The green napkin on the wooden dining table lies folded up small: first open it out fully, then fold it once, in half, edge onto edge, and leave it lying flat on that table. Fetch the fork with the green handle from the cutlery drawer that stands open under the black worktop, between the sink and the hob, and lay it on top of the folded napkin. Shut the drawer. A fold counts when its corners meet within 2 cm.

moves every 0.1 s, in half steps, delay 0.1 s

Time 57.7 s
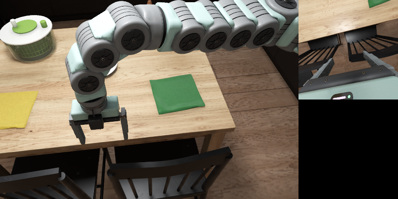C550 R467655343500600500599500512110e518577364

hold
B501498501
B503494504
B507488508
B511482512
B514477516
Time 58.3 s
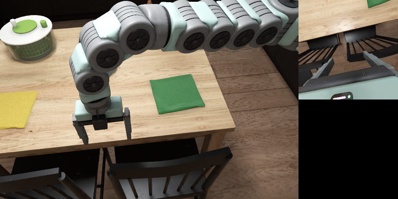C550 R471655343500600500599500514110e520577364

B517472520
B520466523
B523461526
B526457529
B529454532
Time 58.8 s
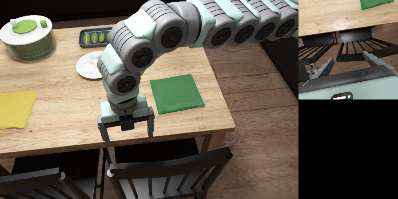C550 R487655342500600500597500523110e533577368

B531450534
B533447536
B534445538
B535443539
B537441540
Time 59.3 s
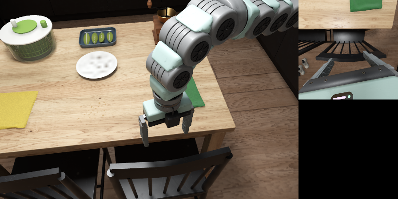C550 R514655345500600500593500536110e556577376

B538440541
B538440542
B537441541
B536441541
B536442540
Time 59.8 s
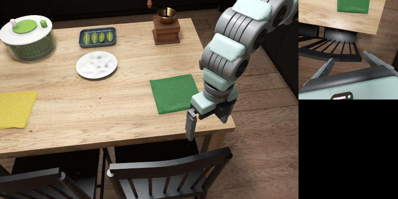C550 R544655352500600500586500550110e580577390

B535444538
B533447536
B531450535
B529453533
B526456530
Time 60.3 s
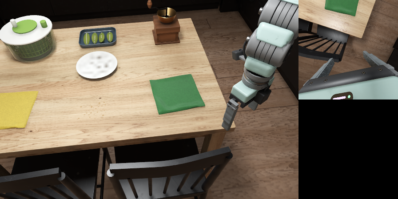C550 R569655363500600500578500562110e600577405

B524461527
B521466523
B518470520
B514475517
B511481513
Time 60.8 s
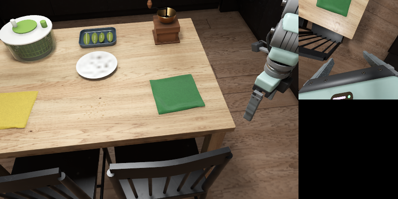C550 R585655372500600500572500569110e612577418

B508487509
B505493505
hold
hold
hold
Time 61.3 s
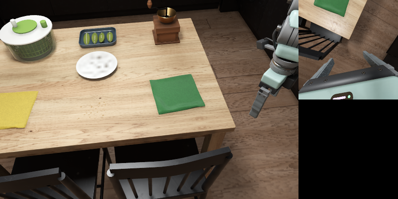C550 R589655374500600500570500571110e616577422

hold
R485508516500492500500
R469516535500484500494
R453526555500476500500
R444530565500470500490
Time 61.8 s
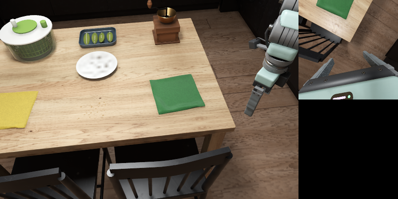C550 R585657379500600500564500576110e614578424

R436534575500468500500
R436534577500466500496
R435536579500464500500
R438536578500464500496
R442534579499466502500
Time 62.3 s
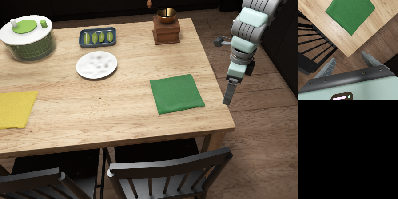C550 R568667399501600500537500593093e604584438

R446534580499466502496
R450536585500466500500
R453536589500464500496
R453534590499464502500
R453534589499466502497
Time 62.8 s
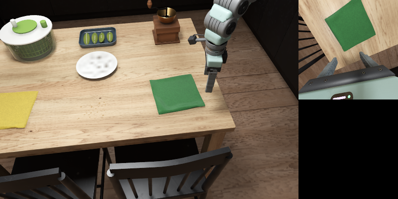C550 R554676422501600500505500600084e596589453

R460532580500470500500
R467528570502474501500
R474520553501480502500
R481512536500486500500
R491506516
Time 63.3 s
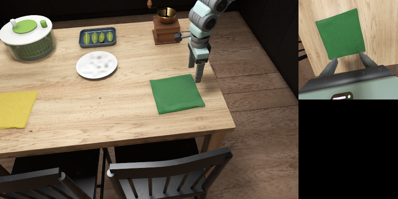C550 R544683440500600500481500598081e591594466

hold
hold
hold
R502526501
R503552503501500502500
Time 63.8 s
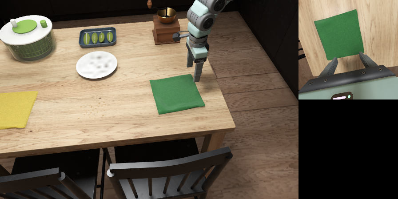C550 R544684441500600500479500598081e590595467

R506570502
R502570499
R503558497
R498538499
R496518499
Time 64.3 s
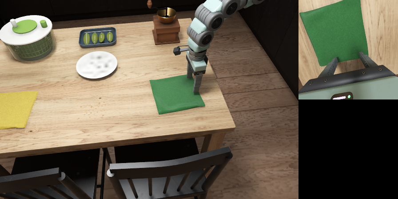C550 R545701442500600501479499598081e590605465

hold
R498500499
hold
hold
R501502498
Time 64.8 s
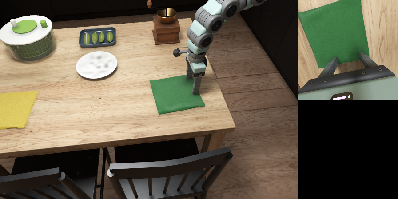C550 R545702442499600500479499598081e590607465

R500504500
R500504500
R500504500
R501504498
R500504500
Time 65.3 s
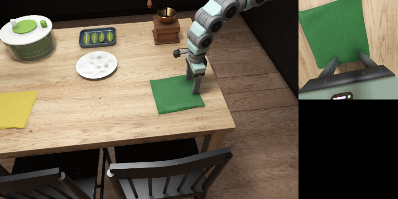C550 R545703442499600500479499598081e590608465

R500504500
R500506500500502500497
R500506500
R500500500500500500500
R500500500500500500496
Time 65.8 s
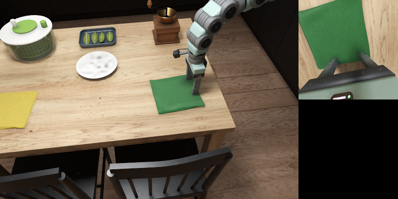C550 R545704442500600500480500598081e590609465

hold
hold
hold
hold
R503500511500500500503
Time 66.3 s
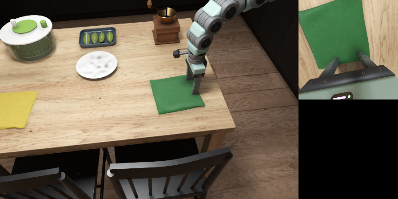C550 R545704442500600500480500598077e590609465

R509502532500502500500
R514502552
R521504564500504500500
R521502573500504500500
R524502576501504498500
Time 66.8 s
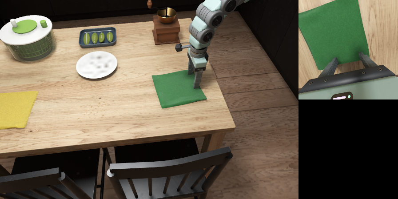C550 R548704453499600500482500598080e591603473

R522502575501504498500
R522502573500504500500
R521502571500504500500
R522502569501504498500
R517502557501504498500
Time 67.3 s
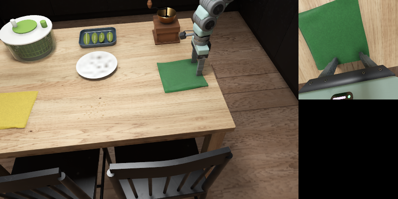C550 R553704473499600500486500599080e595596487

R512502543
R507502525
R503502511500500500500
hold
hold
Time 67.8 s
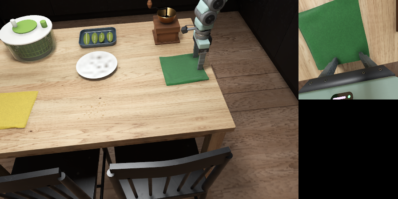C550 R556704481500600500488500599080e597595494

hold
R499480502500502500497
R501464504500504500490
R499468510500514500500
R500484513498526499483
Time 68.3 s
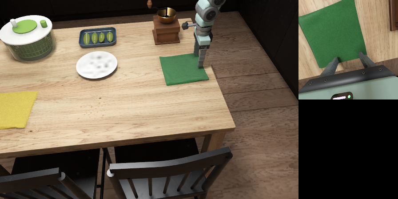C550 R556699483499600501491499600073e598592495

R501492519500534500500
R502492523500534500490
R502494523501534498500e500494515
R500496527501534498490e500500521
R499496525500534500500e501500519
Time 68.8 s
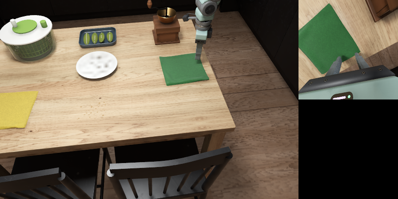C550 R556697489500600500521500598047e599588497

R500496527500536500490e503498520
R502496523501532498500e501500519
R502498515501520498500e500500513
Re501500504
hold
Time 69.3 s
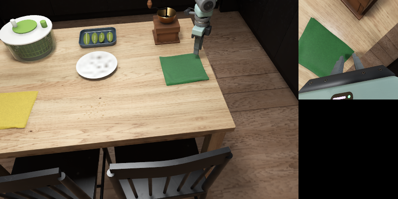C550 R556696494501600501545499589033e599588502

hold
hold
R501510504498508499491
R500520508498516501500
R499526510499520502500
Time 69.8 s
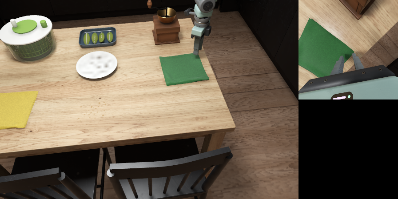C550 R556698495501600500549500587033e599589502

R499524512501520502500
R498518508502516501500
R498512506500512500500
hold
R501502502
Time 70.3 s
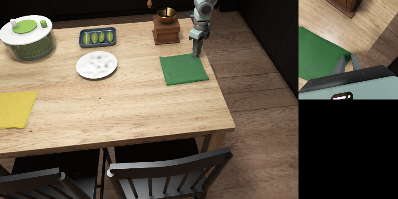C550 R556703497500600499561500579024e596591503

hold
hold
R499502502
hold
R500504500
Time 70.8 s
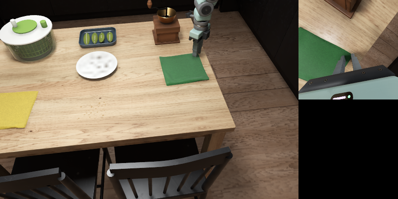C550 R556703497500600499561500579024e596591503

R500504500
R500506500
hold
R501504498
R500506500
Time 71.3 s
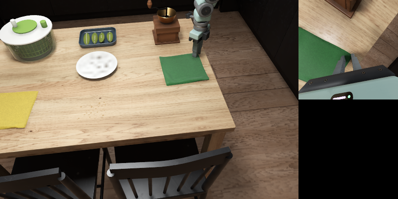C550 R556704497500600499561500579024e596592503

R500500500
hold
hold
hold
hold
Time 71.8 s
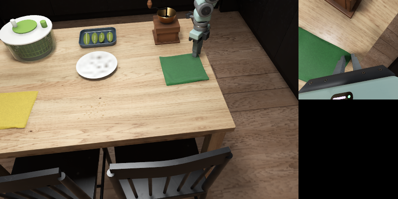C550 R556704497500600499561500579024e596592503

hold
R500500500500500500488
hold
hold
R501502498
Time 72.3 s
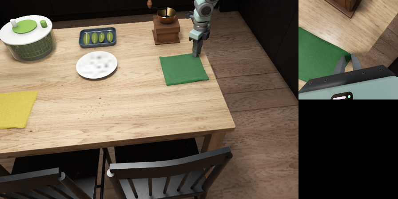C550 R556704497500600499561500579024e596592503

hold
hold
R501500502500500500488
hold
R500502500
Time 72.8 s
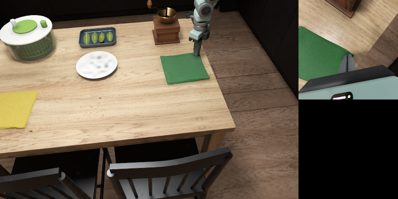C550 R556704497500600499561501579002e596592503

hold
hold
R504490493501498498500
R511472482502494494500
R515452469503490490500
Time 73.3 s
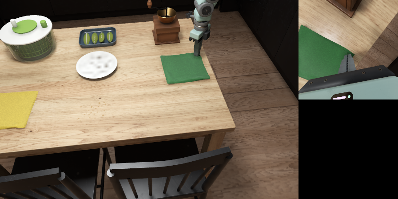C550 R557702496501600500560500580002e597591502

R521438458502484486500e508476486
R515448463501486488500e506490495
R509476482
hold
hold
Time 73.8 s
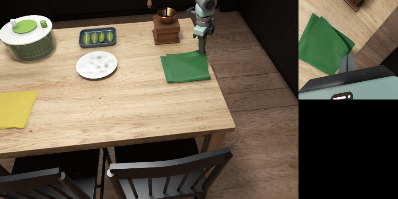C550 R560691489508600502553494585002e599587499

hold
hold
R501498498500498500500
R505488489501490496500e502506501
R509476478500482492500e501512502
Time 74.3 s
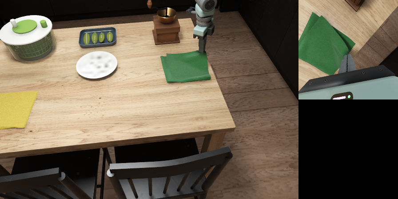C550 R561691488508600502551494586002e599587499

R512466466501476488500e499520496
R516462461502470486500e493518481
R516462453501468488500
R515462448503466490500
R515466442502464492500
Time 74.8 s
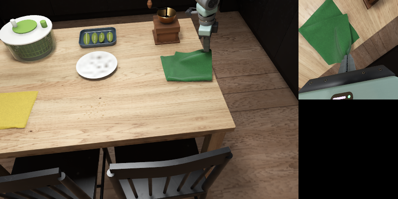C550 R564682478516598507528489595002e599589495

R516470438504464495500
R513474435503466497500e501484438
R514478431502466499500e504468430
R511484432504464499500e509464426
R509490432504464501500e513472427
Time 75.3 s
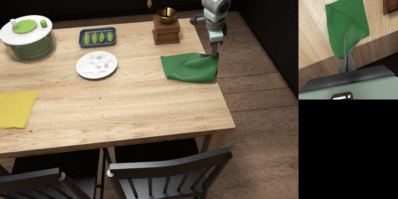C550 R568675461515598515495486599002e599584480

R510496430503466503500e515480425
R508500429503466505500e515488425
R506506431503464505500e520496433
R505512433503464505500e520504437
R503518434502466507500e522508440
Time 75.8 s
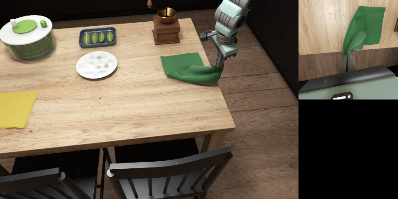C550 R570675442506597522463482591002e603580460

R503522434502466509500e525512443
R501528438502466509500e526514447
R497532439500464508500e521528458
R495536440500464508500e517546470
R496540443501466511500e520558473
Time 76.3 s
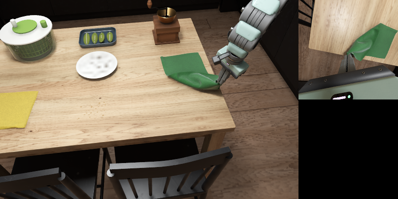C550 R570681427495597523440478577002e609584445

R493546444501468511500
R492552448499470510500
R487556450497482510500
R489558453495492509500
R492548462495496509500
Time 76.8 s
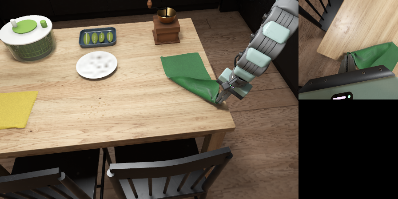C550 R568696411481596521424472558002e612596434

R495534476
R495516490497500503500
R497504497498500501520
hold
hold
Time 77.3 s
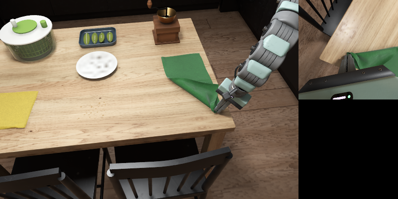C550 R567702406477596519424471558002e613602430

hold
hold
hold
hold
R500500500497502497500
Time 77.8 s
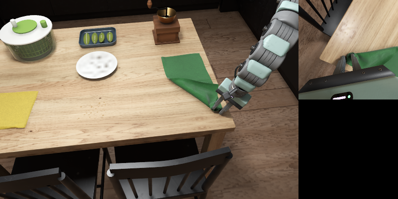C550 R567702406477596518424471558022e613602430

R501502498493500494500
R501502498494500492500
R503502497494500492500
R502502499492500491500
R502504501492500491500
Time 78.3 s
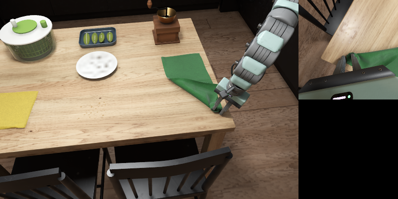C550 R568702406483598514423478559022e611603433

R502504499494500492500
R504504499494500492500
R502502501494500492500
R501500498494500492500
R512500487495500494500
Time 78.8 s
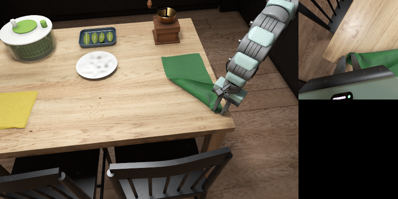C550 R568703406491599508421488560022e608605437

R523500480497500497500
R532498476
R529486479
R518462487
R503436497499500498500
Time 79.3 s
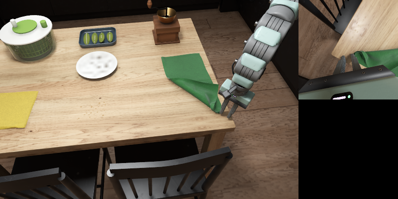C550 R575701401492600506421490561022e610605437

R489418509497500495500
R476408518496500493500
R470404523494500492500
R472408523495500490500
R475420520496500493500
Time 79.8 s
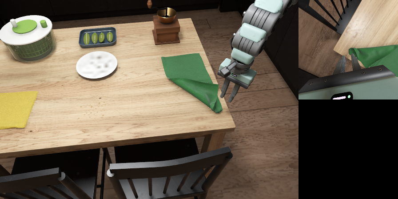C550 R570678404496600501421496561022e608595444

R482438513498500493500
R489466509e481456507
R496488501
hold
hold
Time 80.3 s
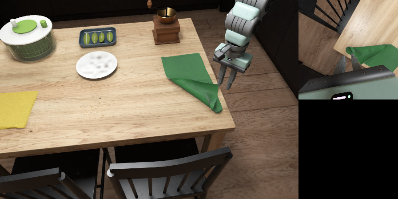C550 R567667406500600500421500561022e603586447

hold
B498502498
B494504495
B489507491
B485511486
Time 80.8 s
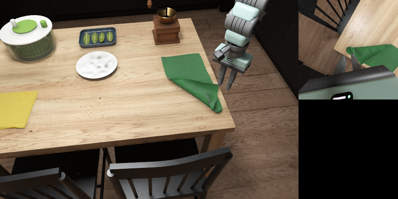C550 R567667406500600500421500562022e603586446

B481515483
B476517479
B472520476
B469523473
B466526469
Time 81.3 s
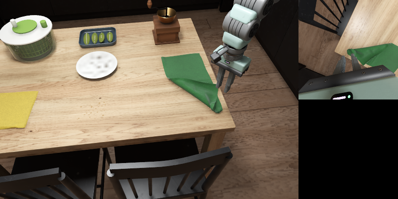C550 R564667403500600500426500568022e604586440

B463528466
B459530464
B456533461
B454535458
B452537456
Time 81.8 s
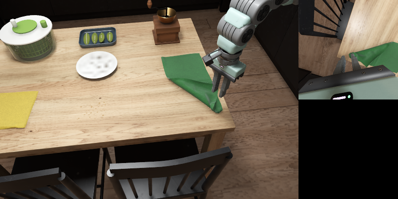C550 R559667397500600500437500577022e604586430

B449539454
B447541452
B446542451
B445543450
B444544449
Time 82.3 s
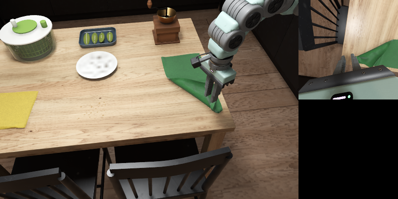C550 R551667392500600500452500588022e601586415

B443544448
B443544448
B443544448
B443544449
B444544449
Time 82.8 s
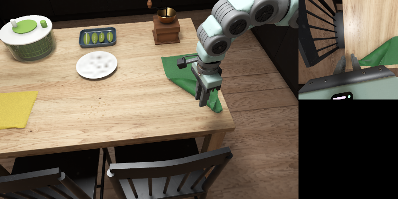C550 R542667387500600500471500596022e596586400

B445543450
B446542451
B447541452
B449539454
B451537456
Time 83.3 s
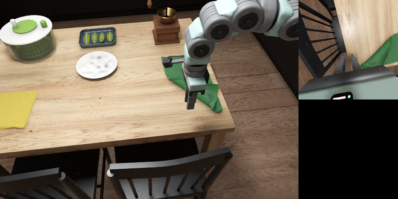C550 R532667385500600500489500599022e587586387

B454535458
B456534460
B459531463
B462528466
B465526469
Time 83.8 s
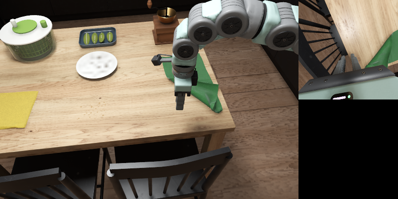C550 R524667384500600500505500600022e578586378

B469524472
B473520475
B476517479
B480514483
B484511486
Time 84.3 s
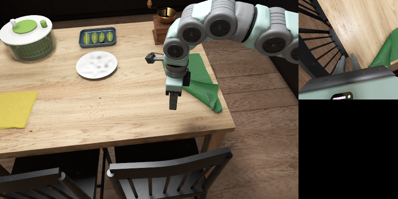C550 R519667384500600500515500599022e572586373

B489508490
B493505494
hold
hold
hold
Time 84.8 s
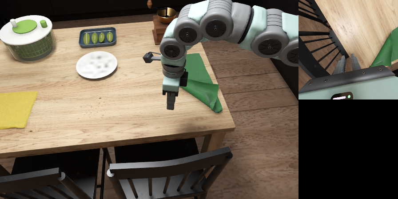C550 R517667384500600500517500599022e570586371

hold
R512506517500506500503
R526512536500514500500
R542518554499520501500
R551524565499524501500
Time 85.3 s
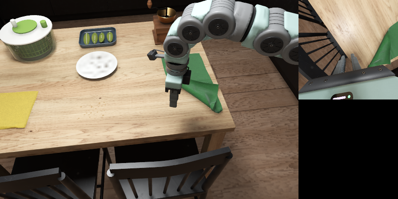C550 R521668389500600500524500597023e572587373

R555526575499528501500
R555526578499528501500
R558526578499530501500
R561528575499530501500
R567528572499530501500
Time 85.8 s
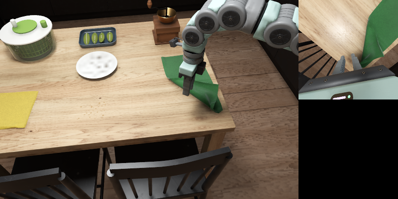C550 R536676409499600498548502588025e584591386

R569528569499528501503
R571526565499528501500
R571526562499528501500
R573526562500530500500
R573526559500528500500
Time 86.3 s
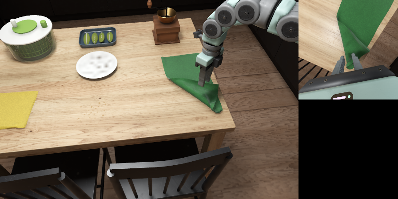C550 R555683428497600497570504572028e598595397

R568524554499526501500
R558522547499522501500
R543516536501516501500
R527510523501510501500
R514504511500506500500
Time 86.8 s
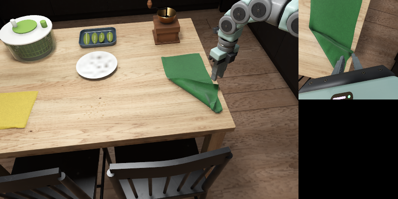C550 R570689440496600497583505556028e610598405

hold
hold
hold
R501520501501498499500
R504542501501496499500
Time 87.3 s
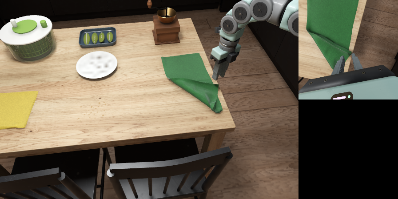C550 R571689441496600497584505555028e611599405

R504556499500496500500
R501556501501496501500
R499546501
R499530501
R500516500
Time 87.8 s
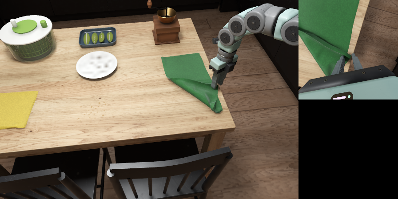C550 R572703441496600497582505557028e610606406

hold
hold
hold
hold
R499500499500500500472
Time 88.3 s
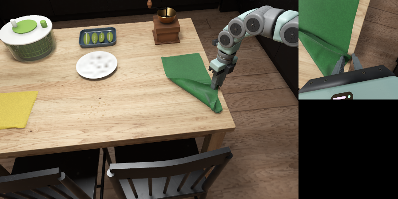C550 R572704441496600498582505557028e609608406

hold
hold
hold
hold
hold
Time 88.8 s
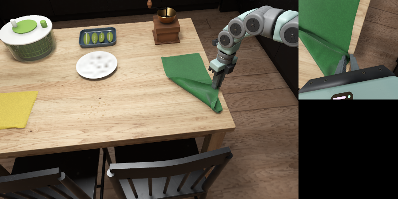C550 R572704441496600498582505557011e609608406

hold
hold
R496490496501500499500
R488472489504498496500
R476454479508496491500
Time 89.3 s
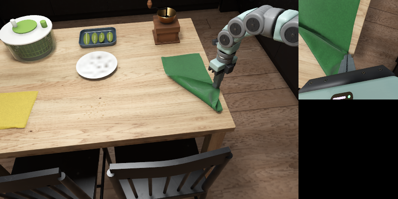C550 R571702440497600499582504557002e609607405

R464440468508492489500
R464446471507492490500
R481472485
hold
hold
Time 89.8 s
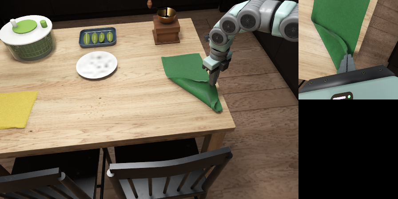C550 R565692434503600504579495561002e602596399

hold
hold
R481486485503496497500
R463472470506492494500
R447464457507490493500
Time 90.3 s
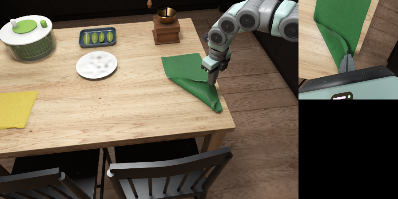C550 R562690432504600506578493563002e601596398

R441466449508488491500
R432480438508486491500
R429494435508486489500
R431510436508488489500
R431524439510488490500
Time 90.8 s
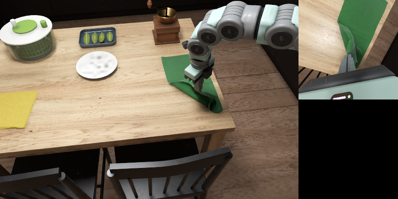C550 R545684417511598514569482570002e585591385

R435540443511486488500
R440550447510486490500
R448556456508490494500
R461554468507494498500
R474544478
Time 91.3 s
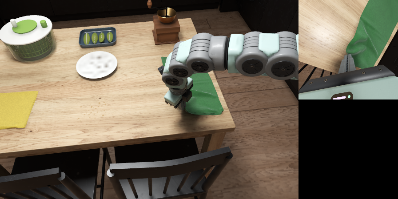C550 R530696404518596523559471575002e564601370

R484532488
R491516497
R497508497500500500520
hold
hold
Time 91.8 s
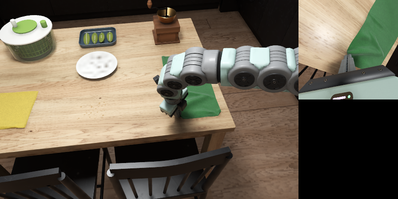C550 R526702401517596524559470575002e560608366

R501500501
hold
hold
hold
R499500499497500503500
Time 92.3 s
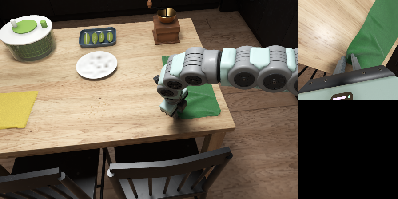C550 R526702401517596524559470575022e560608366

R499502499493500504500
R499502499492500506500
R499502496492500506500
R499502499492500506500
R497502497490500507500
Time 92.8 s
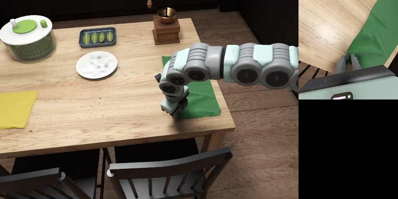C550 R526702401514597518560477577022e563608369

R497500497490500507500
R497500497492500506500
R497500500493500507500
R497500497493500507500
R491502489493500504500
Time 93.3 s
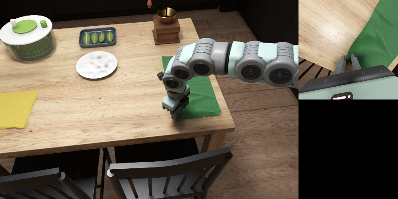C550 R526703400508599511561487578022e567609373

R483502478
R480496472
R481486474
R484462482
R496436496500500503503
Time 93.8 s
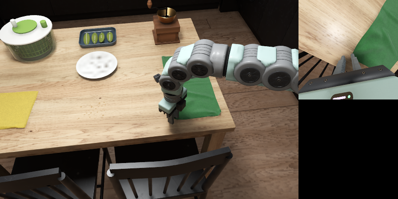C550 R521701394506599508561490579022e566609370

R507416513497500506500
R517408522493500504505
R520406528490500504500e535442542
R520408525490500504500
R517420525492500503500
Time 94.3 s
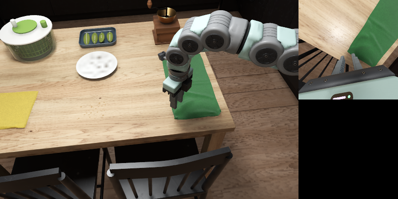C550 R524678398502600504561496579027e573597375

R510438515493500502500
R507466510496500501500
hold
R503500500
hold
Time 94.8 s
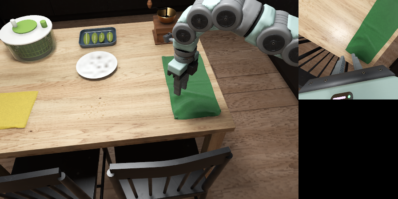C550 R526667401499600501561500579027e577592380

Re497448509
Re497448509
hold
hold
B500502499
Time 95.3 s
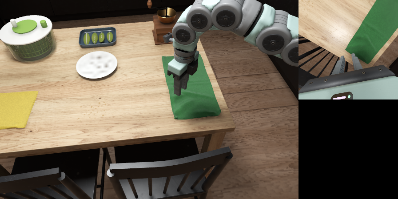C550 R526667401499600500561500579027e577592380

B500509495
B499519489
B499529483
B499538478
B498546473
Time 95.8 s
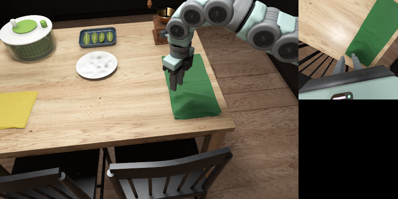C550 R522667408499600501565500576027e573592384

B498553469
B499559466
B499563464
B498565462
B498566461
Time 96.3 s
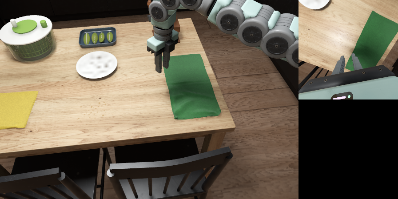C550 R509667433499600501574500567027e558592401

B499566462
B499564463
B499560465
B499555467
B499549471
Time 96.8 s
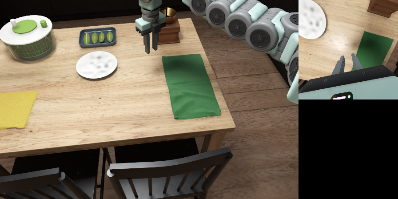C550 R500667459500600501582500557027e542592424

B498542476
B498533481
B499524485
B500515491
hold
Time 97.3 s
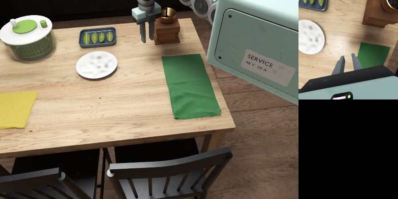C550 R496667478500600501587500549027e535592438

hold
hold
hold
R504500501
R519506507500496500500
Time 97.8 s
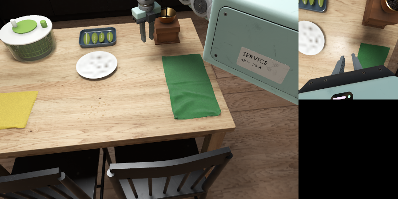C550 R496667479500600501587500549027e534592439

R537514515500492500500
R560522523500490500500
R570526530500486500500e557480518
R579528533500484500500
R588528534500486500500
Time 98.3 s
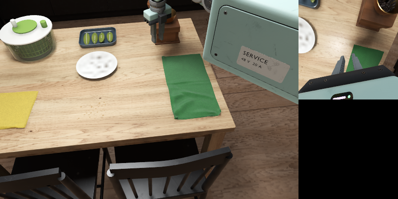C550 R507671483500600501583500556027e543591442

R587532530499484502500
R590532529500484500500
R589532524500484500500
R590530522500484500497
R590530522501484498500
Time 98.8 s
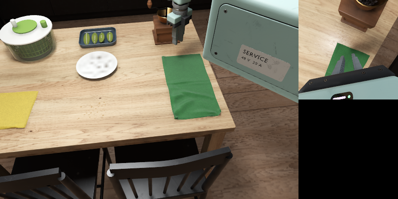C550 R533680492500600500573501569027e560593446

R588530517501484498500
R581528512500486500500
R570524512500488500500
R549518511502492501500
R532510506502494501500
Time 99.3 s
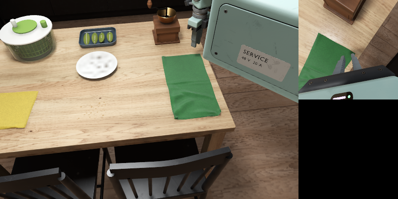C550 R554688496500600499563500578024e574596448

R518504503
hold
hold
hold
R501520498
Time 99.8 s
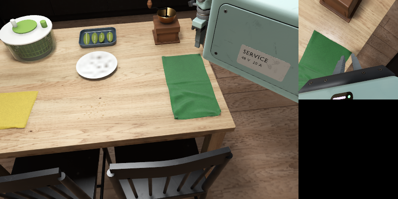C550 R558689497500600500562500579024e578597448

R501542498501502498500
R500554496
R501554498500502500500
R503544499
R502528501
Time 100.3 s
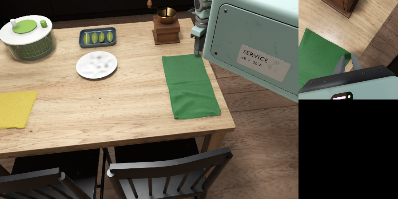C550 R558700496500600499563501578024e576603450

R502512501
R502504501
hold
hold
hold
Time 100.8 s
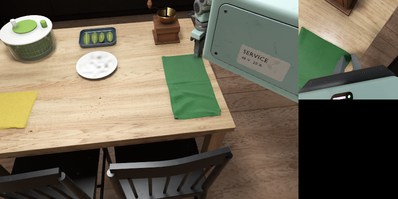C550 R558703496500600500563500578024e576605450

hold
hold
R499502502
R499504502
R500506500
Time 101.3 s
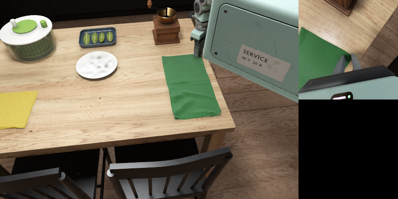C550 R558703496500600500563500578024e576605450

hold
R498504499
R498504499
R500506500
R500500500
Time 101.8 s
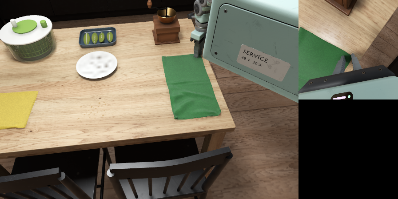C550 R558704496500600500563500578024e576606450

hold
hold
hold
hold
hold
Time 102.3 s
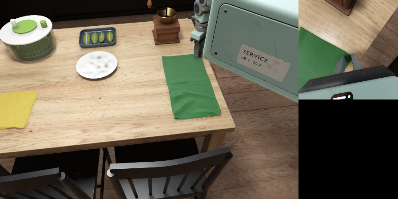C550 R558704496500600500563500578024e576606450

R500500500500500500490
R500500500500500500490
R500500500500500500490
hold
R500500500500500500490
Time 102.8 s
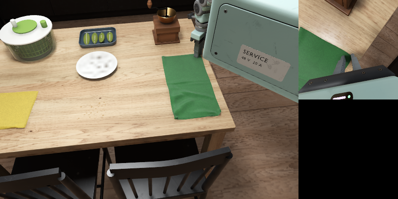C550 R558704496500600500563500578018e576606450

R500500500500500500497
hold
hold
hold
hold
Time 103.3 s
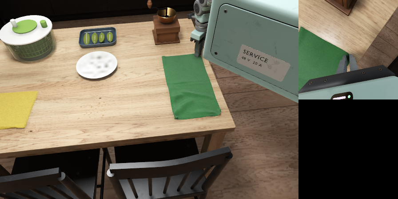C550 R558704496500600500563500578011e576606450

R500502500500500500494
R500502500500500500494
hold
hold
hold
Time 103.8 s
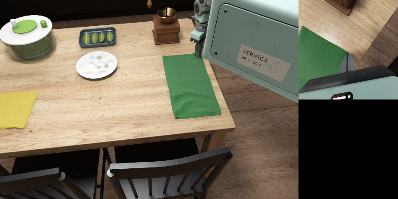C550 R558704496500600500563500578002e576606450

hold
hold
hold
hold
hold
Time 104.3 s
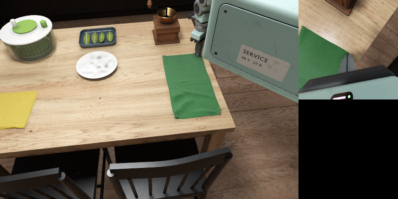C550 R558704496500600500563500578002e576606450

hold
hold
hold
hold
hold
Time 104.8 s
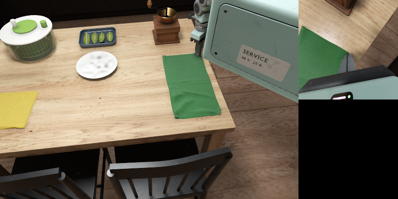C550 R558704496500600500563500578002e576606450

hold
hold
hold
hold
hold
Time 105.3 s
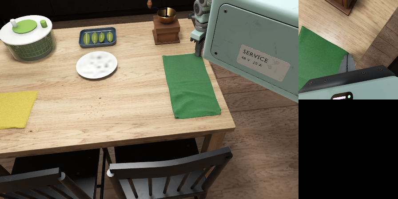C550 R558704496500600500563500578002e576606450

hold
hold
hold
hold
hold
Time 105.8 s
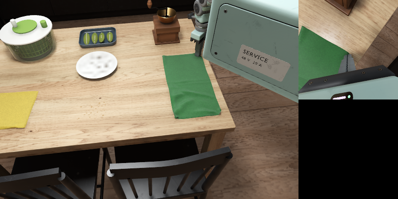C550 R558704496500600500563500578002e576606450

hold
hold
hold
hold
hold
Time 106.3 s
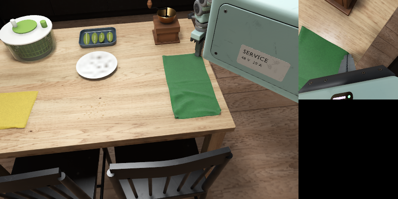C550 R558704496500600500563500578002e576606450

hold
hold
hold
hold
hold
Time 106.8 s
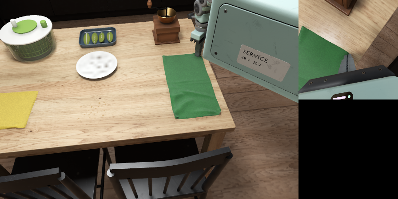C550 R558704496500600500563500578002e576606450

hold
hold
hold
hold
hold
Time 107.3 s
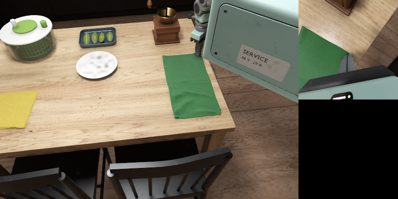C550 R558704496500600500563500578002e576606450

hold
hold
hold
hold
hold
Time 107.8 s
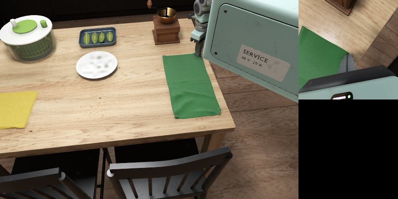C550 R558704496500600500563500578002e576606450

hold
hold
hold
hold
hold
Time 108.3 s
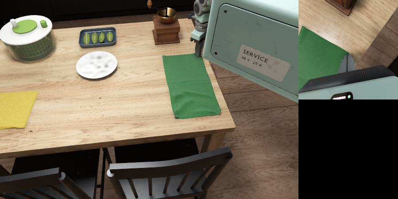C550 R558704496500600500563500578002e576606450

R496496499
R486480492501506498500
R474464485499512497500
R462448483497518497500
R458448481496520499500
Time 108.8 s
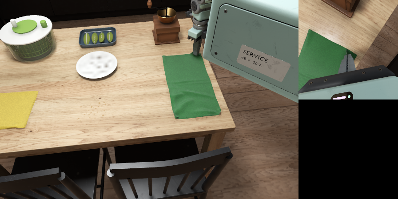C550 R554699494501600500567499574002e574603449

R474470485
R494494493498504499500
hold
R498500499
hold
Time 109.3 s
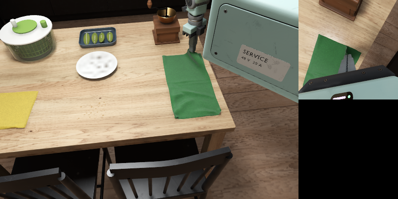C550 R549693492502600499572499569002e570598447

R497498497498504499500
R493492491498512499500
R486486486496520499500
R484480481494526498500
R477478476495530496500
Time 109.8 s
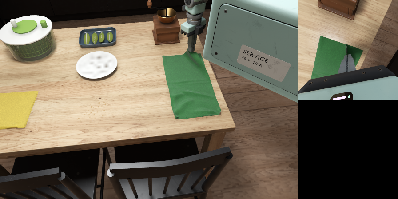C550 R547691490503600496579500561002e569597447

R480478475495532496500
R477476476494532498500
R478474479493532497500
R477476476493530495500
R476478478495530496500
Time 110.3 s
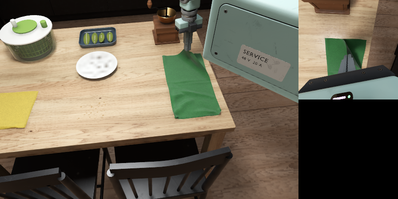C550 R541685483504599491594500535002e566594446

R480480479494528498500
R483484483494522498500
R488490487496514499500
R494496493
hold
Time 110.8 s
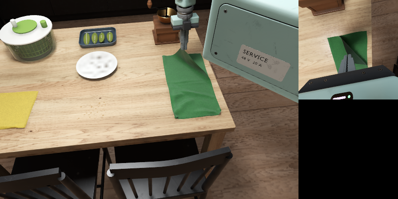C550 R537680479504599487599498516002e563592445

hold
hold
hold
B503503509
B508508525
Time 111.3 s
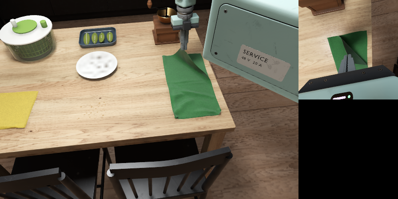C550 R537681479504599486599498516002e563592445

B513513542
B517518554
B520520560
B520520561
B517518555
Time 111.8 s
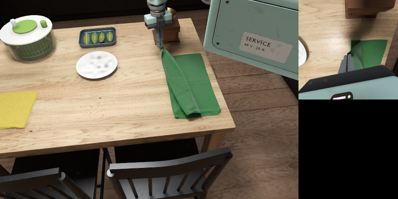C550 R509680484506599487595498532002e541592454

B513514543
B508508526
hold
hold
B500500500
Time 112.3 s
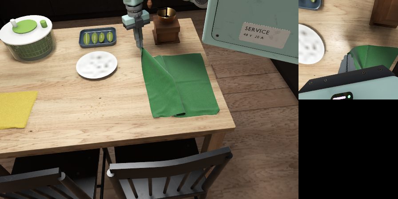C550 R487680484508599488590498545002e521592459

hold
hold
hold
hold
hold
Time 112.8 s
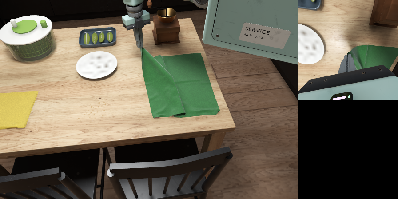C550 R486680484508599488589498545002e522592459

hold
R494506501501510498500
R488512498502520497500
R484516498502526497500
R483518499502532497500
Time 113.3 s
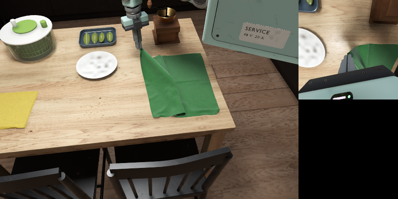C550 R485682484508599488593497536002e520592459

R480518499504536495500
R478518498505536497500
R478520498505536497500
R480520499505536497500
R476520498505534497500
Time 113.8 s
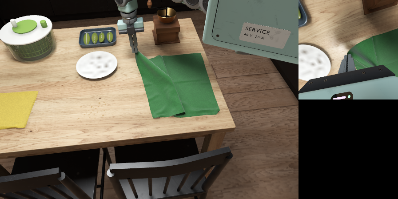C550 R479688483508599489600492503002e514594459

R480520499504536495500
R481520498504536495500
R483522499504536495500
R482522501505534497500
R480520502505534497500
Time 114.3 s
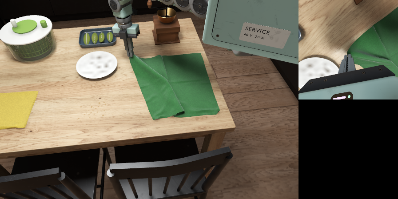C550 R474693483509599489595489470002e507597459

R480520502505536497500
R482522503505536497500
R483522502505536497500
R482520503505534497500
R485518503504530495500
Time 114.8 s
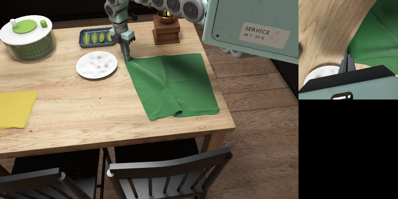C550 R469699484509599490579487440002e501602458

R488516503502526497500
R492512504503518500500
R496508502503512500500
hold
R498500499500502500520
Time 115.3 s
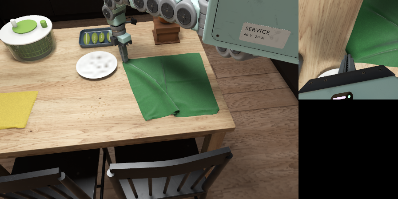C550 R467702485509599491567487427002e498607457

R499500502500500500500
hold
hold
hold
hold
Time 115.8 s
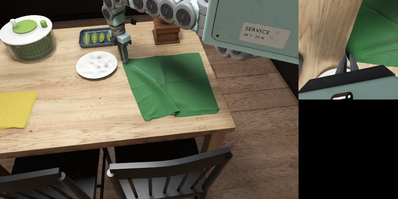C550 R467702485509599491566487426017e498608457

R500500500502500501500
R495504503505500507500
R490508510510500510500
R484506513508500509500
R483502518
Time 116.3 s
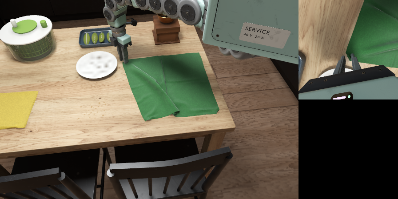C550 R465704486505600495567493426022e500605457

R480498522
R484498520502500501500
R490482515505500504500e505514497
R496460512509500505500e525492494
R503444500506500505500e536474493
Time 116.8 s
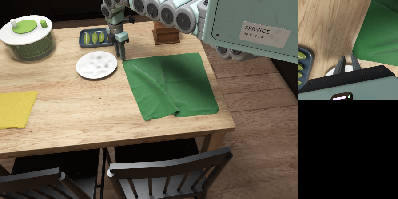C550 R461700491502600498567498426022e498610457

R507430488503500502500
R513420487
R512416484499500502500e530434498
R518418481e532432502
R521420483
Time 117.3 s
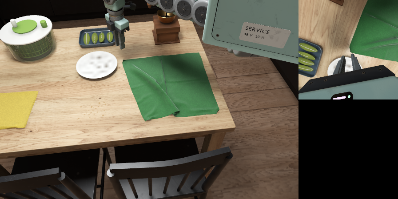C550 R464680488500600502567502426022e507599454

R512434482496500499500
R510452488
R508472493
hold
hold
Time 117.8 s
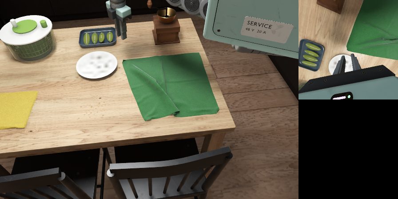C550 R467667485500600501567501426022e512591453

hold
hold
B495497500
B486492500
B477486500
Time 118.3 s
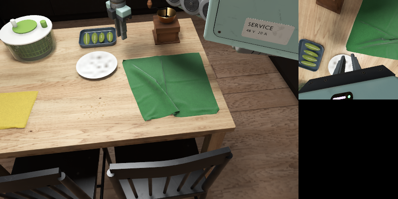C550 R467667483500600500567500426022e512591452

B468481500
B460477500
B454473500
B449471500
B446469500
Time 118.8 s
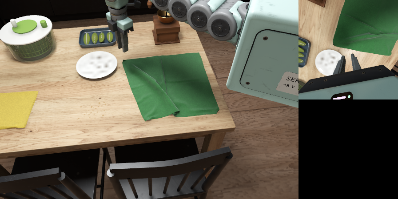C550 R470667462500600500567500426022e515591431

B444468500
B445467500
B447468500
B450471500
B455474500
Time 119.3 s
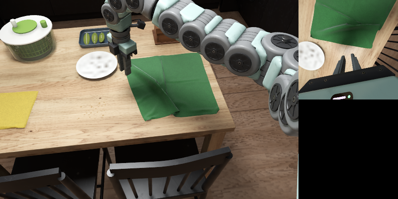C550 R475667424500600500567500426022e520591396

B461478500
B469482500
B478487500
B487492500
hold
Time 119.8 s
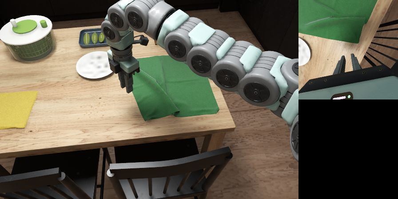C550 R478667403500600500567500426022e523591373

hold
hold
hold
hold
R509512505500506500509
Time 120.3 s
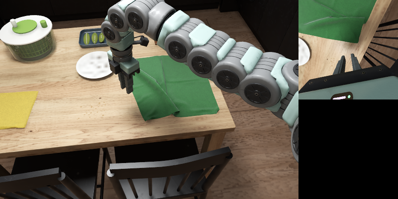C550 R478667403500600500567500426022e523591372

R518524509500514500521e520498511
R530536514500522500500
R535540520500528500534
R537550517499530502500
R539550521502532501527
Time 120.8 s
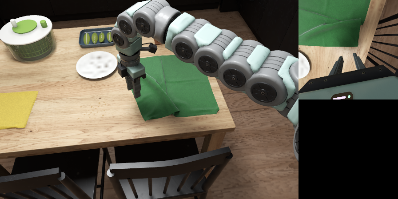C550 R485676406500600499553499415043e527593374

R538544520502528501500
R532538518500524500514
R524530512500518500500
R515520507502512501500
R509510505502506501500
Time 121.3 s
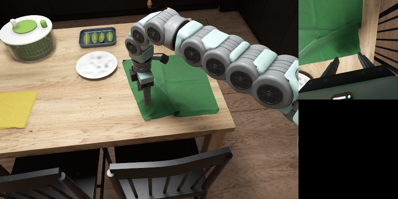C550 R493686410500600500533500406070e534599376

hold
hold
hold
R499522502
R499546502
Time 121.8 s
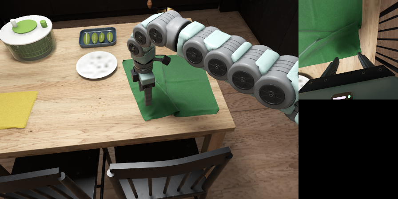C550 R494687411500600500531500405070e535600376

R498560499
R497562500501498498500
R498552499
R500534500500500500500
R499516502
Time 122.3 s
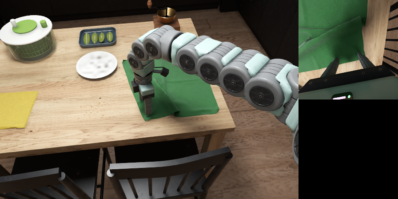C550 R493701411501600499532499405070e532607378

hold
hold
hold
hold
hold
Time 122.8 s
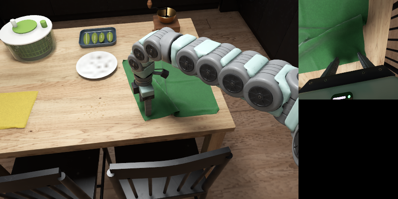C550 R493703411500600500532500405070e531608378

R502502501
hold
R500504500
R498504499
R500504500
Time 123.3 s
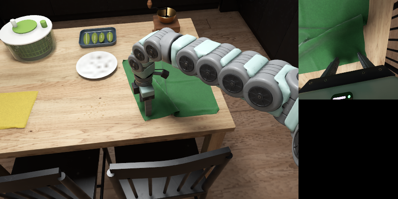C550 R493704411500600500532500405070e532608378

R500504500
R500506500
hold
R500500500
hold
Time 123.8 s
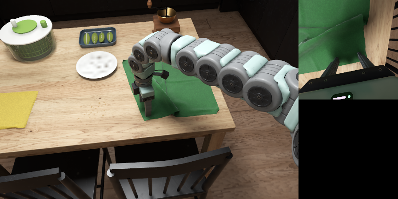C550 R493704411500600500532500405070e531609378

hold
hold
hold
hold
R493500497500502500500
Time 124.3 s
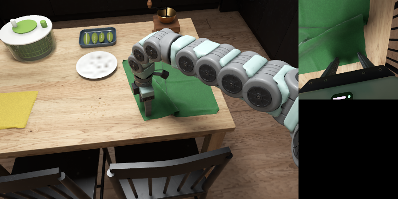C550 R493704411500600500532500405070e531609378

R471502492500510500500
R452502487500518500500
R440504483500520500500
R443504482500520500500
R450504483500518500500
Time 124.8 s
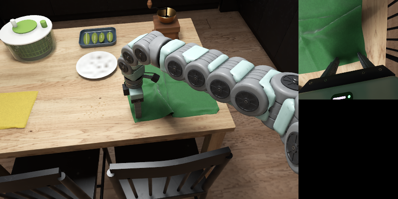C550 R483704409500600500519500402070e524611376

R464506487500512500500
R483506492500506500500
hold
hold
R501482498
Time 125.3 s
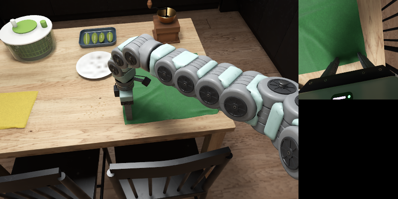C550 R476704407500600500511500401070e517613373

R501460498500498500490
R500438503500494500493
R503426500500488500477
R501418498500478500500
R500416500498470499463
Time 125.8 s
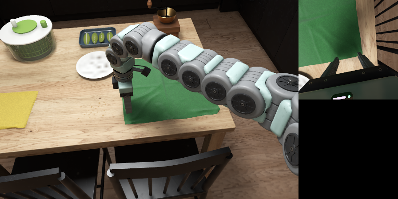C550 R477690407499600501518501402069e519607373

R500418497498468499500e505428509
R501422498498470499469e504424511
R504432501498474499500
R497444500498480499500
R502474497498488499500
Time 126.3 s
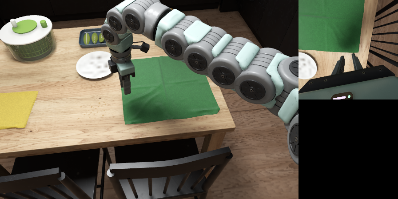C550 R476670407499600501543501410024e521591374

R501490498498496499500
hold
hold
hold
B506503501
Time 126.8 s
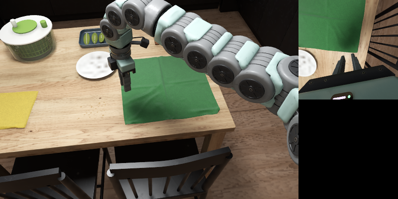C550 R477667406500600500546500411024e521589374

B515508504
B525513507
B535517509
B543522511
B549525513
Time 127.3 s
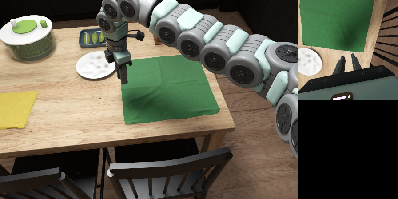C550 R472667418500600500548500412024e518589385

B553528514
B556529515
B557529515
B555528514
B551526513
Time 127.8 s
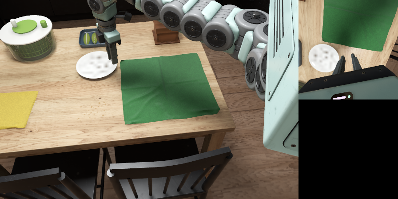C550 R460667447500600500553500415024e507589415

B545523512
B538520511
B530516508
B521510505
B510505503
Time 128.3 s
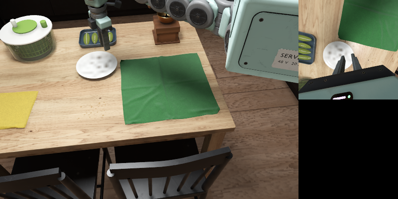C550 R450667467500600500556500417024e498589439

hold
hold
hold
hold
R501502501
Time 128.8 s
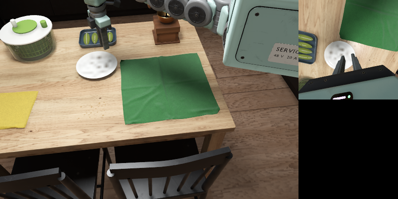C550 R449667468500600500556500417024e497589441

R511518514
R524536530500500500497
R536554546500498500500
R540564556
R540564558
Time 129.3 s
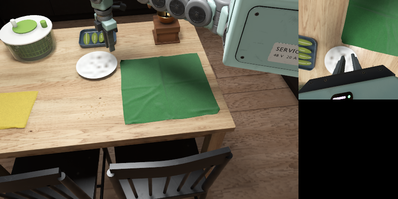C550 R455677475501600499557499418024e499592445

R539560551
R529546541501498501497
R519530531e507504518
R510512518e504496510
R501502507
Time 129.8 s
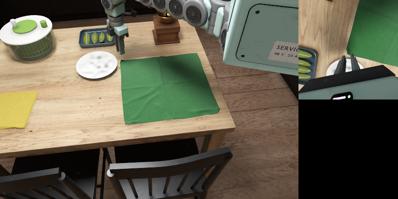C550 R463689486500600499558499418018e503599452

hold
hold
R499520501501496499500
R497542500501492499500
R497554497501490501500
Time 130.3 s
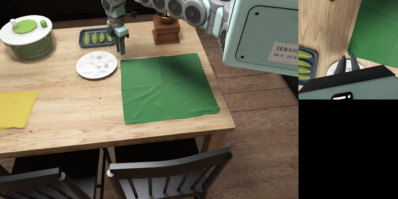C550 R463692486500600500559500420018e502599452

R497554500501492501500
R497546500
R497532500
R500514500
R500504500
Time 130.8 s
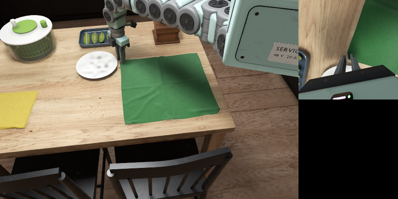C550 R462704486500600500563500422018e500609452

hold
hold
R500500503500500500482
hold
R500500500
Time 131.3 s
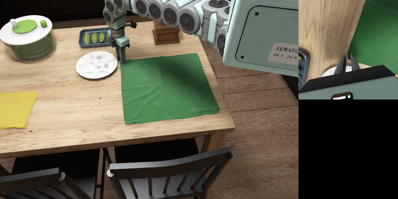C550 R462704486500600500563500422018e500609451

hold
hold
hold
hold
hold
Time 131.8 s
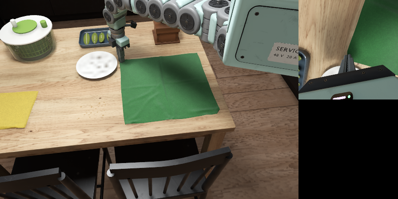C550 R462704486500600500563500422002e500609451

R500496500
R504482496
R510468490
R520460478
R533464462
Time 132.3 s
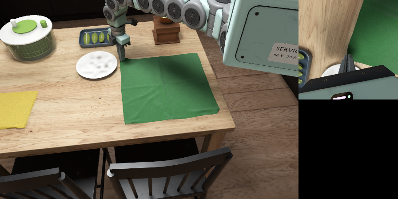C550 R463699485500600502563501422002e502605452

R543482455
R543504452
R539526457
R530538465e506496486
R516536479e496496490
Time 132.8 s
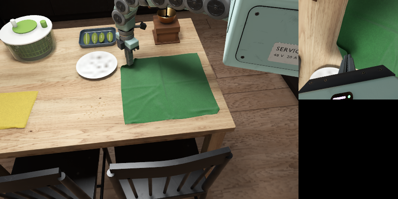C550 R474699474500600501563500422002e513596447

R511526492e494502494
R503514494
hold
hold
R501502499
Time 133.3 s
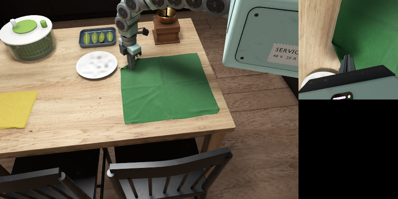C550 R476704472500600501563501422002e512597445

R501500499
R499486501
R493472507
R481464518499498499500
R470466529
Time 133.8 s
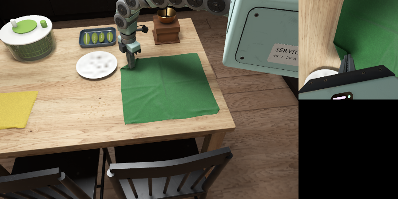C550 R475700473500600501563500422002e512595445

R460478539499500501500
R457494542
R460512539
R466526534
R477530525
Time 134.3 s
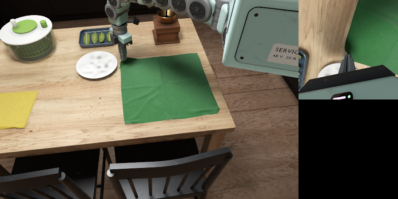C550 R465698483500600498563499422002e504599452

R486524514
R494512508
R497504503503500500520
R499500501
R500500500500500500500
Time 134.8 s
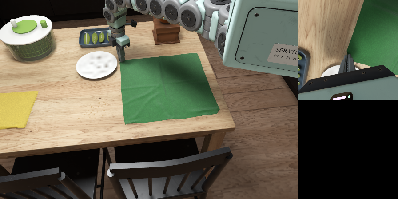C550 R463702486500600500563500422002e500606452

hold
hold
hold
hold
hold
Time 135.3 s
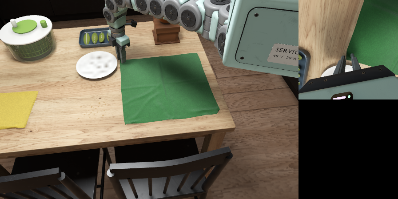C550 R463702486500600500563500422022e500606452

R500496500
R501474499
R503450497500496500500
R511440492500484500500
R517442483499472499503
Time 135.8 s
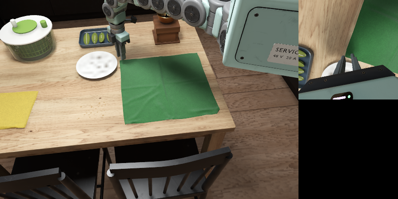C550 R463695485500600501565501424022e502601452

R519450482499470499500
R514458486497476500500
R510474493497486500500
hold
hold
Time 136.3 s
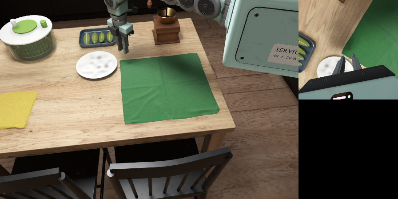C550 R467685482500600500579500439025e508592450

hold
hold
hold
B496499502
B487496506
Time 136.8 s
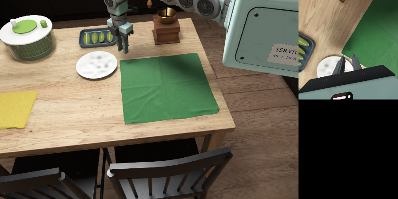C550 R467685482500600500579500439025e508592451

B475492512
B463488518
B453484523
B446482526
B443481527
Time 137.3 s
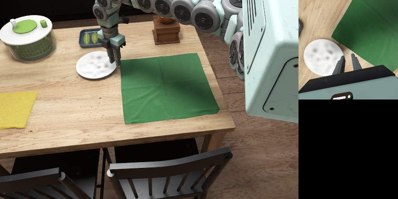C550 R458685456500600499583499444025e502592431

B444482527
B448483525
B456485522
B465488517
B477492511
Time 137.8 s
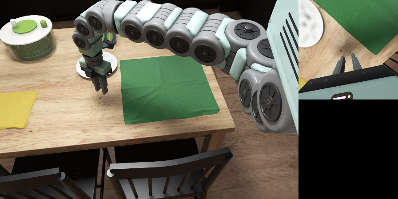C550 R449685416500600500588499452025e495592394

B490497505
hold
hold
hold
hold
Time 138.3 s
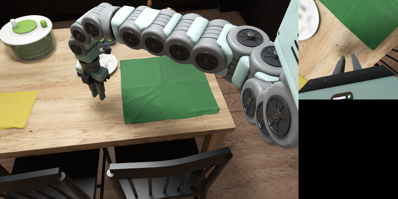C550 R448685410500600500588500453025e494592387

hold
R509502513500492500500
R521504527500482500500
R532506543500474500500
R538508552500470500500
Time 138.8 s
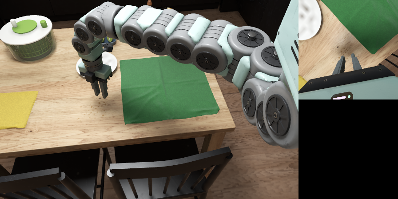C550 R451686414500600500592499461025e495592388

R542508558500466500500
R542508558500464500500
R543506560501464502500
R542506558501464502500
R540508555502466499500
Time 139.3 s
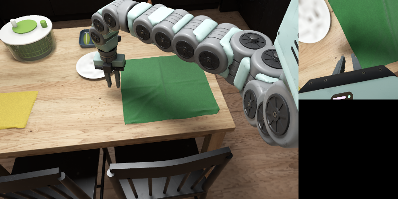C550 R462688429500600499600500493025e503596397

R533508545502470499500
R525506534501478502500
R516502523501486502500
R508500512
R501500504
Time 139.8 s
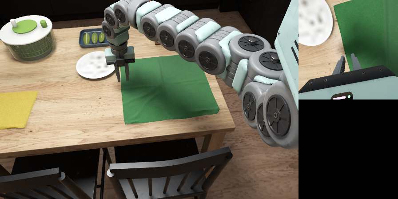C550 R470689439500600500599500514025e508598403

hold
hold
hold
hold
hold
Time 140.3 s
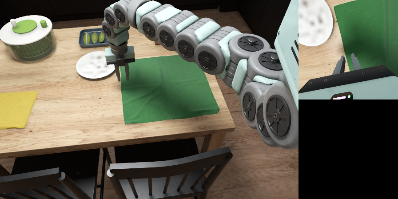C550 R470689439500600500599500514025e508598403

hold
hold
R498520501
R497540502
R497552499499498498500
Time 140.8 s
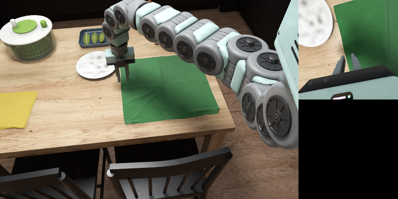C550 R469692440500600500599500514025e507599403

R498552501
R500546500
R501530502
R499514503
hold
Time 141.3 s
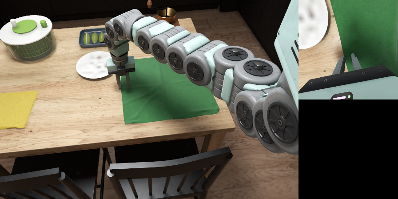C550 R469703440501600499599500515025e504610402

R500500500
hold
hold
hold
R500502500
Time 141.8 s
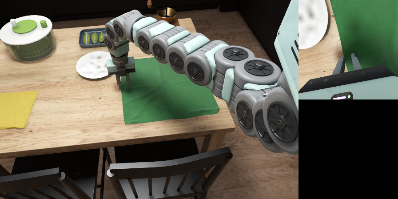C550 R469703440500600500599500515025e504610402

R498504501
R498504501
R500504500
R499504498
R499506498
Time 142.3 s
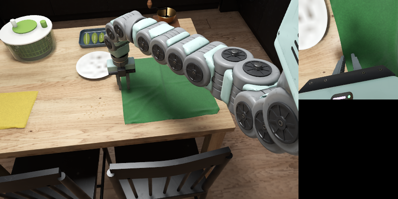C550 R469704440500600500599500515025e504611402

hold
R500500500
hold
hold
hold
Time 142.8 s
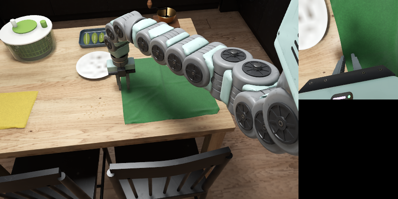C550 R469704440500600500599500515024e504611402

hold
hold
hold
R500502500500500500490
R500502500500500500490
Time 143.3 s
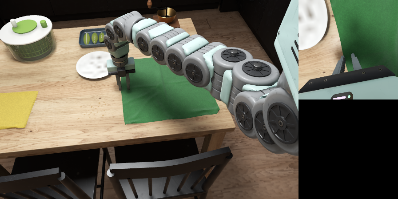C550 R469704440500600500599500515024e504611402

R500502500500500500490
hold
R502502499500500500490
hold
hold
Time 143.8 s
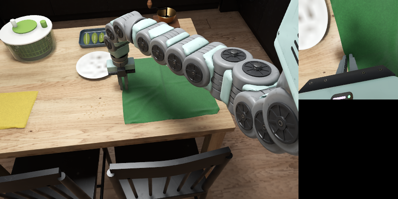C550 R469704440500600500599500515010e504611402

hold
R500502500500500500495
R500502500500500500495
hold
hold
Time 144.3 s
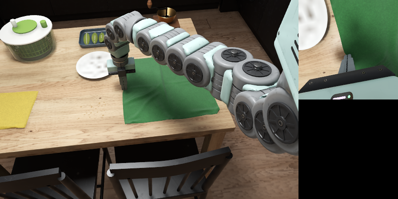C550 R469704440500600500599500515001e504611402

hold
hold
hold
hold
hold
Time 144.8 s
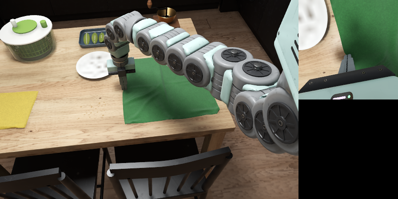C550 R469704440500600500599500515001e504611402

hold
hold
hold
hold
hold
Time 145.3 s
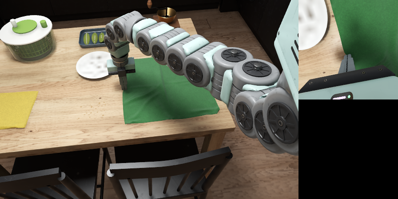C550 R469704440500600500599500515001e504611402

hold
hold
hold
hold
hold
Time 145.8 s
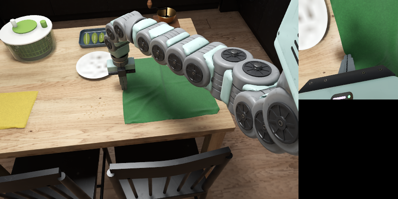C550 R469704440500600500599500515001e504611402

hold
hold
hold
hold
hold
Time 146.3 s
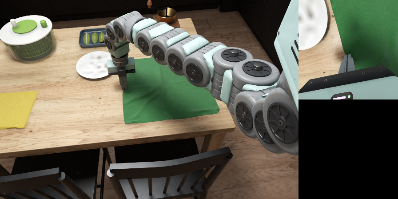C550 R469704440500600500599500515001e504611402

hold
hold
hold
hold
hold
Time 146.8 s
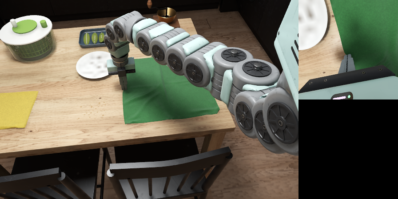C550 R469704440500600500599500515001e504611402

hold
hold
hold
hold
hold
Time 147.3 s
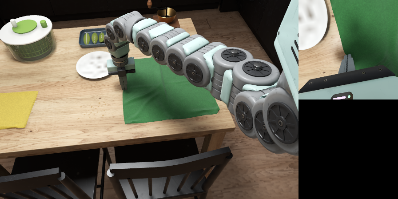C550 R469704440500600500599500515001e504611402

hold
hold
hold
hold
hold
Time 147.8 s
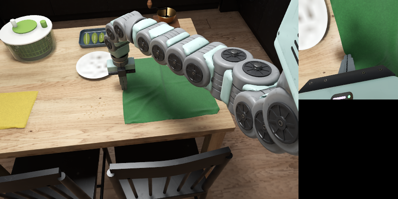C550 R469704440500600500599500515001e504611402

hold
hold
hold
hold
hold
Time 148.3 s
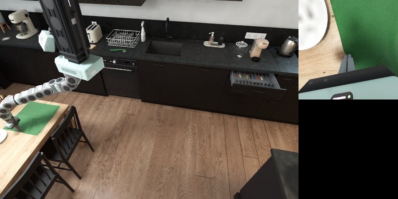C544 R179848508500600500522500598001e227755527

hold
hold
hold
hold
hold
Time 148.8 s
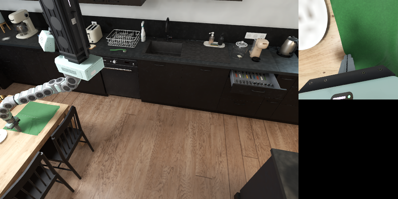C544 R179848508500600500522500598001e227755527

hold
R502500501
R505488511499502502500
R507474522
R506472533
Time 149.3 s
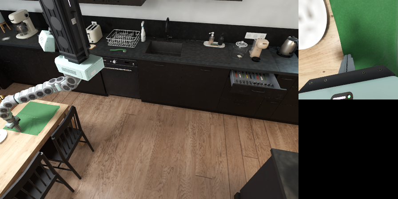C544 R179847510499600500522500597001e227754529

R508480530
R507490522
R504496508
hold
hold
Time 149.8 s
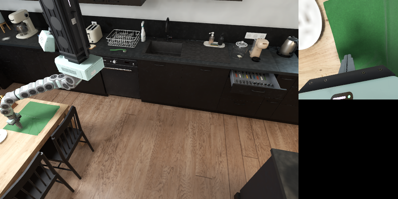C544 R181843515499600500522501597001e228747536

hold
hold
hold
hold
R501500498
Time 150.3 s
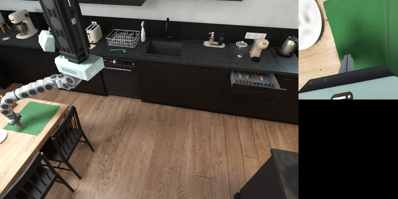C544 R181843515500600500522501597001e228748536

hold
hold
hold
R500500500500500500531
hold
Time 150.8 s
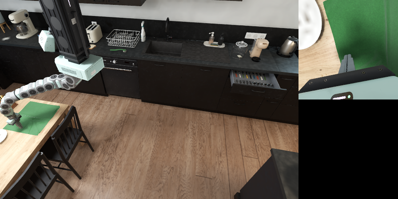C544 R181843515500600500522501597001e228748536

hold
hold
hold
hold
hold
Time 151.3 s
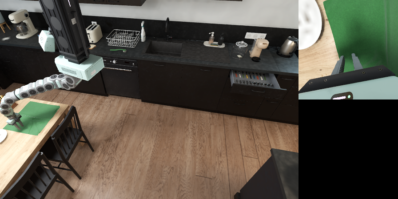C544 R181843515500600500522501597029e228748536

hold
R498506492
R493516475
R492524470
R493528478502498501500
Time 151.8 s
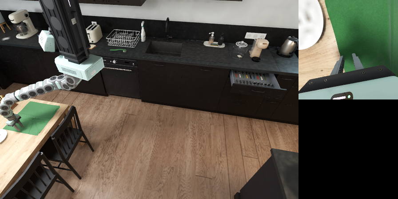C544 R180845511500600499522501597032e227750533

R497522493
R499510497500500500500
hold
hold
R499504502502500501490
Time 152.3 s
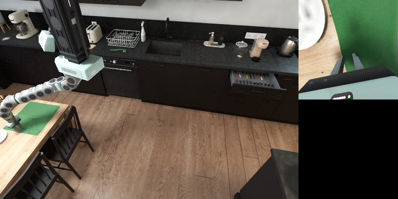C544 R179848510500600500522500598032e227755530

R499504502502500501490
R500504500500500500490
R502504501
hold
R502504501500500500490
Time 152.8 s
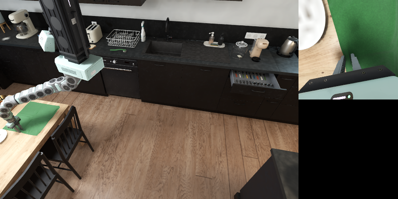C544 R179848510500600500522500598022e227755529

R502504501500500500490
R502504501500500500490
R502504501500500500490
R502504501500500500494
R501504503500500500495
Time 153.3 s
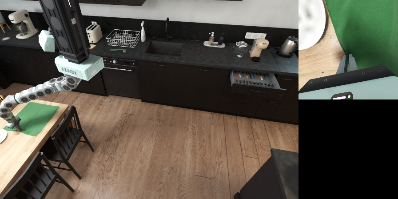C544 R179848510500600500522500598007e227755530

hold
R502502504
R504490512
R506476523
R506470531
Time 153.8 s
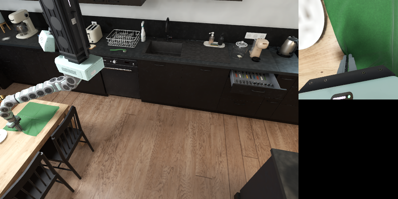C544 R180847511500600500522500598007e227754531

R507476532
R507488522
hold
hold
hold
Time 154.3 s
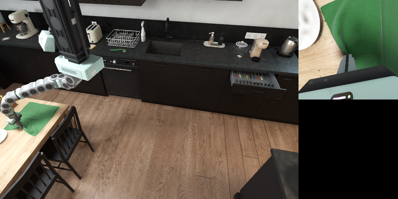C544 R181843517499600500522500598007e228747537

hold
R507502522496500499500
R511502547490500500500
R515502569483502503500
R516498572477500506500
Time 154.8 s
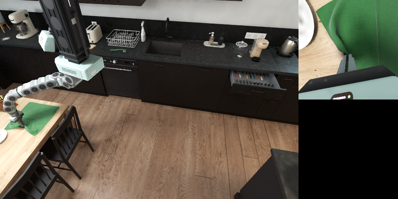C544 R183843523499600495522505598007e229747543

R517498577474500506500e546514627
R518496576472500505500
R516492575472500505500
R513488572474500506500
R514492561479500505500
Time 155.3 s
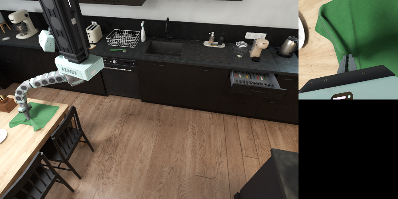C544 R187842543494596473521528594007e240749573

R511494544485500504500
R505494525492500502500
hold
hold
hold
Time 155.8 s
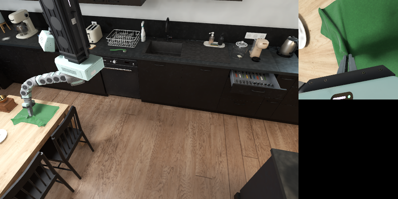C544 R189841551492593464520536591007e246753586

hold
hold
hold
hold
hold
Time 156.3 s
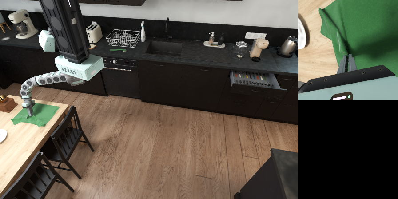C544 R189841551492593464520536591007e246753586

R503488514491500503500
R505474528482500505500
R508464542474500506500
R509460543470500508500
R516464562471500507500
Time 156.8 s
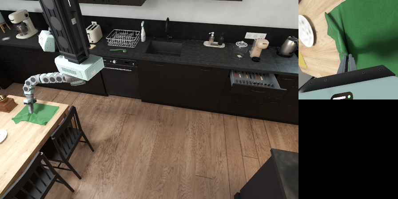C544 R190835557489587452519550585007e251756594

R516468575475500505500
R519484581481500504500
R521500578486500503500e517522563
R518508566e510498556
R510508548e500494539
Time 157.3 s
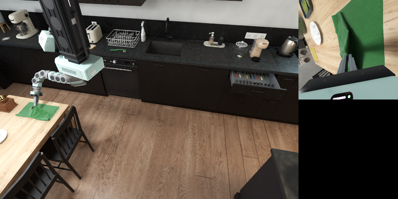C544 R195830576485576437517564575007e259764611

R506506523e500496517
hold
hold
hold
hold
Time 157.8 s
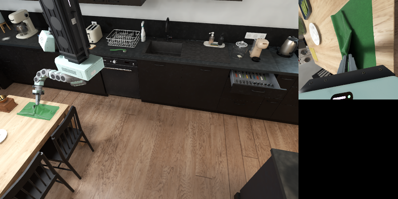C544 R196831581485576437517565575007e260763616

R506508523498498499500
R511518544496498499500e497506532
R511536547500500500500e495498535
R508550535506500499500e493500517
R504546519514500497500
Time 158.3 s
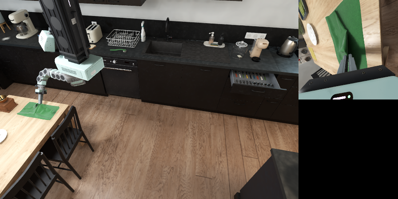C544 R198837589486576436516565574007e259764621

R501536513522500496500
R500526507522500496500
R499518504517500497500
R502510504509500497500
hold
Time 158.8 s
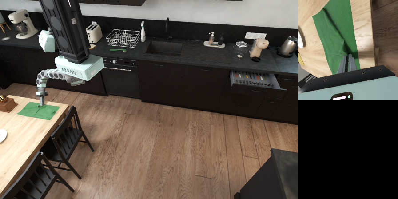C544 R199845591489585448518553583007e256760619

R499500502
hold
R500500500500500500515
hold
hold
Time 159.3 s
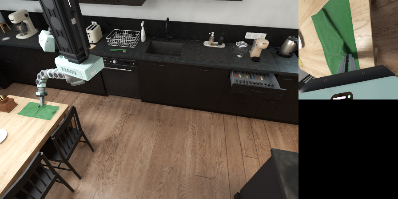C544 R198845591489585449518552583007e256759618

hold
hold
hold
R500500500503500499500
R499502502514500497500
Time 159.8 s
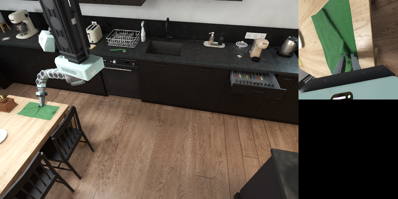C544 R198845591489585449518552583022e256759619

R499502502525500495500
R503504499530500492500
R499504504533500491500
R502506501533500491500
R501506503533500494500
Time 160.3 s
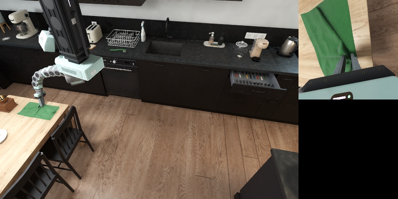C544 R198846592493595471521530593022e250747610

R504508505535500492500
R501506506532500493500
R501502516521500495500
R507500529
R509500536
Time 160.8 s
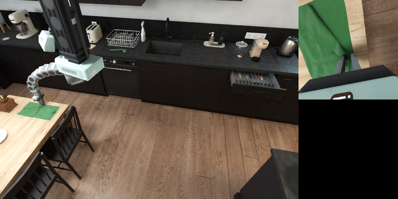C544 R199848595498600494522507597022e243738595

R509500536
R509500536
R509496533
R505472521
R499446504
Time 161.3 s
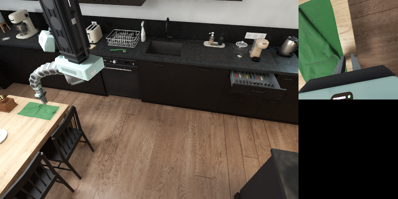C544 R201847604499600494522506597022e244738600

R489434478503498499500e513462482
R480434447504496498500e512476469
R473440420504496498500e493472447
R468452410504496498500
R462462401504494498500
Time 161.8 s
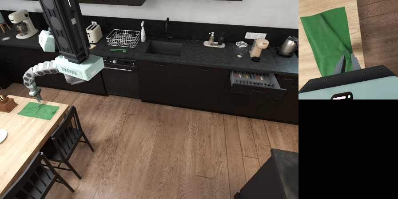C544 R197830592499600498520502598022e246729594

R464474394504494498500e473508437
R468490395503494499500e482538449
R474504404500494500503e485554455
R480510420
R482510441
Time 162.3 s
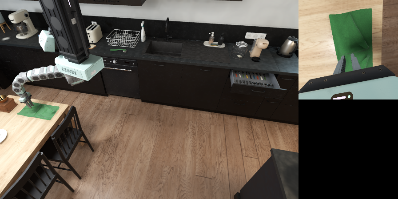C544 R188827566500600500514500599022e240733577

R489504470500498500500
hold
R501500498500500500500
hold
hold
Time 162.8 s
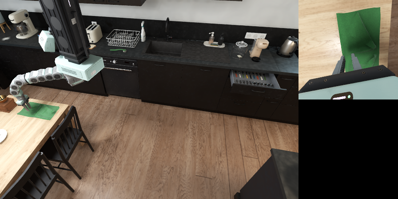C544 R187827560500600500514500599025e237735572

hold
B504500500
B516502500
B532503500
R496498502 B544505500
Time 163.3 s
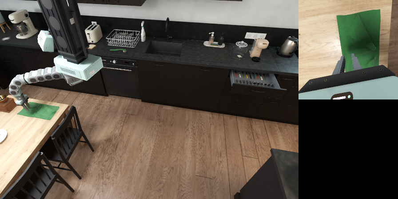C544 R183828561500600500514500599025e235735573

B550505500
B548505500
B538504500
B524502500
hold
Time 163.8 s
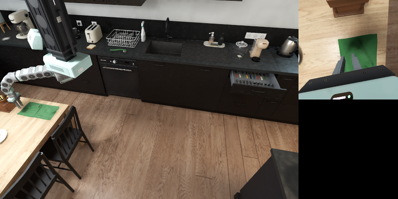C544 R159827570500600500514500599025e212735581

hold
hold
hold
hold
hold
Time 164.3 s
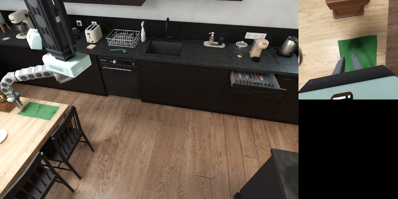C544 R159827570500600500514500599025e210735582

R506516499500498500500
R513536499500498500497
R517552500500496500500
R516558499
R514558497499496502500
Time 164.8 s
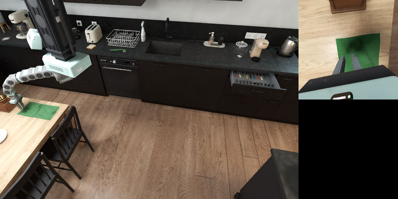C544 R162836570500600500511500599025e210738582

R511552498
R507538500
R503524499
R497510501
hold
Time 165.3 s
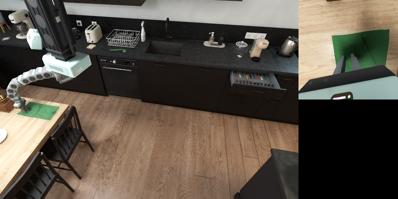C544 R164847570500600500510500599022e210744581

hold
hold
hold
R500502500
R500504500
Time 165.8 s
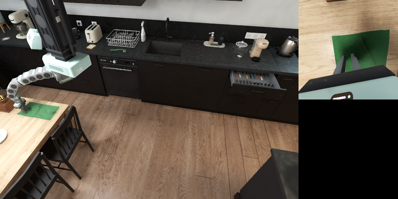C544 R164847570500600500510500599022e210744581

R500504500
R500504500
R499504502
R499504502
R500504500
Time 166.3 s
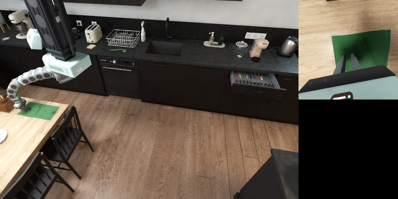C544 R164848570500600500510500599022e210745581

R501506498
R500506500
R500500500
R503500499
hold
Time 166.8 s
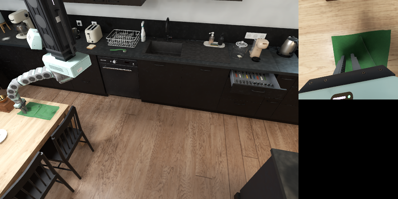C544 R164848570500600500510500599022e210745581

hold
hold
R500500500
R500500500500500500490
R500500500500500500490
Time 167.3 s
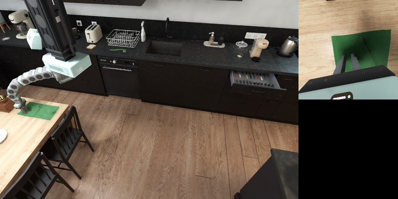C544 R164848570500600500510500599022e210745581

R500500500500500500490
hold
R500500500500500500493
R500500500500500500494
R500502500500500500494
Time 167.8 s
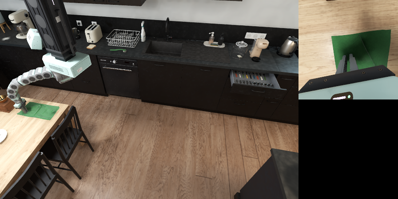C544 R164848570500600500510500599012e210745581

R500500500500500500494
hold
R500502500500500500495
hold
hold
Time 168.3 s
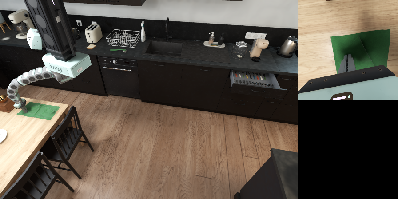C544 R164848570500600500510500599002e210745581

hold
hold
hold
hold
R499492504499498497500
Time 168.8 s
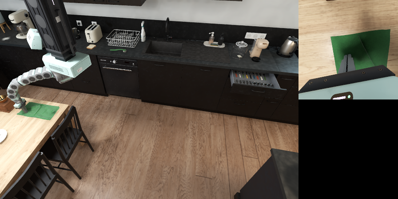C544 R164848570500600500510500599002e210745581

R498476513498496496500
R493462524496490495500
R492456533492482494500
R494464533492480494500
R497482518
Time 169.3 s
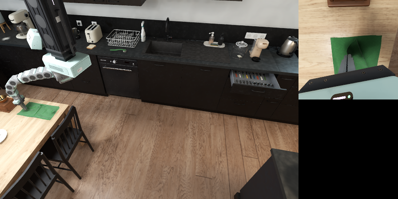C544 R162840576503600496501503600002e210743586

R499496502
hold
hold
hold
R497490515496492499500
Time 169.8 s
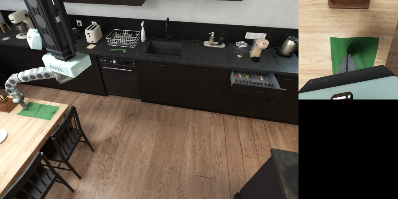C544 R162839577504600496498505600002e209743588

R492482529490484500500
R489478544488478499500
R489482548488474499500
R485486553491474503500
R490498554491474503500
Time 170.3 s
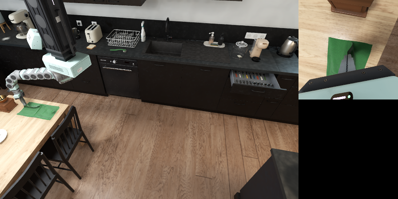C544 R160834586506599488480513597002e208745596

R486506551492474509500
R487514550495474511500
R491524548496474512500
R488528542495476514500
R488534538498478513500
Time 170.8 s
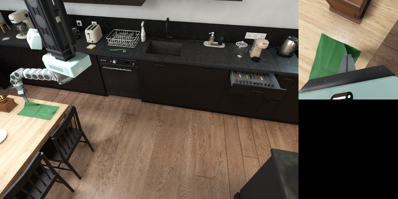C544 R157838600502598482456517588002e208750606

R490538535501484513500
R492536526502490508500
R495530518501496506520
R496516509
hold
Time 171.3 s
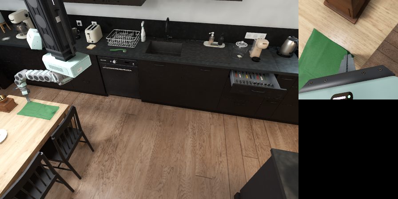C544 R155846607496598481446514583002e209757610

hold
hold
hold
hold
hold
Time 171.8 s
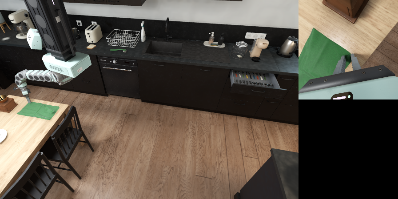C544 R155846607496598482446513583022e210757610

R500502500503500499500
R499504502513500499500
R498506503521502498500
R499506502527500497500
R495504504527500497500
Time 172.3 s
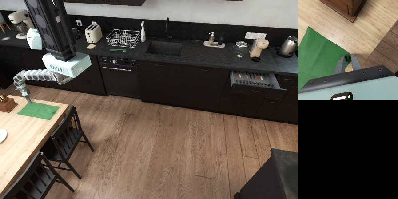C544 R154848608497600492447505584022e208754607

R491502513518500498500
R483500525
R482502529
R483498527
R491484520502500504500e507504507
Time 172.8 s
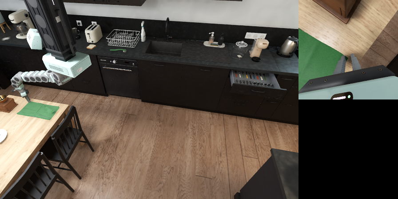C544 R151848613498600502446497584022e204755601

R493466510503500509500e530490516
R504460498503504509500
R511458484501514506500
R518460474497522501500
R522464464493528495500
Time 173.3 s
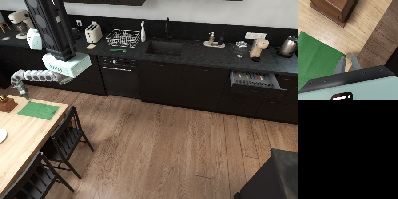C544 R152838612492600505452492588022e210753603

R523470463493530493500
R525476461491530492500e503482492
R521478466493528493500e500470500
R517480475495522494500e499476502
R513488482496514495500e497486501
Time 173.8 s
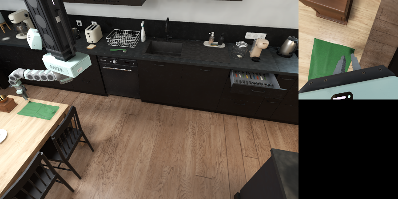C544 R157831603498600501476498597022e213750600

R507496493498506496500e497490501
R502500497
hold
hold
R500500500
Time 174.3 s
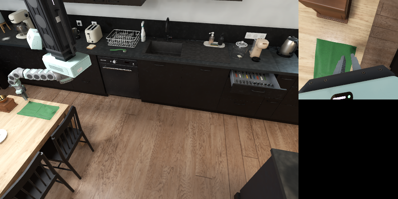C544 R158830602500600500480500598022e213747600

hold
B495500500
B485500500
B474501500
B464501500
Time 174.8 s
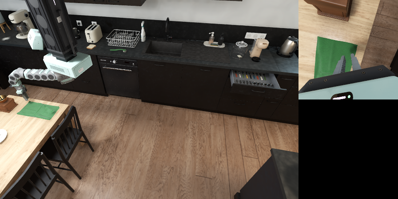C544 R162830600500600500480500598022e215747599

B455501500
B448497500
B443491500
B441486500
B439485500
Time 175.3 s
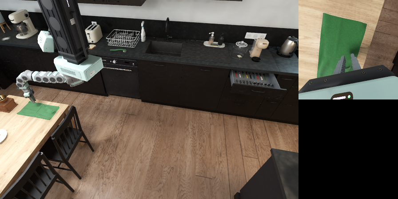C544 R188830590500600500480500598022e239747589

B439486500
B441487500
B445488500
B451490500
B458491500
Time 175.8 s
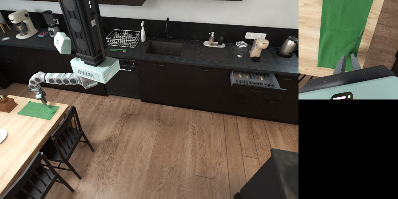C544 R221830582500600500480500598022e272747581

B466492500
B475494500
B485497500
hold
hold
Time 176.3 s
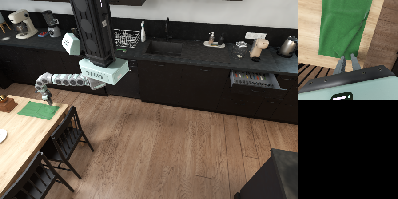C544 R235830578500600500480500598022e289747577

R494510484500508500500 B500500500
R490524466500518500500
R485538448500526500500
R481544443500532500500
R484546443500530500500
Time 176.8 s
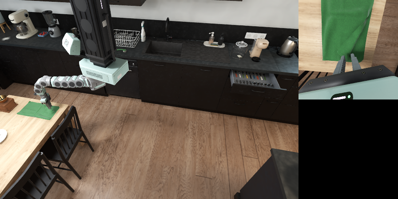C544 R232836570500600500495500600022e287751572

R485544455502524501500
R491540474502514501500
R495534489
R498520499
hold
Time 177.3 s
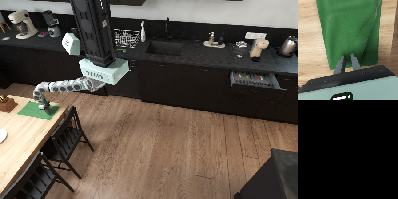C544 R230846562500600500510500600022e283758564

hold
hold
hold
R500502500
R500504500
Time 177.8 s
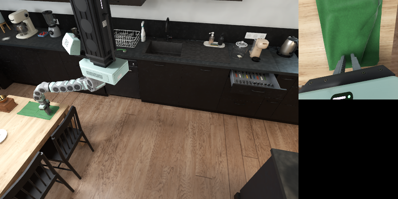C544 R230847562500600500510500600022e283759564

R500504500
R500504500
R500504500
R500504500
R500504500
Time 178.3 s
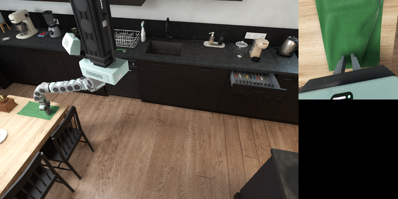C544 R230848562500600500510500600022e283759564

R500504500
R500506500
hold
R500500500
hold
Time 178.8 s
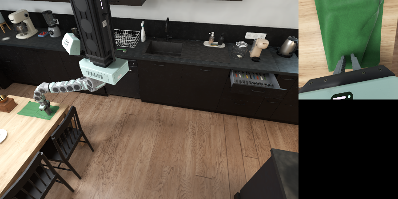C544 R230848562500600500510500600022e283760564

hold
hold
hold
hold
R500500500500500500490
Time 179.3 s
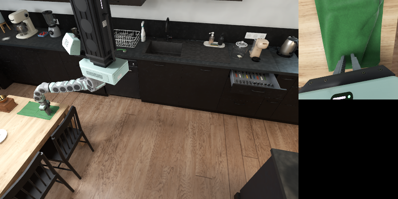C544 R230848562500600500510500600022e283760564

R500500500500500500490
R500502500500500500490
hold
hold
R501500498500500500494
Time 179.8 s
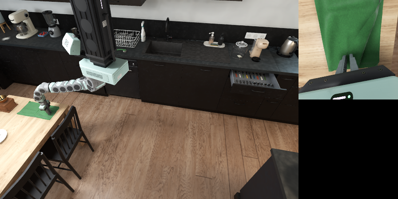C544 R230848562500600500510500600012e283760564

R501500498500500500494
hold
R500502500500500500495
hold
hold
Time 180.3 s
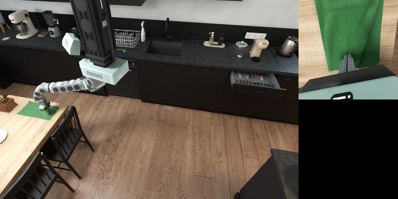C544 R230848562500600500510500600002e283760564

hold
R503496502500502500500
R508482510499510502500
R512472518495516504500
R514472519494524505500
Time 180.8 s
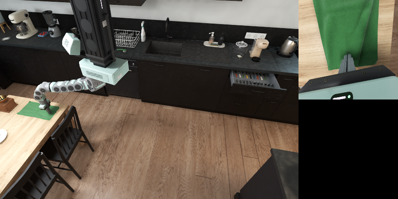C544 R231846563499600500514500599002e285759564

R509476516494526505500
R502486508495516504500
R502498504
hold
hold
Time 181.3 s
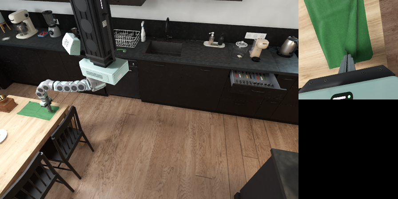C544 R232842566495600496528505596002e290761568

hold
hold
R503496507499510502500
R505494513496520502500
R506492519492526504500
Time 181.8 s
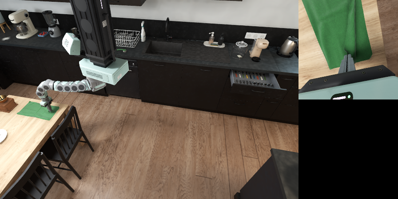C544 R233841567494600496532505594002e291761568

R507490522492530504500
R510494521492530504500
R507492522494530505500
R510500521492530504500
R510504521491532503500
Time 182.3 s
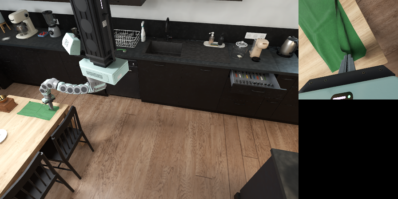C544 R235839573488599491556514582002e297766569

R510510521489530502500
R511516520489530502500
R510516521490530500500
R514522519490528500500
R519524525490526500500
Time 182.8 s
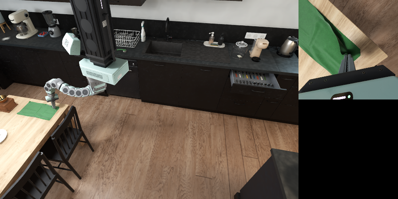C544 R237842578483598485576522561002e300773569

R527524531490524498500
R530516531492514497500
R529508525495504497520
R518504513
R505500506501500498500
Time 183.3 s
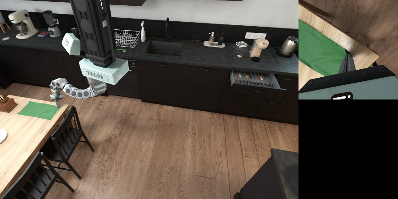C544 R244846585482597481584525548002e305779573

hold
hold
hold
R500500500501500498500
R500502500507500493500
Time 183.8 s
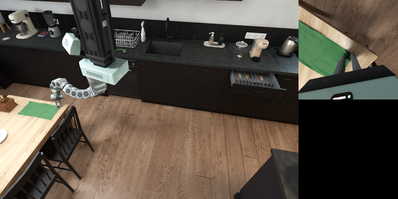C544 R245846586483597481584524549022e305779573

R502502501515500486500
R500502500520500482500
R501502503520500482500e476466500
R502502501518500481500e476460510
R508502506518500481500
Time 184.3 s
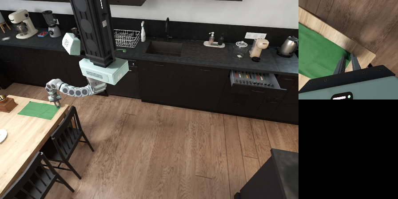C544 R245847586497600496586505551022e300774571

R516500509
R526500515504500498500
R534500521
R530496513
R521476512499500494500
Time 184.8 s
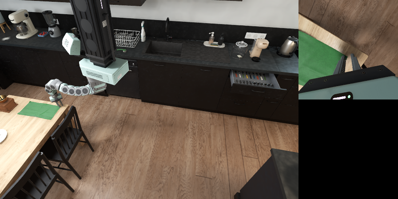C544 R251847589503600502586496551022e300772570

R503454502497498491500
R481438489497490493500e476446527
R464434475497480501503
R452436464497472505500
R447442461497470508500e478440511
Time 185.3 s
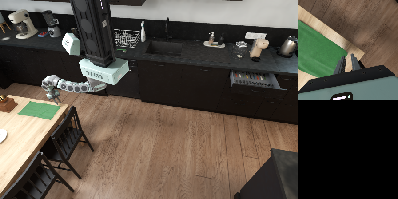C544 R247834587505600501580495559022e297763573

R454452468500476507500e483436517
R468466476499482504500e488448514
R483482483498490503500e495472507
R493494495
hold
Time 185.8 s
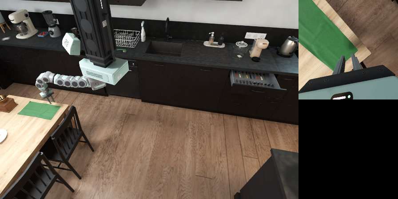C544 R238824580500600501569499572025e293749576

hold
hold
B506501500
B516502500
B527504500
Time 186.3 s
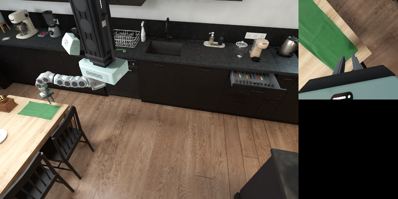C544 R237825580500600501569499572025e292749576

B536506500
B545507500
B553508500
B558509499
B562510499
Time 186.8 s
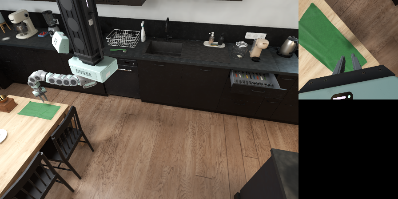C544 R214825588500600501569499572025e271749583

B564510500
B564510500
B561509500
B558509500
B553508500
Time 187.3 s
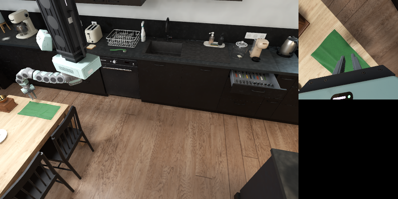C544 R180825599500600501569499572025e237749594

B546507500
B537506500
B527504500
B517502499
hold
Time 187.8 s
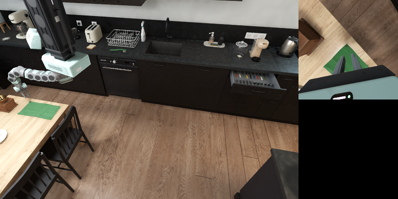C544 R159824605500600501569499572025e215749601

hold
hold
hold
hold
R499502502500494500500
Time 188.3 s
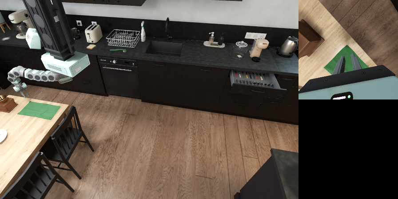C544 R159825606500600501569499572025e213749602

R497504501500486500500e496484512
R497508501500478500500e498472518
R497508505500472500497
R497510505500468500500
R496510502500466500500
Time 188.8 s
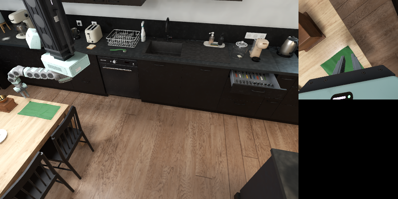C544 R158826606501600501555499583025e212746604

R497512505500466500500
R495512507499466502500
R495510504499466502500
R495510504500466500500
R495512504500466500500
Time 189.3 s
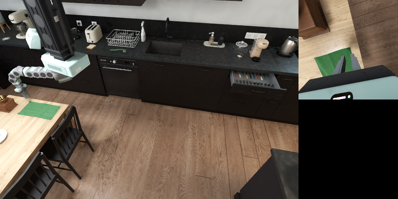C544 R157830607500600500526500597022e211745606

R496512502500466500500
R496512502500464500500
R495512504500464500497
R497512505500466500500
R496512502502466501500
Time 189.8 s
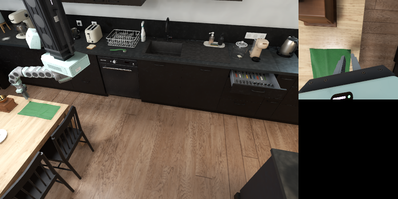C544 R156833608501600500496500600022e209745606

R496512502502466501500
R497512505500466500500
R494512505500466500500
R495510504500468500500
R496510502500472500500
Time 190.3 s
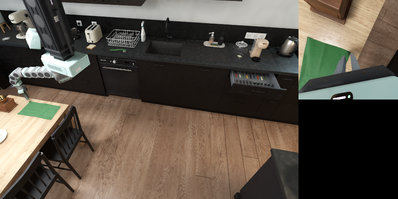C544 R155836609500600500465500594019e207746606

R498508503500478500500
R499506502500486500500
R500504500500492500500
hold
R500500500
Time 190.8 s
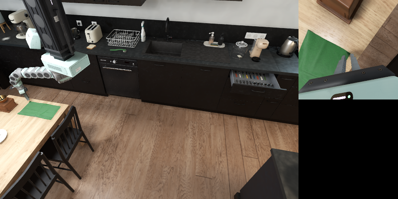C544 R154838610501600500448500586019e206747606

hold
hold
hold
hold
hold
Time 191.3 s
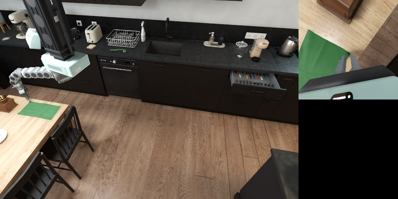C544 R154838610500600500448500586019e206747606

R503500499
hold
hold
hold
R502478501499504502503
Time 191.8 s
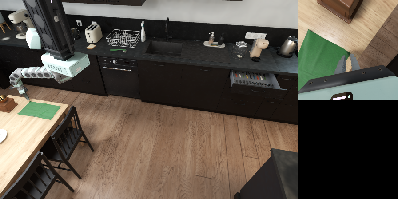C544 R155838610500600500448500586019e206746606

R504452505499508502508
R508428513502514501500
R510416517500518500500
R519418535500526500500
R528430551500532500500
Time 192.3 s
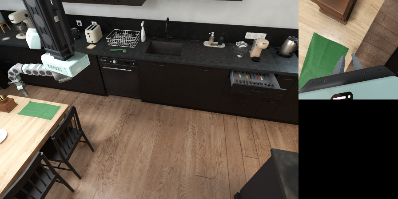C544 R157822613499600500459499591027e211739608

R539440563498534499500
R537444569498534499500
R542448573497534498500
R542448573498534499500
R543446576498536499500
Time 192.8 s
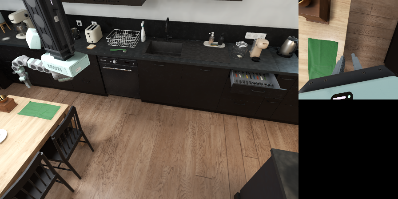C544 R167806630499600500489500599027e221733620

R541448572498536499500
R539450570499534497500
R536454564499530497500
R530462552499524497500
R522472539500518500500
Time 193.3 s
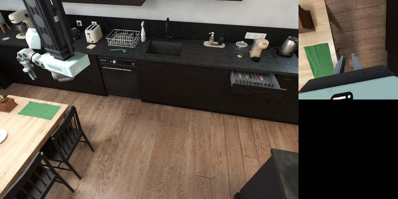C544 R177793648499600500518500598027e228728631

R509484518500510500500
hold
hold
hold
B499500500
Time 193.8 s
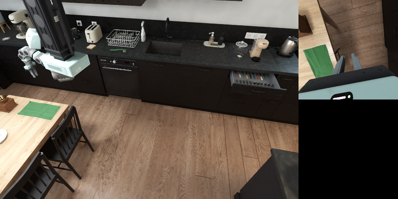C544 R179790652499600500525500597027e230725635

B497498498
B493495494
B488491490
B482487487
B477483483
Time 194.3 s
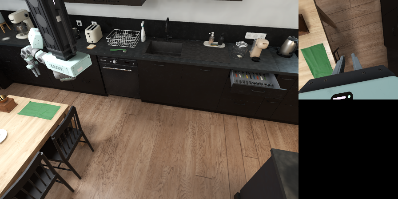C544 R186790656499600500527500596027e235724637

B473480479
B469477476
B464474473
B460471470
B456469467
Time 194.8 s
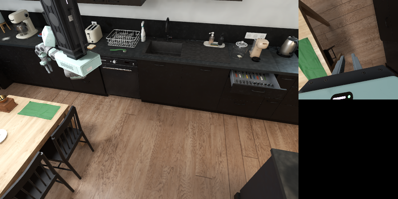C544 R217790672499600500535500594027e262724648

B453467464
B450465462
B448463460
B446462459
B444461458
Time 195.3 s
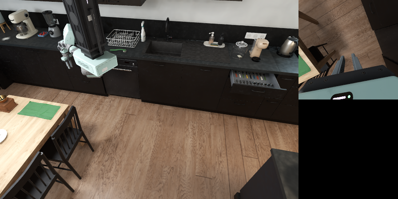C544 R270790691499600500549500587027e309724661

B442460456
B441459456
B441459456
B442460456
B443460456
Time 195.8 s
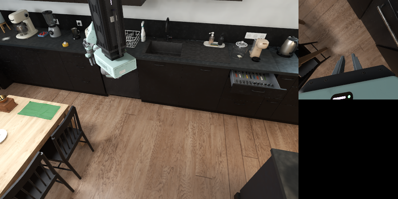C544 R334790704499600500563500578027e367724667

B444461457
B445462458
B447463460
B449464462
R500500500 B452466464
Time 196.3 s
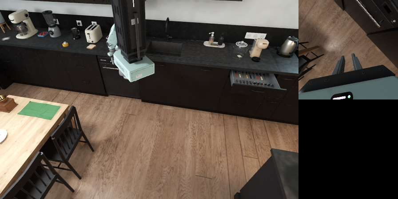C544 R396790706499600500575500567027e424724664

B456469466
B460471469
B463473472
B467476475
B472480478
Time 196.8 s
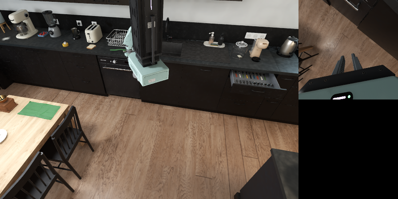C544 R443790701499600500582500557027e467725655

B477483482
B482487486
B486490490
B491494493
B497497497
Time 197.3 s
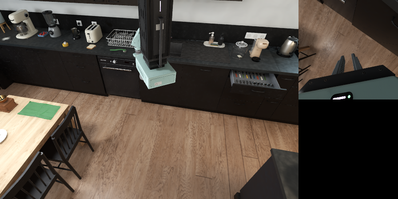C544 R463790696499600501585500552027e488725648

B500497498
B500492496
B499485491
B498479487
B497473483
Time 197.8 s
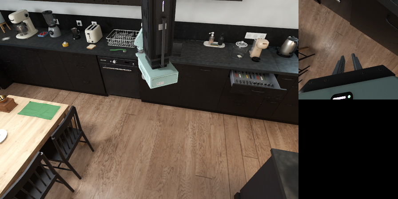C544 R473790698500600501586500550027e495724649

B497467480
B497461476
B496456473
B496452470
B495448468
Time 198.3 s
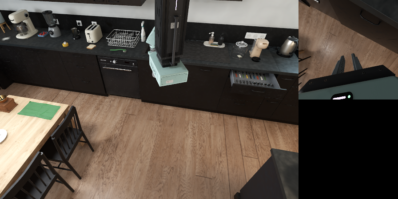C544 R510790705500600501591500542027e525724654

B495444466
B494440463
B494437461
B494434459
B493432458
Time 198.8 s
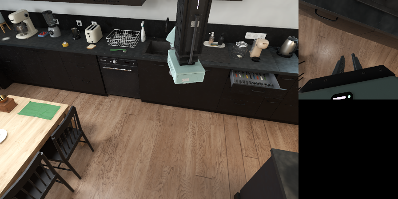C544 R569790709500600501596500529027e575724656

B493430457
B493429456
B493429456
B492430456
B492430457
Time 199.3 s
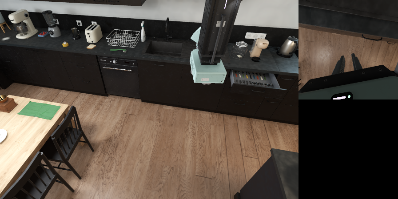C544 R640790702500600501599500512027e636724650

B493431457
B494432458
B494435460
B494438462
B494441463
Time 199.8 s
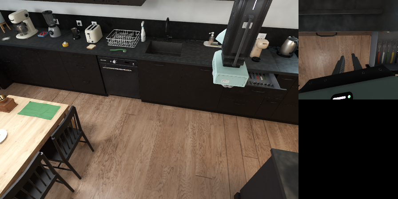C544 R705790685500600501600500496027e694724633

B495444465
B495449468
B496454472
B496458475
B497463477
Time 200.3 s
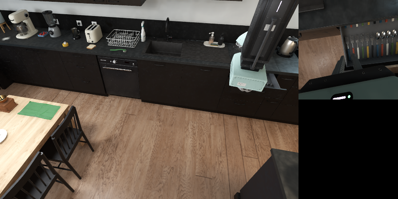C544 R753790665500600501599500484027e737725614

B498469480
B498475485
B499481489
B499487492
B500494495
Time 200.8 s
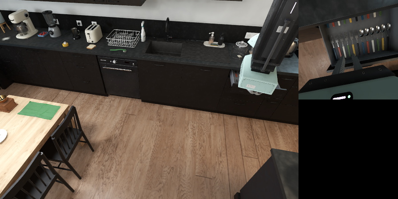C544 R776790653500600501597500478027e759725601

hold
hold
hold
hold
R497522500
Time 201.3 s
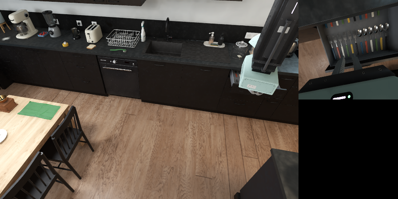C544 R778790652500600501597500477027e762724600

R494550501500502500500
R491576499
R490590497500502500500
R488600499500504500500
R488604499
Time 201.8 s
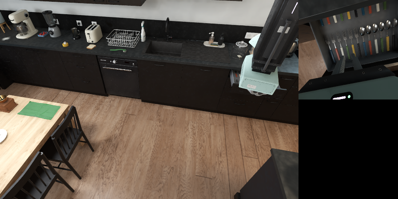C544 R776808652500600500597500475027e760732600

R491604499501502498500
R494602501
R496596499501502498500
R499582502
R500560500
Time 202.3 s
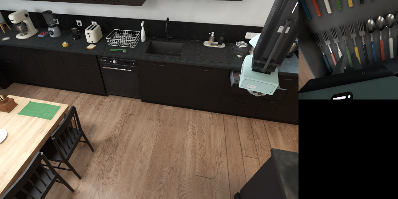C544 R774835652500600499596500474027e759745601

R500538500e504486508
R502520501503500500500
hold
hold
hold
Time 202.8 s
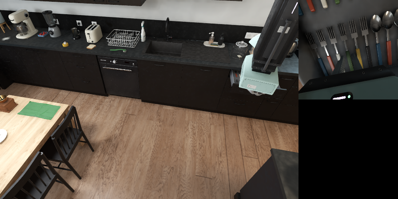C544 R774842652500600500596500474027e760746603

hold
hold
R500502500
R500506500
R500508500
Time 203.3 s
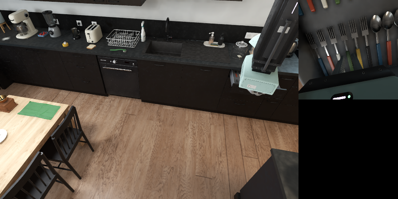C544 R774842652500600500596500474027e759746603

R500508500
R500508500
R500510500
R500510500
R500508500
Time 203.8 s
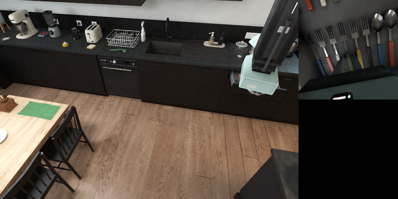C544 R774845652500600500596500474027e759748603

R502506501
R502506501
R500506500
R500508500
R500500500
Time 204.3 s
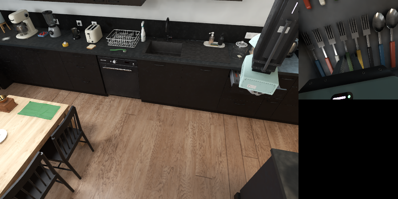C544 R774846652500600500596500474027e759749604

hold
hold
hold
hold
hold
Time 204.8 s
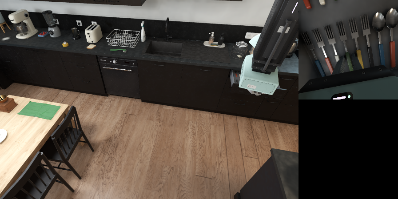C544 R774846651500600500596500474027e759749604

R499498502
R499498502500500500473
R500498500
hold
hold
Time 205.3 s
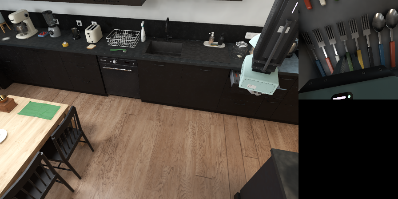C544 R774846652500600500596500474020e759749604

hold
hold
hold
hold
hold
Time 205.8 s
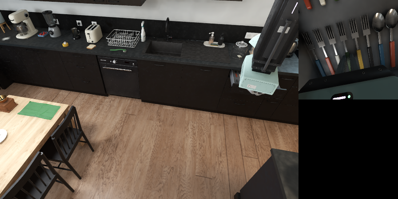C544 R774846652500600500596500474014e759748604

hold
hold
hold
R500484500
R499464502
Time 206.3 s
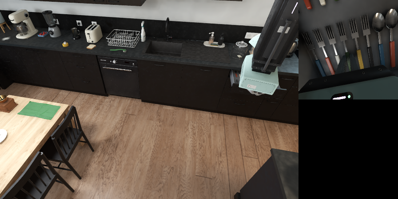C544 R774846652500600500596500474014e759748604

R502442501
R500426500
R501414498
R500408500
R502408501499504502500
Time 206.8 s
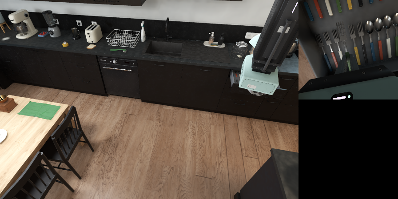C544 R774827652501600501596499474014e759739601

R503414500499510502500
R506422502499520502500
R507434497496530502500
R507436500499532502500
R507438500499532502500
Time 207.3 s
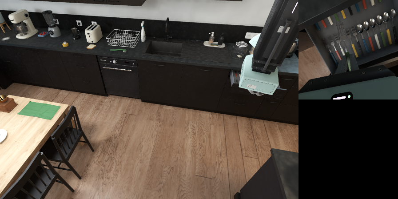C544 R776806652500600500591500458014e761730599

R507442500499532502500
R508446503500530500500
R506458499497524500500
R502468501497518500500
R502482501
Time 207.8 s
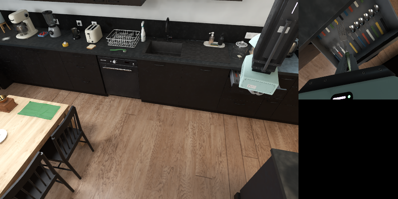C544 R777792652500600500577500436014e762724600

R500496500500502500500
hold
hold
hold
Re506476495 B501503503
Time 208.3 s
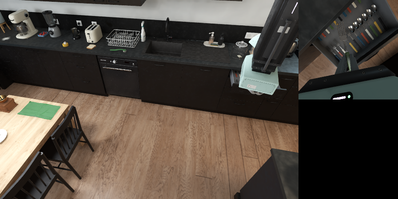C544 R778790652500600500575500434014e762722600

B502510509
Re500484497 B503517516
B504524522
B505530528
B506536534
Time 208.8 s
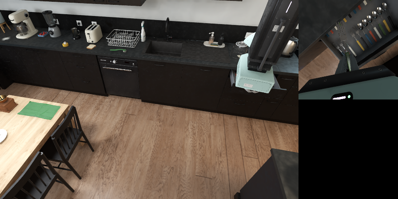C544 R762790662500600500579500438014e752719607

B506542540
B507547545
B508552549
B508557553
B508560557
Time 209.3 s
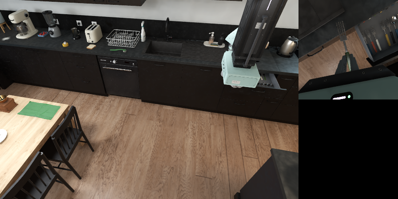C544 R710790687500600500588500453014e712719630

B508563560
B509566562
B509568564
B509569565
B509570566
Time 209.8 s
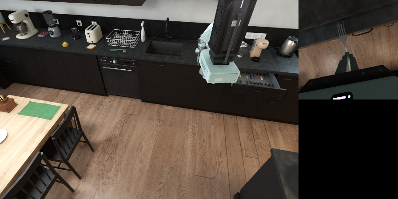C544 R632790707500600500597500475014e648719652

B509570566
B509569565
B509567563
B509565561
B509562559
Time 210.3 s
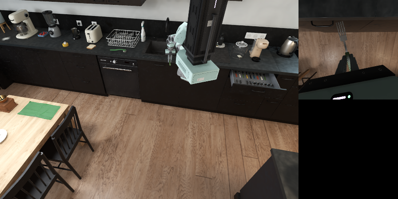C544 R546790707500600500600500500014e576719658

B508559556
B507555552
B507550547
B507545542
B507539538
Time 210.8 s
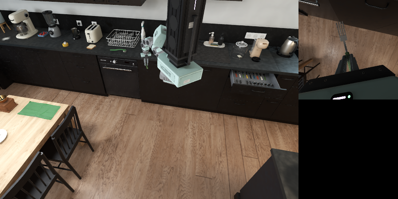C544 R485790693500600500598500519014e516719649

B506533532
B504527526
B503521520
B503515514
B502508507
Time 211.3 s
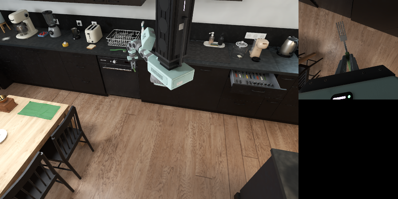C544 R447790678500600500595500531014e485719639

B502502503
B506500505
B513501512
R498498500 B520503519
R498498500 B527504525
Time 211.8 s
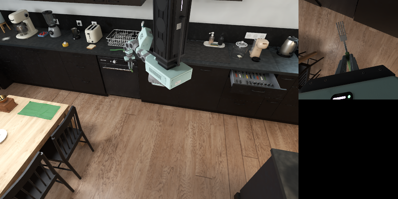C544 R438790678500600500594500534014e478719639

B533505531
B539506537
B545507542
B550508546
B554509550
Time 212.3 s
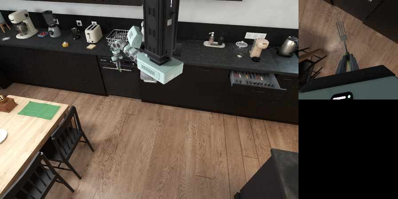C544 R401790679500600500589500546014e448719645

B558510555
B561511558
B564511561
B566512563
B568512564
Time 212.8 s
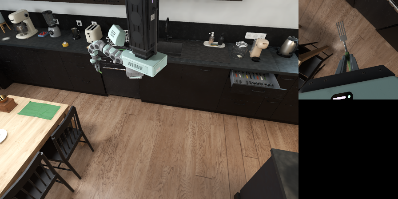C544 R342790670500600500576500565014e398719648

B569512565
B570512566
B569513566
B568512564
B566512562
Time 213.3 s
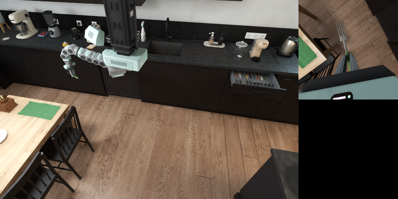C544 R285790648500600500559500580014e339719636

B564511560
B561511558
B558510555
B554509551
B549507546
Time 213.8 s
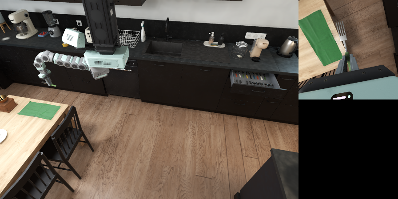C544 R231790609500600500538500593014e289719614

B543507541
B538506536
B532505530
B526503524
B519502518
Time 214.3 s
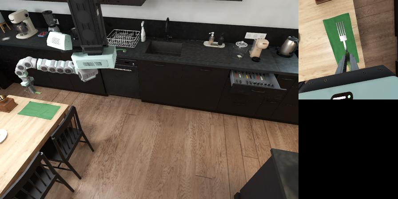C544 R207790583500600500525500597014e260718593

B513502512
B506501506
hold
hold
hold
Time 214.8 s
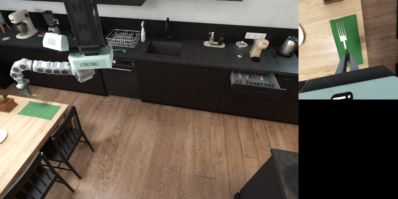C544 R200790575500600500521500598014e253719586

hold
R500520500
R500544500
R501566502
R499580503
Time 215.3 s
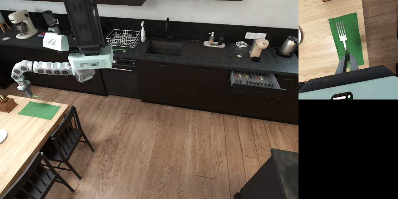C544 R200797574501600500521500598014e253721586

R502590504
R499592503
R499596503501502502500
R500596500
R500594500
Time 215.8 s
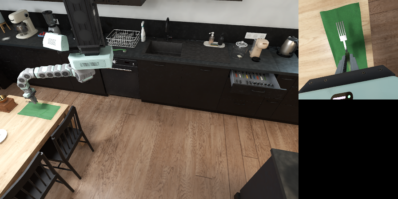C544 R200822575501600500522500598014e252732586

R501592502
R496580502
R499568503
R498550501
R500532500
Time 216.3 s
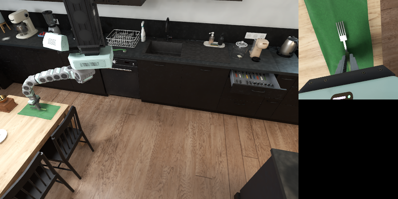C544 R201844575501600500522500598014e249745584

R498514501
hold
hold
hold
hold
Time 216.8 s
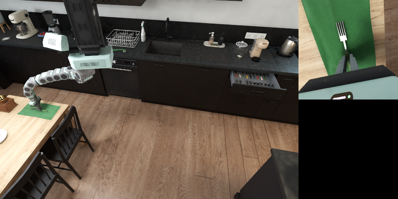C544 R201846575500600500522500598014e249747583

R500502500
R498504501
R498506501
R500506500
R500506500
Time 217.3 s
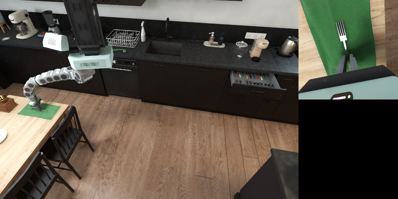C544 R200847575500600500522500598014e249748583

R500504500
R500504500
R500506500
R500500500
R502500499
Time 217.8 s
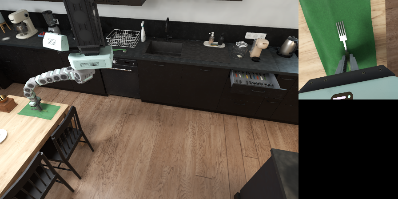C544 R200848576500600500522500598014e249749583

hold
hold
hold
hold
R502500499
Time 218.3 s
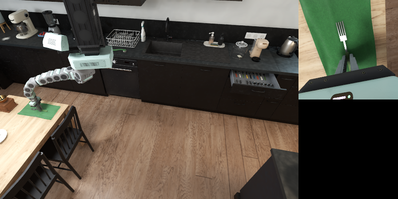C544 R200848575500600500522500598014e249749583

R502498499500500500518
hold
hold
hold
hold
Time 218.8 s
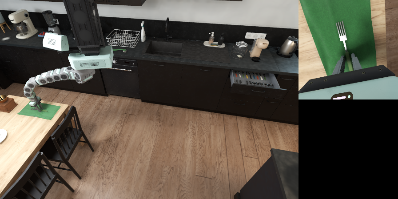C544 R201848575500600500522500598030e249748583

hold
hold
hold
R500480500
R500456500
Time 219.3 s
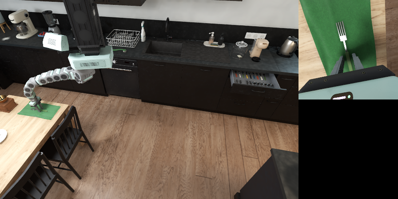C544 R201848575500600500522500598032e249748583

R498438501498494501500
R500434496498488501500
R499438494500478500500
R500444491499470498500
R500450491499466498500
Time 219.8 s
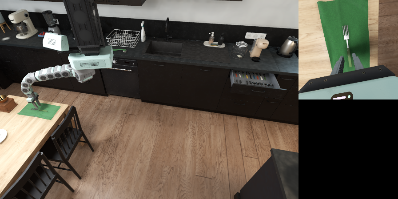C544 R201832574499600500510500600032e252739584

R500452491499464498500
R502452490499464498500
R500450491500466500500
R502452490499466498500
R501452488499466498500
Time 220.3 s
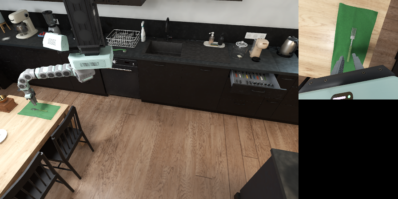C544 R201818572499600500478500598032e254733585

R499450489500464500500
R502452490499464498500
R500452491499466498500
R500450491500466500500
R501450488500464500500
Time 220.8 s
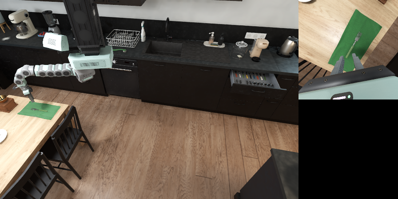C544 R201805570500600500448500586032e255727584

R500452491499466498500
R500456491501468497500
R501460493502470499500
R499466494500476500500
R501476497500484500500
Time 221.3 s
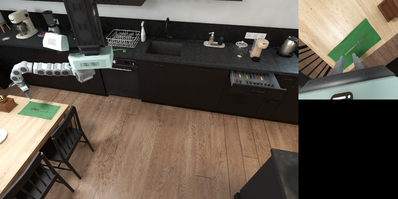C544 R202793567499600500425499566032e254721583

R501488497
R502498499499498498500
hold
hold
hold
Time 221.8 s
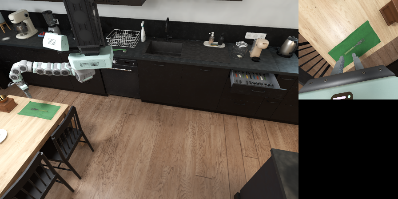C544 R202790567500600500422500562032e254720583

B498501504
B493502510
B488503518
B483505526
B479506533
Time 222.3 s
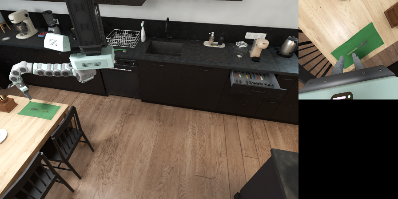C544 R206790559500600499419500559032e256720578

B474507539
B470508545
B466509551
B463510557
B459510563
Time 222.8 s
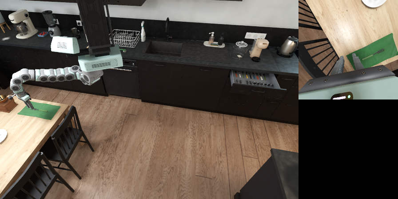C544 R226790526500600500410500544032e271720555

B456511567
B453512571
B451512574
B449512577
B448512579
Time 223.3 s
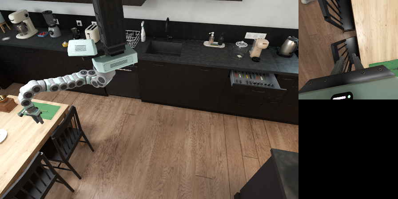C544 R269790481500600500402500519032e303720523

B447512581
B446512582
B446512582
B447513581
B448513579
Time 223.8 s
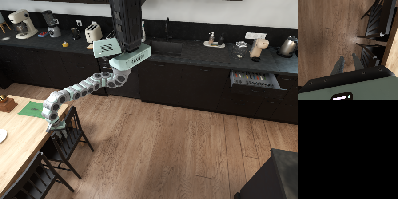C544 R331790447500600500401500487032e351720497

B449512578
B450511575
B452511572
B455511568
B458511564
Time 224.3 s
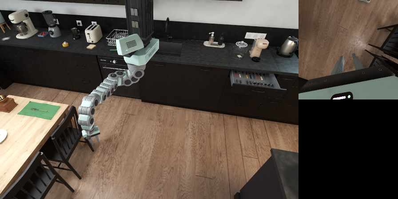C544 R395790434500600500409500459032e401720488

B462510559
B465509554
B469508548
B473507541
B478506534
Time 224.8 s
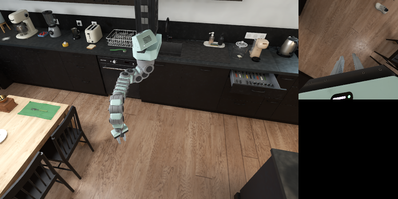C544 R443790436500600500420500441032e439720490

B482506528
B487504521
B492503513
B496501506
B500502504
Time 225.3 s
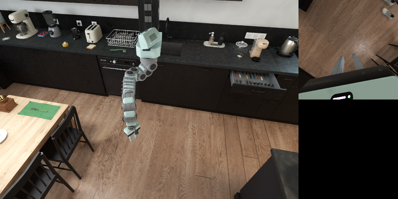C544 R462790440500600500425500434032e455720494

B502506508
B503511516
B504516524
B506520531
B507525538
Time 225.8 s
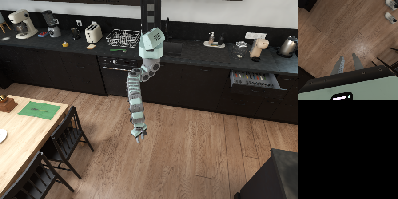C544 R477790436501600500429500430032e465720491

B507529545
B508533551
B509537556
B510540561
B511543566
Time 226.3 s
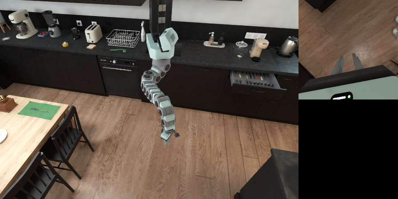C544 R530790430501600500444500417032e505720482

B511546570
B511549574
B511550577
B512552579
B512553580
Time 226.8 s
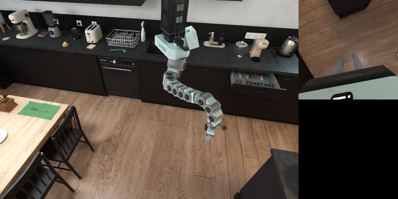C544 R609790440500600500469500405032e569720482

B512553581
B512553581
B512553581
B512553580
B512552579
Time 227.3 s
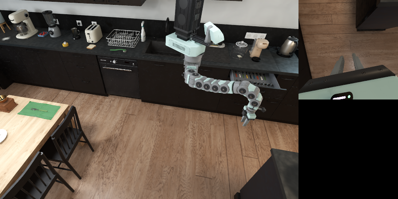C544 R688790476500600500500500400032e637720504

B512550576
B511547573
B511545569
B510542565
B510539560
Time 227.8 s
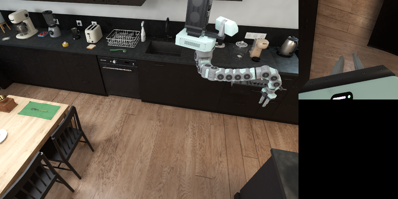C544 R747790529500600500528500404032e691720542

B509536554
B508532548
B507528543
B507523536
B506519529
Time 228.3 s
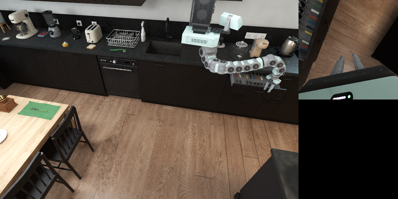C544 R778790573500600500546500411032e722720577

B504514522
B503509515
B501505507
hold
hold
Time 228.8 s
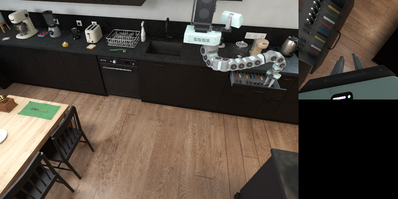C544 R785790588500600500552500414032e731720592

hold
hold
R500502500500498500497
R500510503503494497500
R501520504507488496500
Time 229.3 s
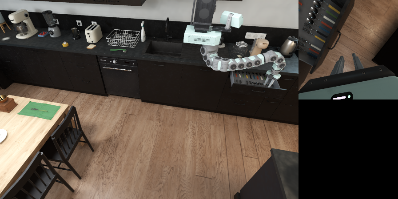C544 R785791588500600501553500415032e731720592

R502532507510480493500
R503538508513472490500
R502544510514470488491
R502544510515470487486
R502544510515468487500e478532473
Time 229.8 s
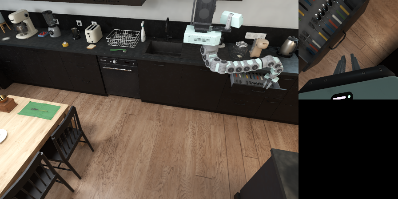C544 R786800590506599512570504429016e727728588

R500546511515468487495
R502546513515468487500
R503544511515468487500
R503542508515468487500
R502546510515470487490e498538476
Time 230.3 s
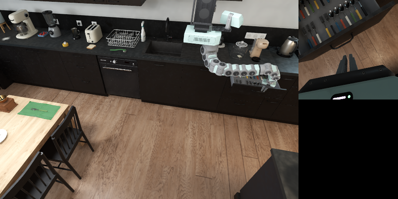C544 R786813593510595529589504454010e724738582

R500546514515470487500e500534480
R499544510513472490500e507532484
R502558516510480493500e511536494
R505568518504490496500
R506558523
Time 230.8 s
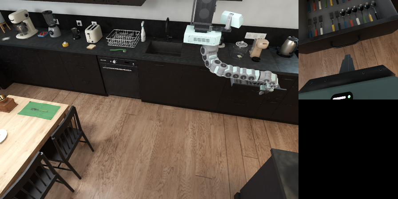C544 R786827597510590543597501476000e726749578

R508536530
R509518531
R509508534
R509502537
R508500538
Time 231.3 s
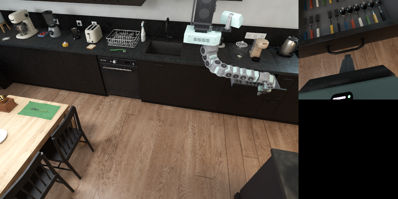C544 R789834605510590542597500477000e728753582

R509500542
R514500555
R517500572
R520498580
R521498590
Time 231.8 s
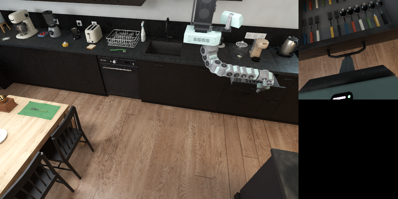C544 R792834618510590542597500476000e730753589

R523498594e523492553
R521498593e525490552
R523496592
R523496592
R523496592
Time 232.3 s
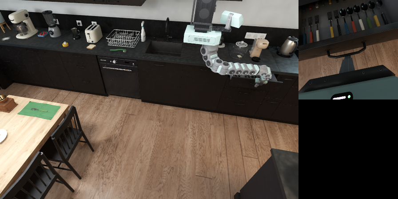C544 R797834641510590542597500476000e736751603

R523496592
R523496592
R521496593
R521496590
R520496583
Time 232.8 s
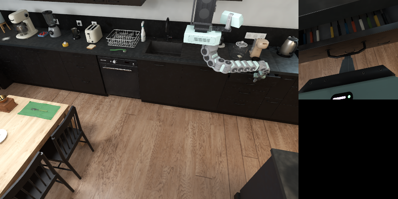C544 R802834661510590542597500476000e743752619

R517496572
R512496551
R506496531
R504498513
R503498506
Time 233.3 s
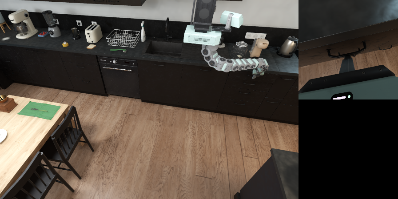C544 R806834677510590542597500476000e747752630

hold
hold
R501498504
R503498506
R503498508
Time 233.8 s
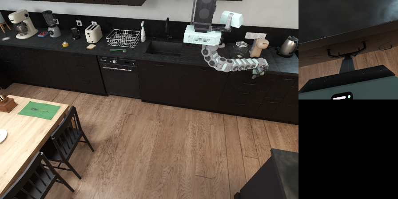C544 R806834677510590542597500476000e747752630

R503498508
R504498510
R504498510
R503498511
R503498511
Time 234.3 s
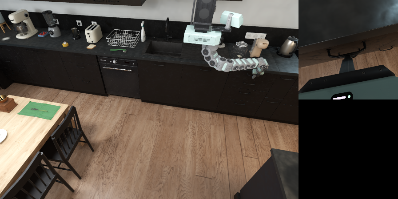C544 R806834679510590542597500476000e748752632

R503498508
R503498508
R503498508
R503498511
R503498511
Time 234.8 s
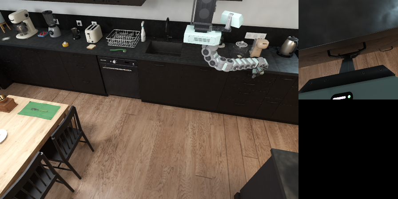C544 R807834680510590542597500476000e748752633

R503498514
R506498517
R501498504500500500500
hold
hold
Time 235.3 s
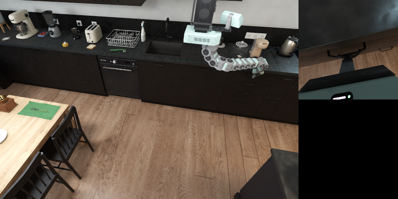C544 R807834680510591541597500476000e749752633

hold
hold
hold
R499496501503500500510
R495490482504500499508
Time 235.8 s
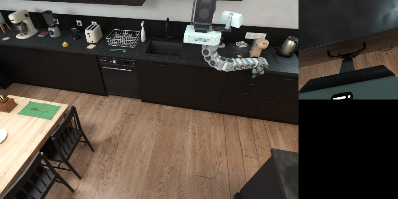C544 R807834680510591541597500476000e749752633

R489482456503500500516
R483474428
R480462417500500500540
R480444414494500500539
R482428421487498504540
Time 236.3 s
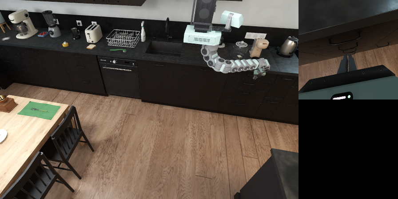C544 R803827665511590542597499476008e743750622

R485418429482498507540
R486414437480500509540
R486416442482500507540
R488422446483498506540
R488440458486498506540
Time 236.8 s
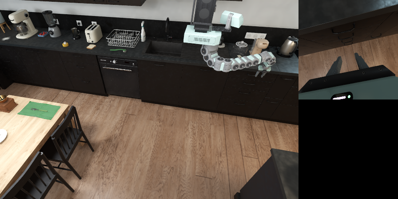C544 R799805648508596527597499476053e740733615

R492456470490500504540
R496476485494500503540
R497492494497500503534
R500500500
hold
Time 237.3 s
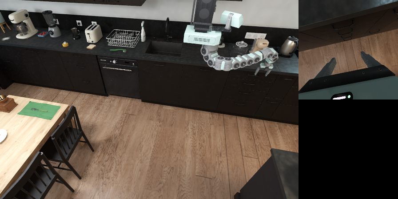C544 R797798642505598521597500476098e740726615

hold
hold
hold
Re500492497
hold
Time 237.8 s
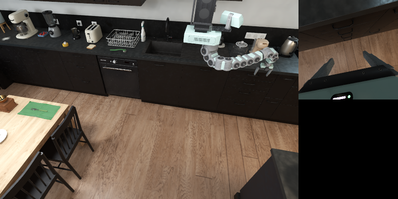C544 R797798642505598521597500476110e740726615

hold
hold
hold
hold
hold
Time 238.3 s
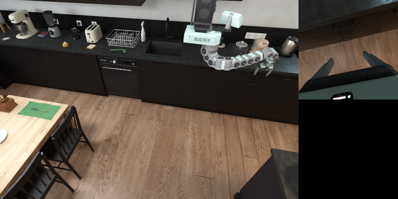C544 R797798642505598521597500476110e740725615

hold
hold
hold
hold
hold
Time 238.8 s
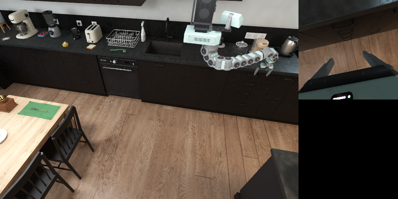C544 R797798642505598521597500476110e740725615

done
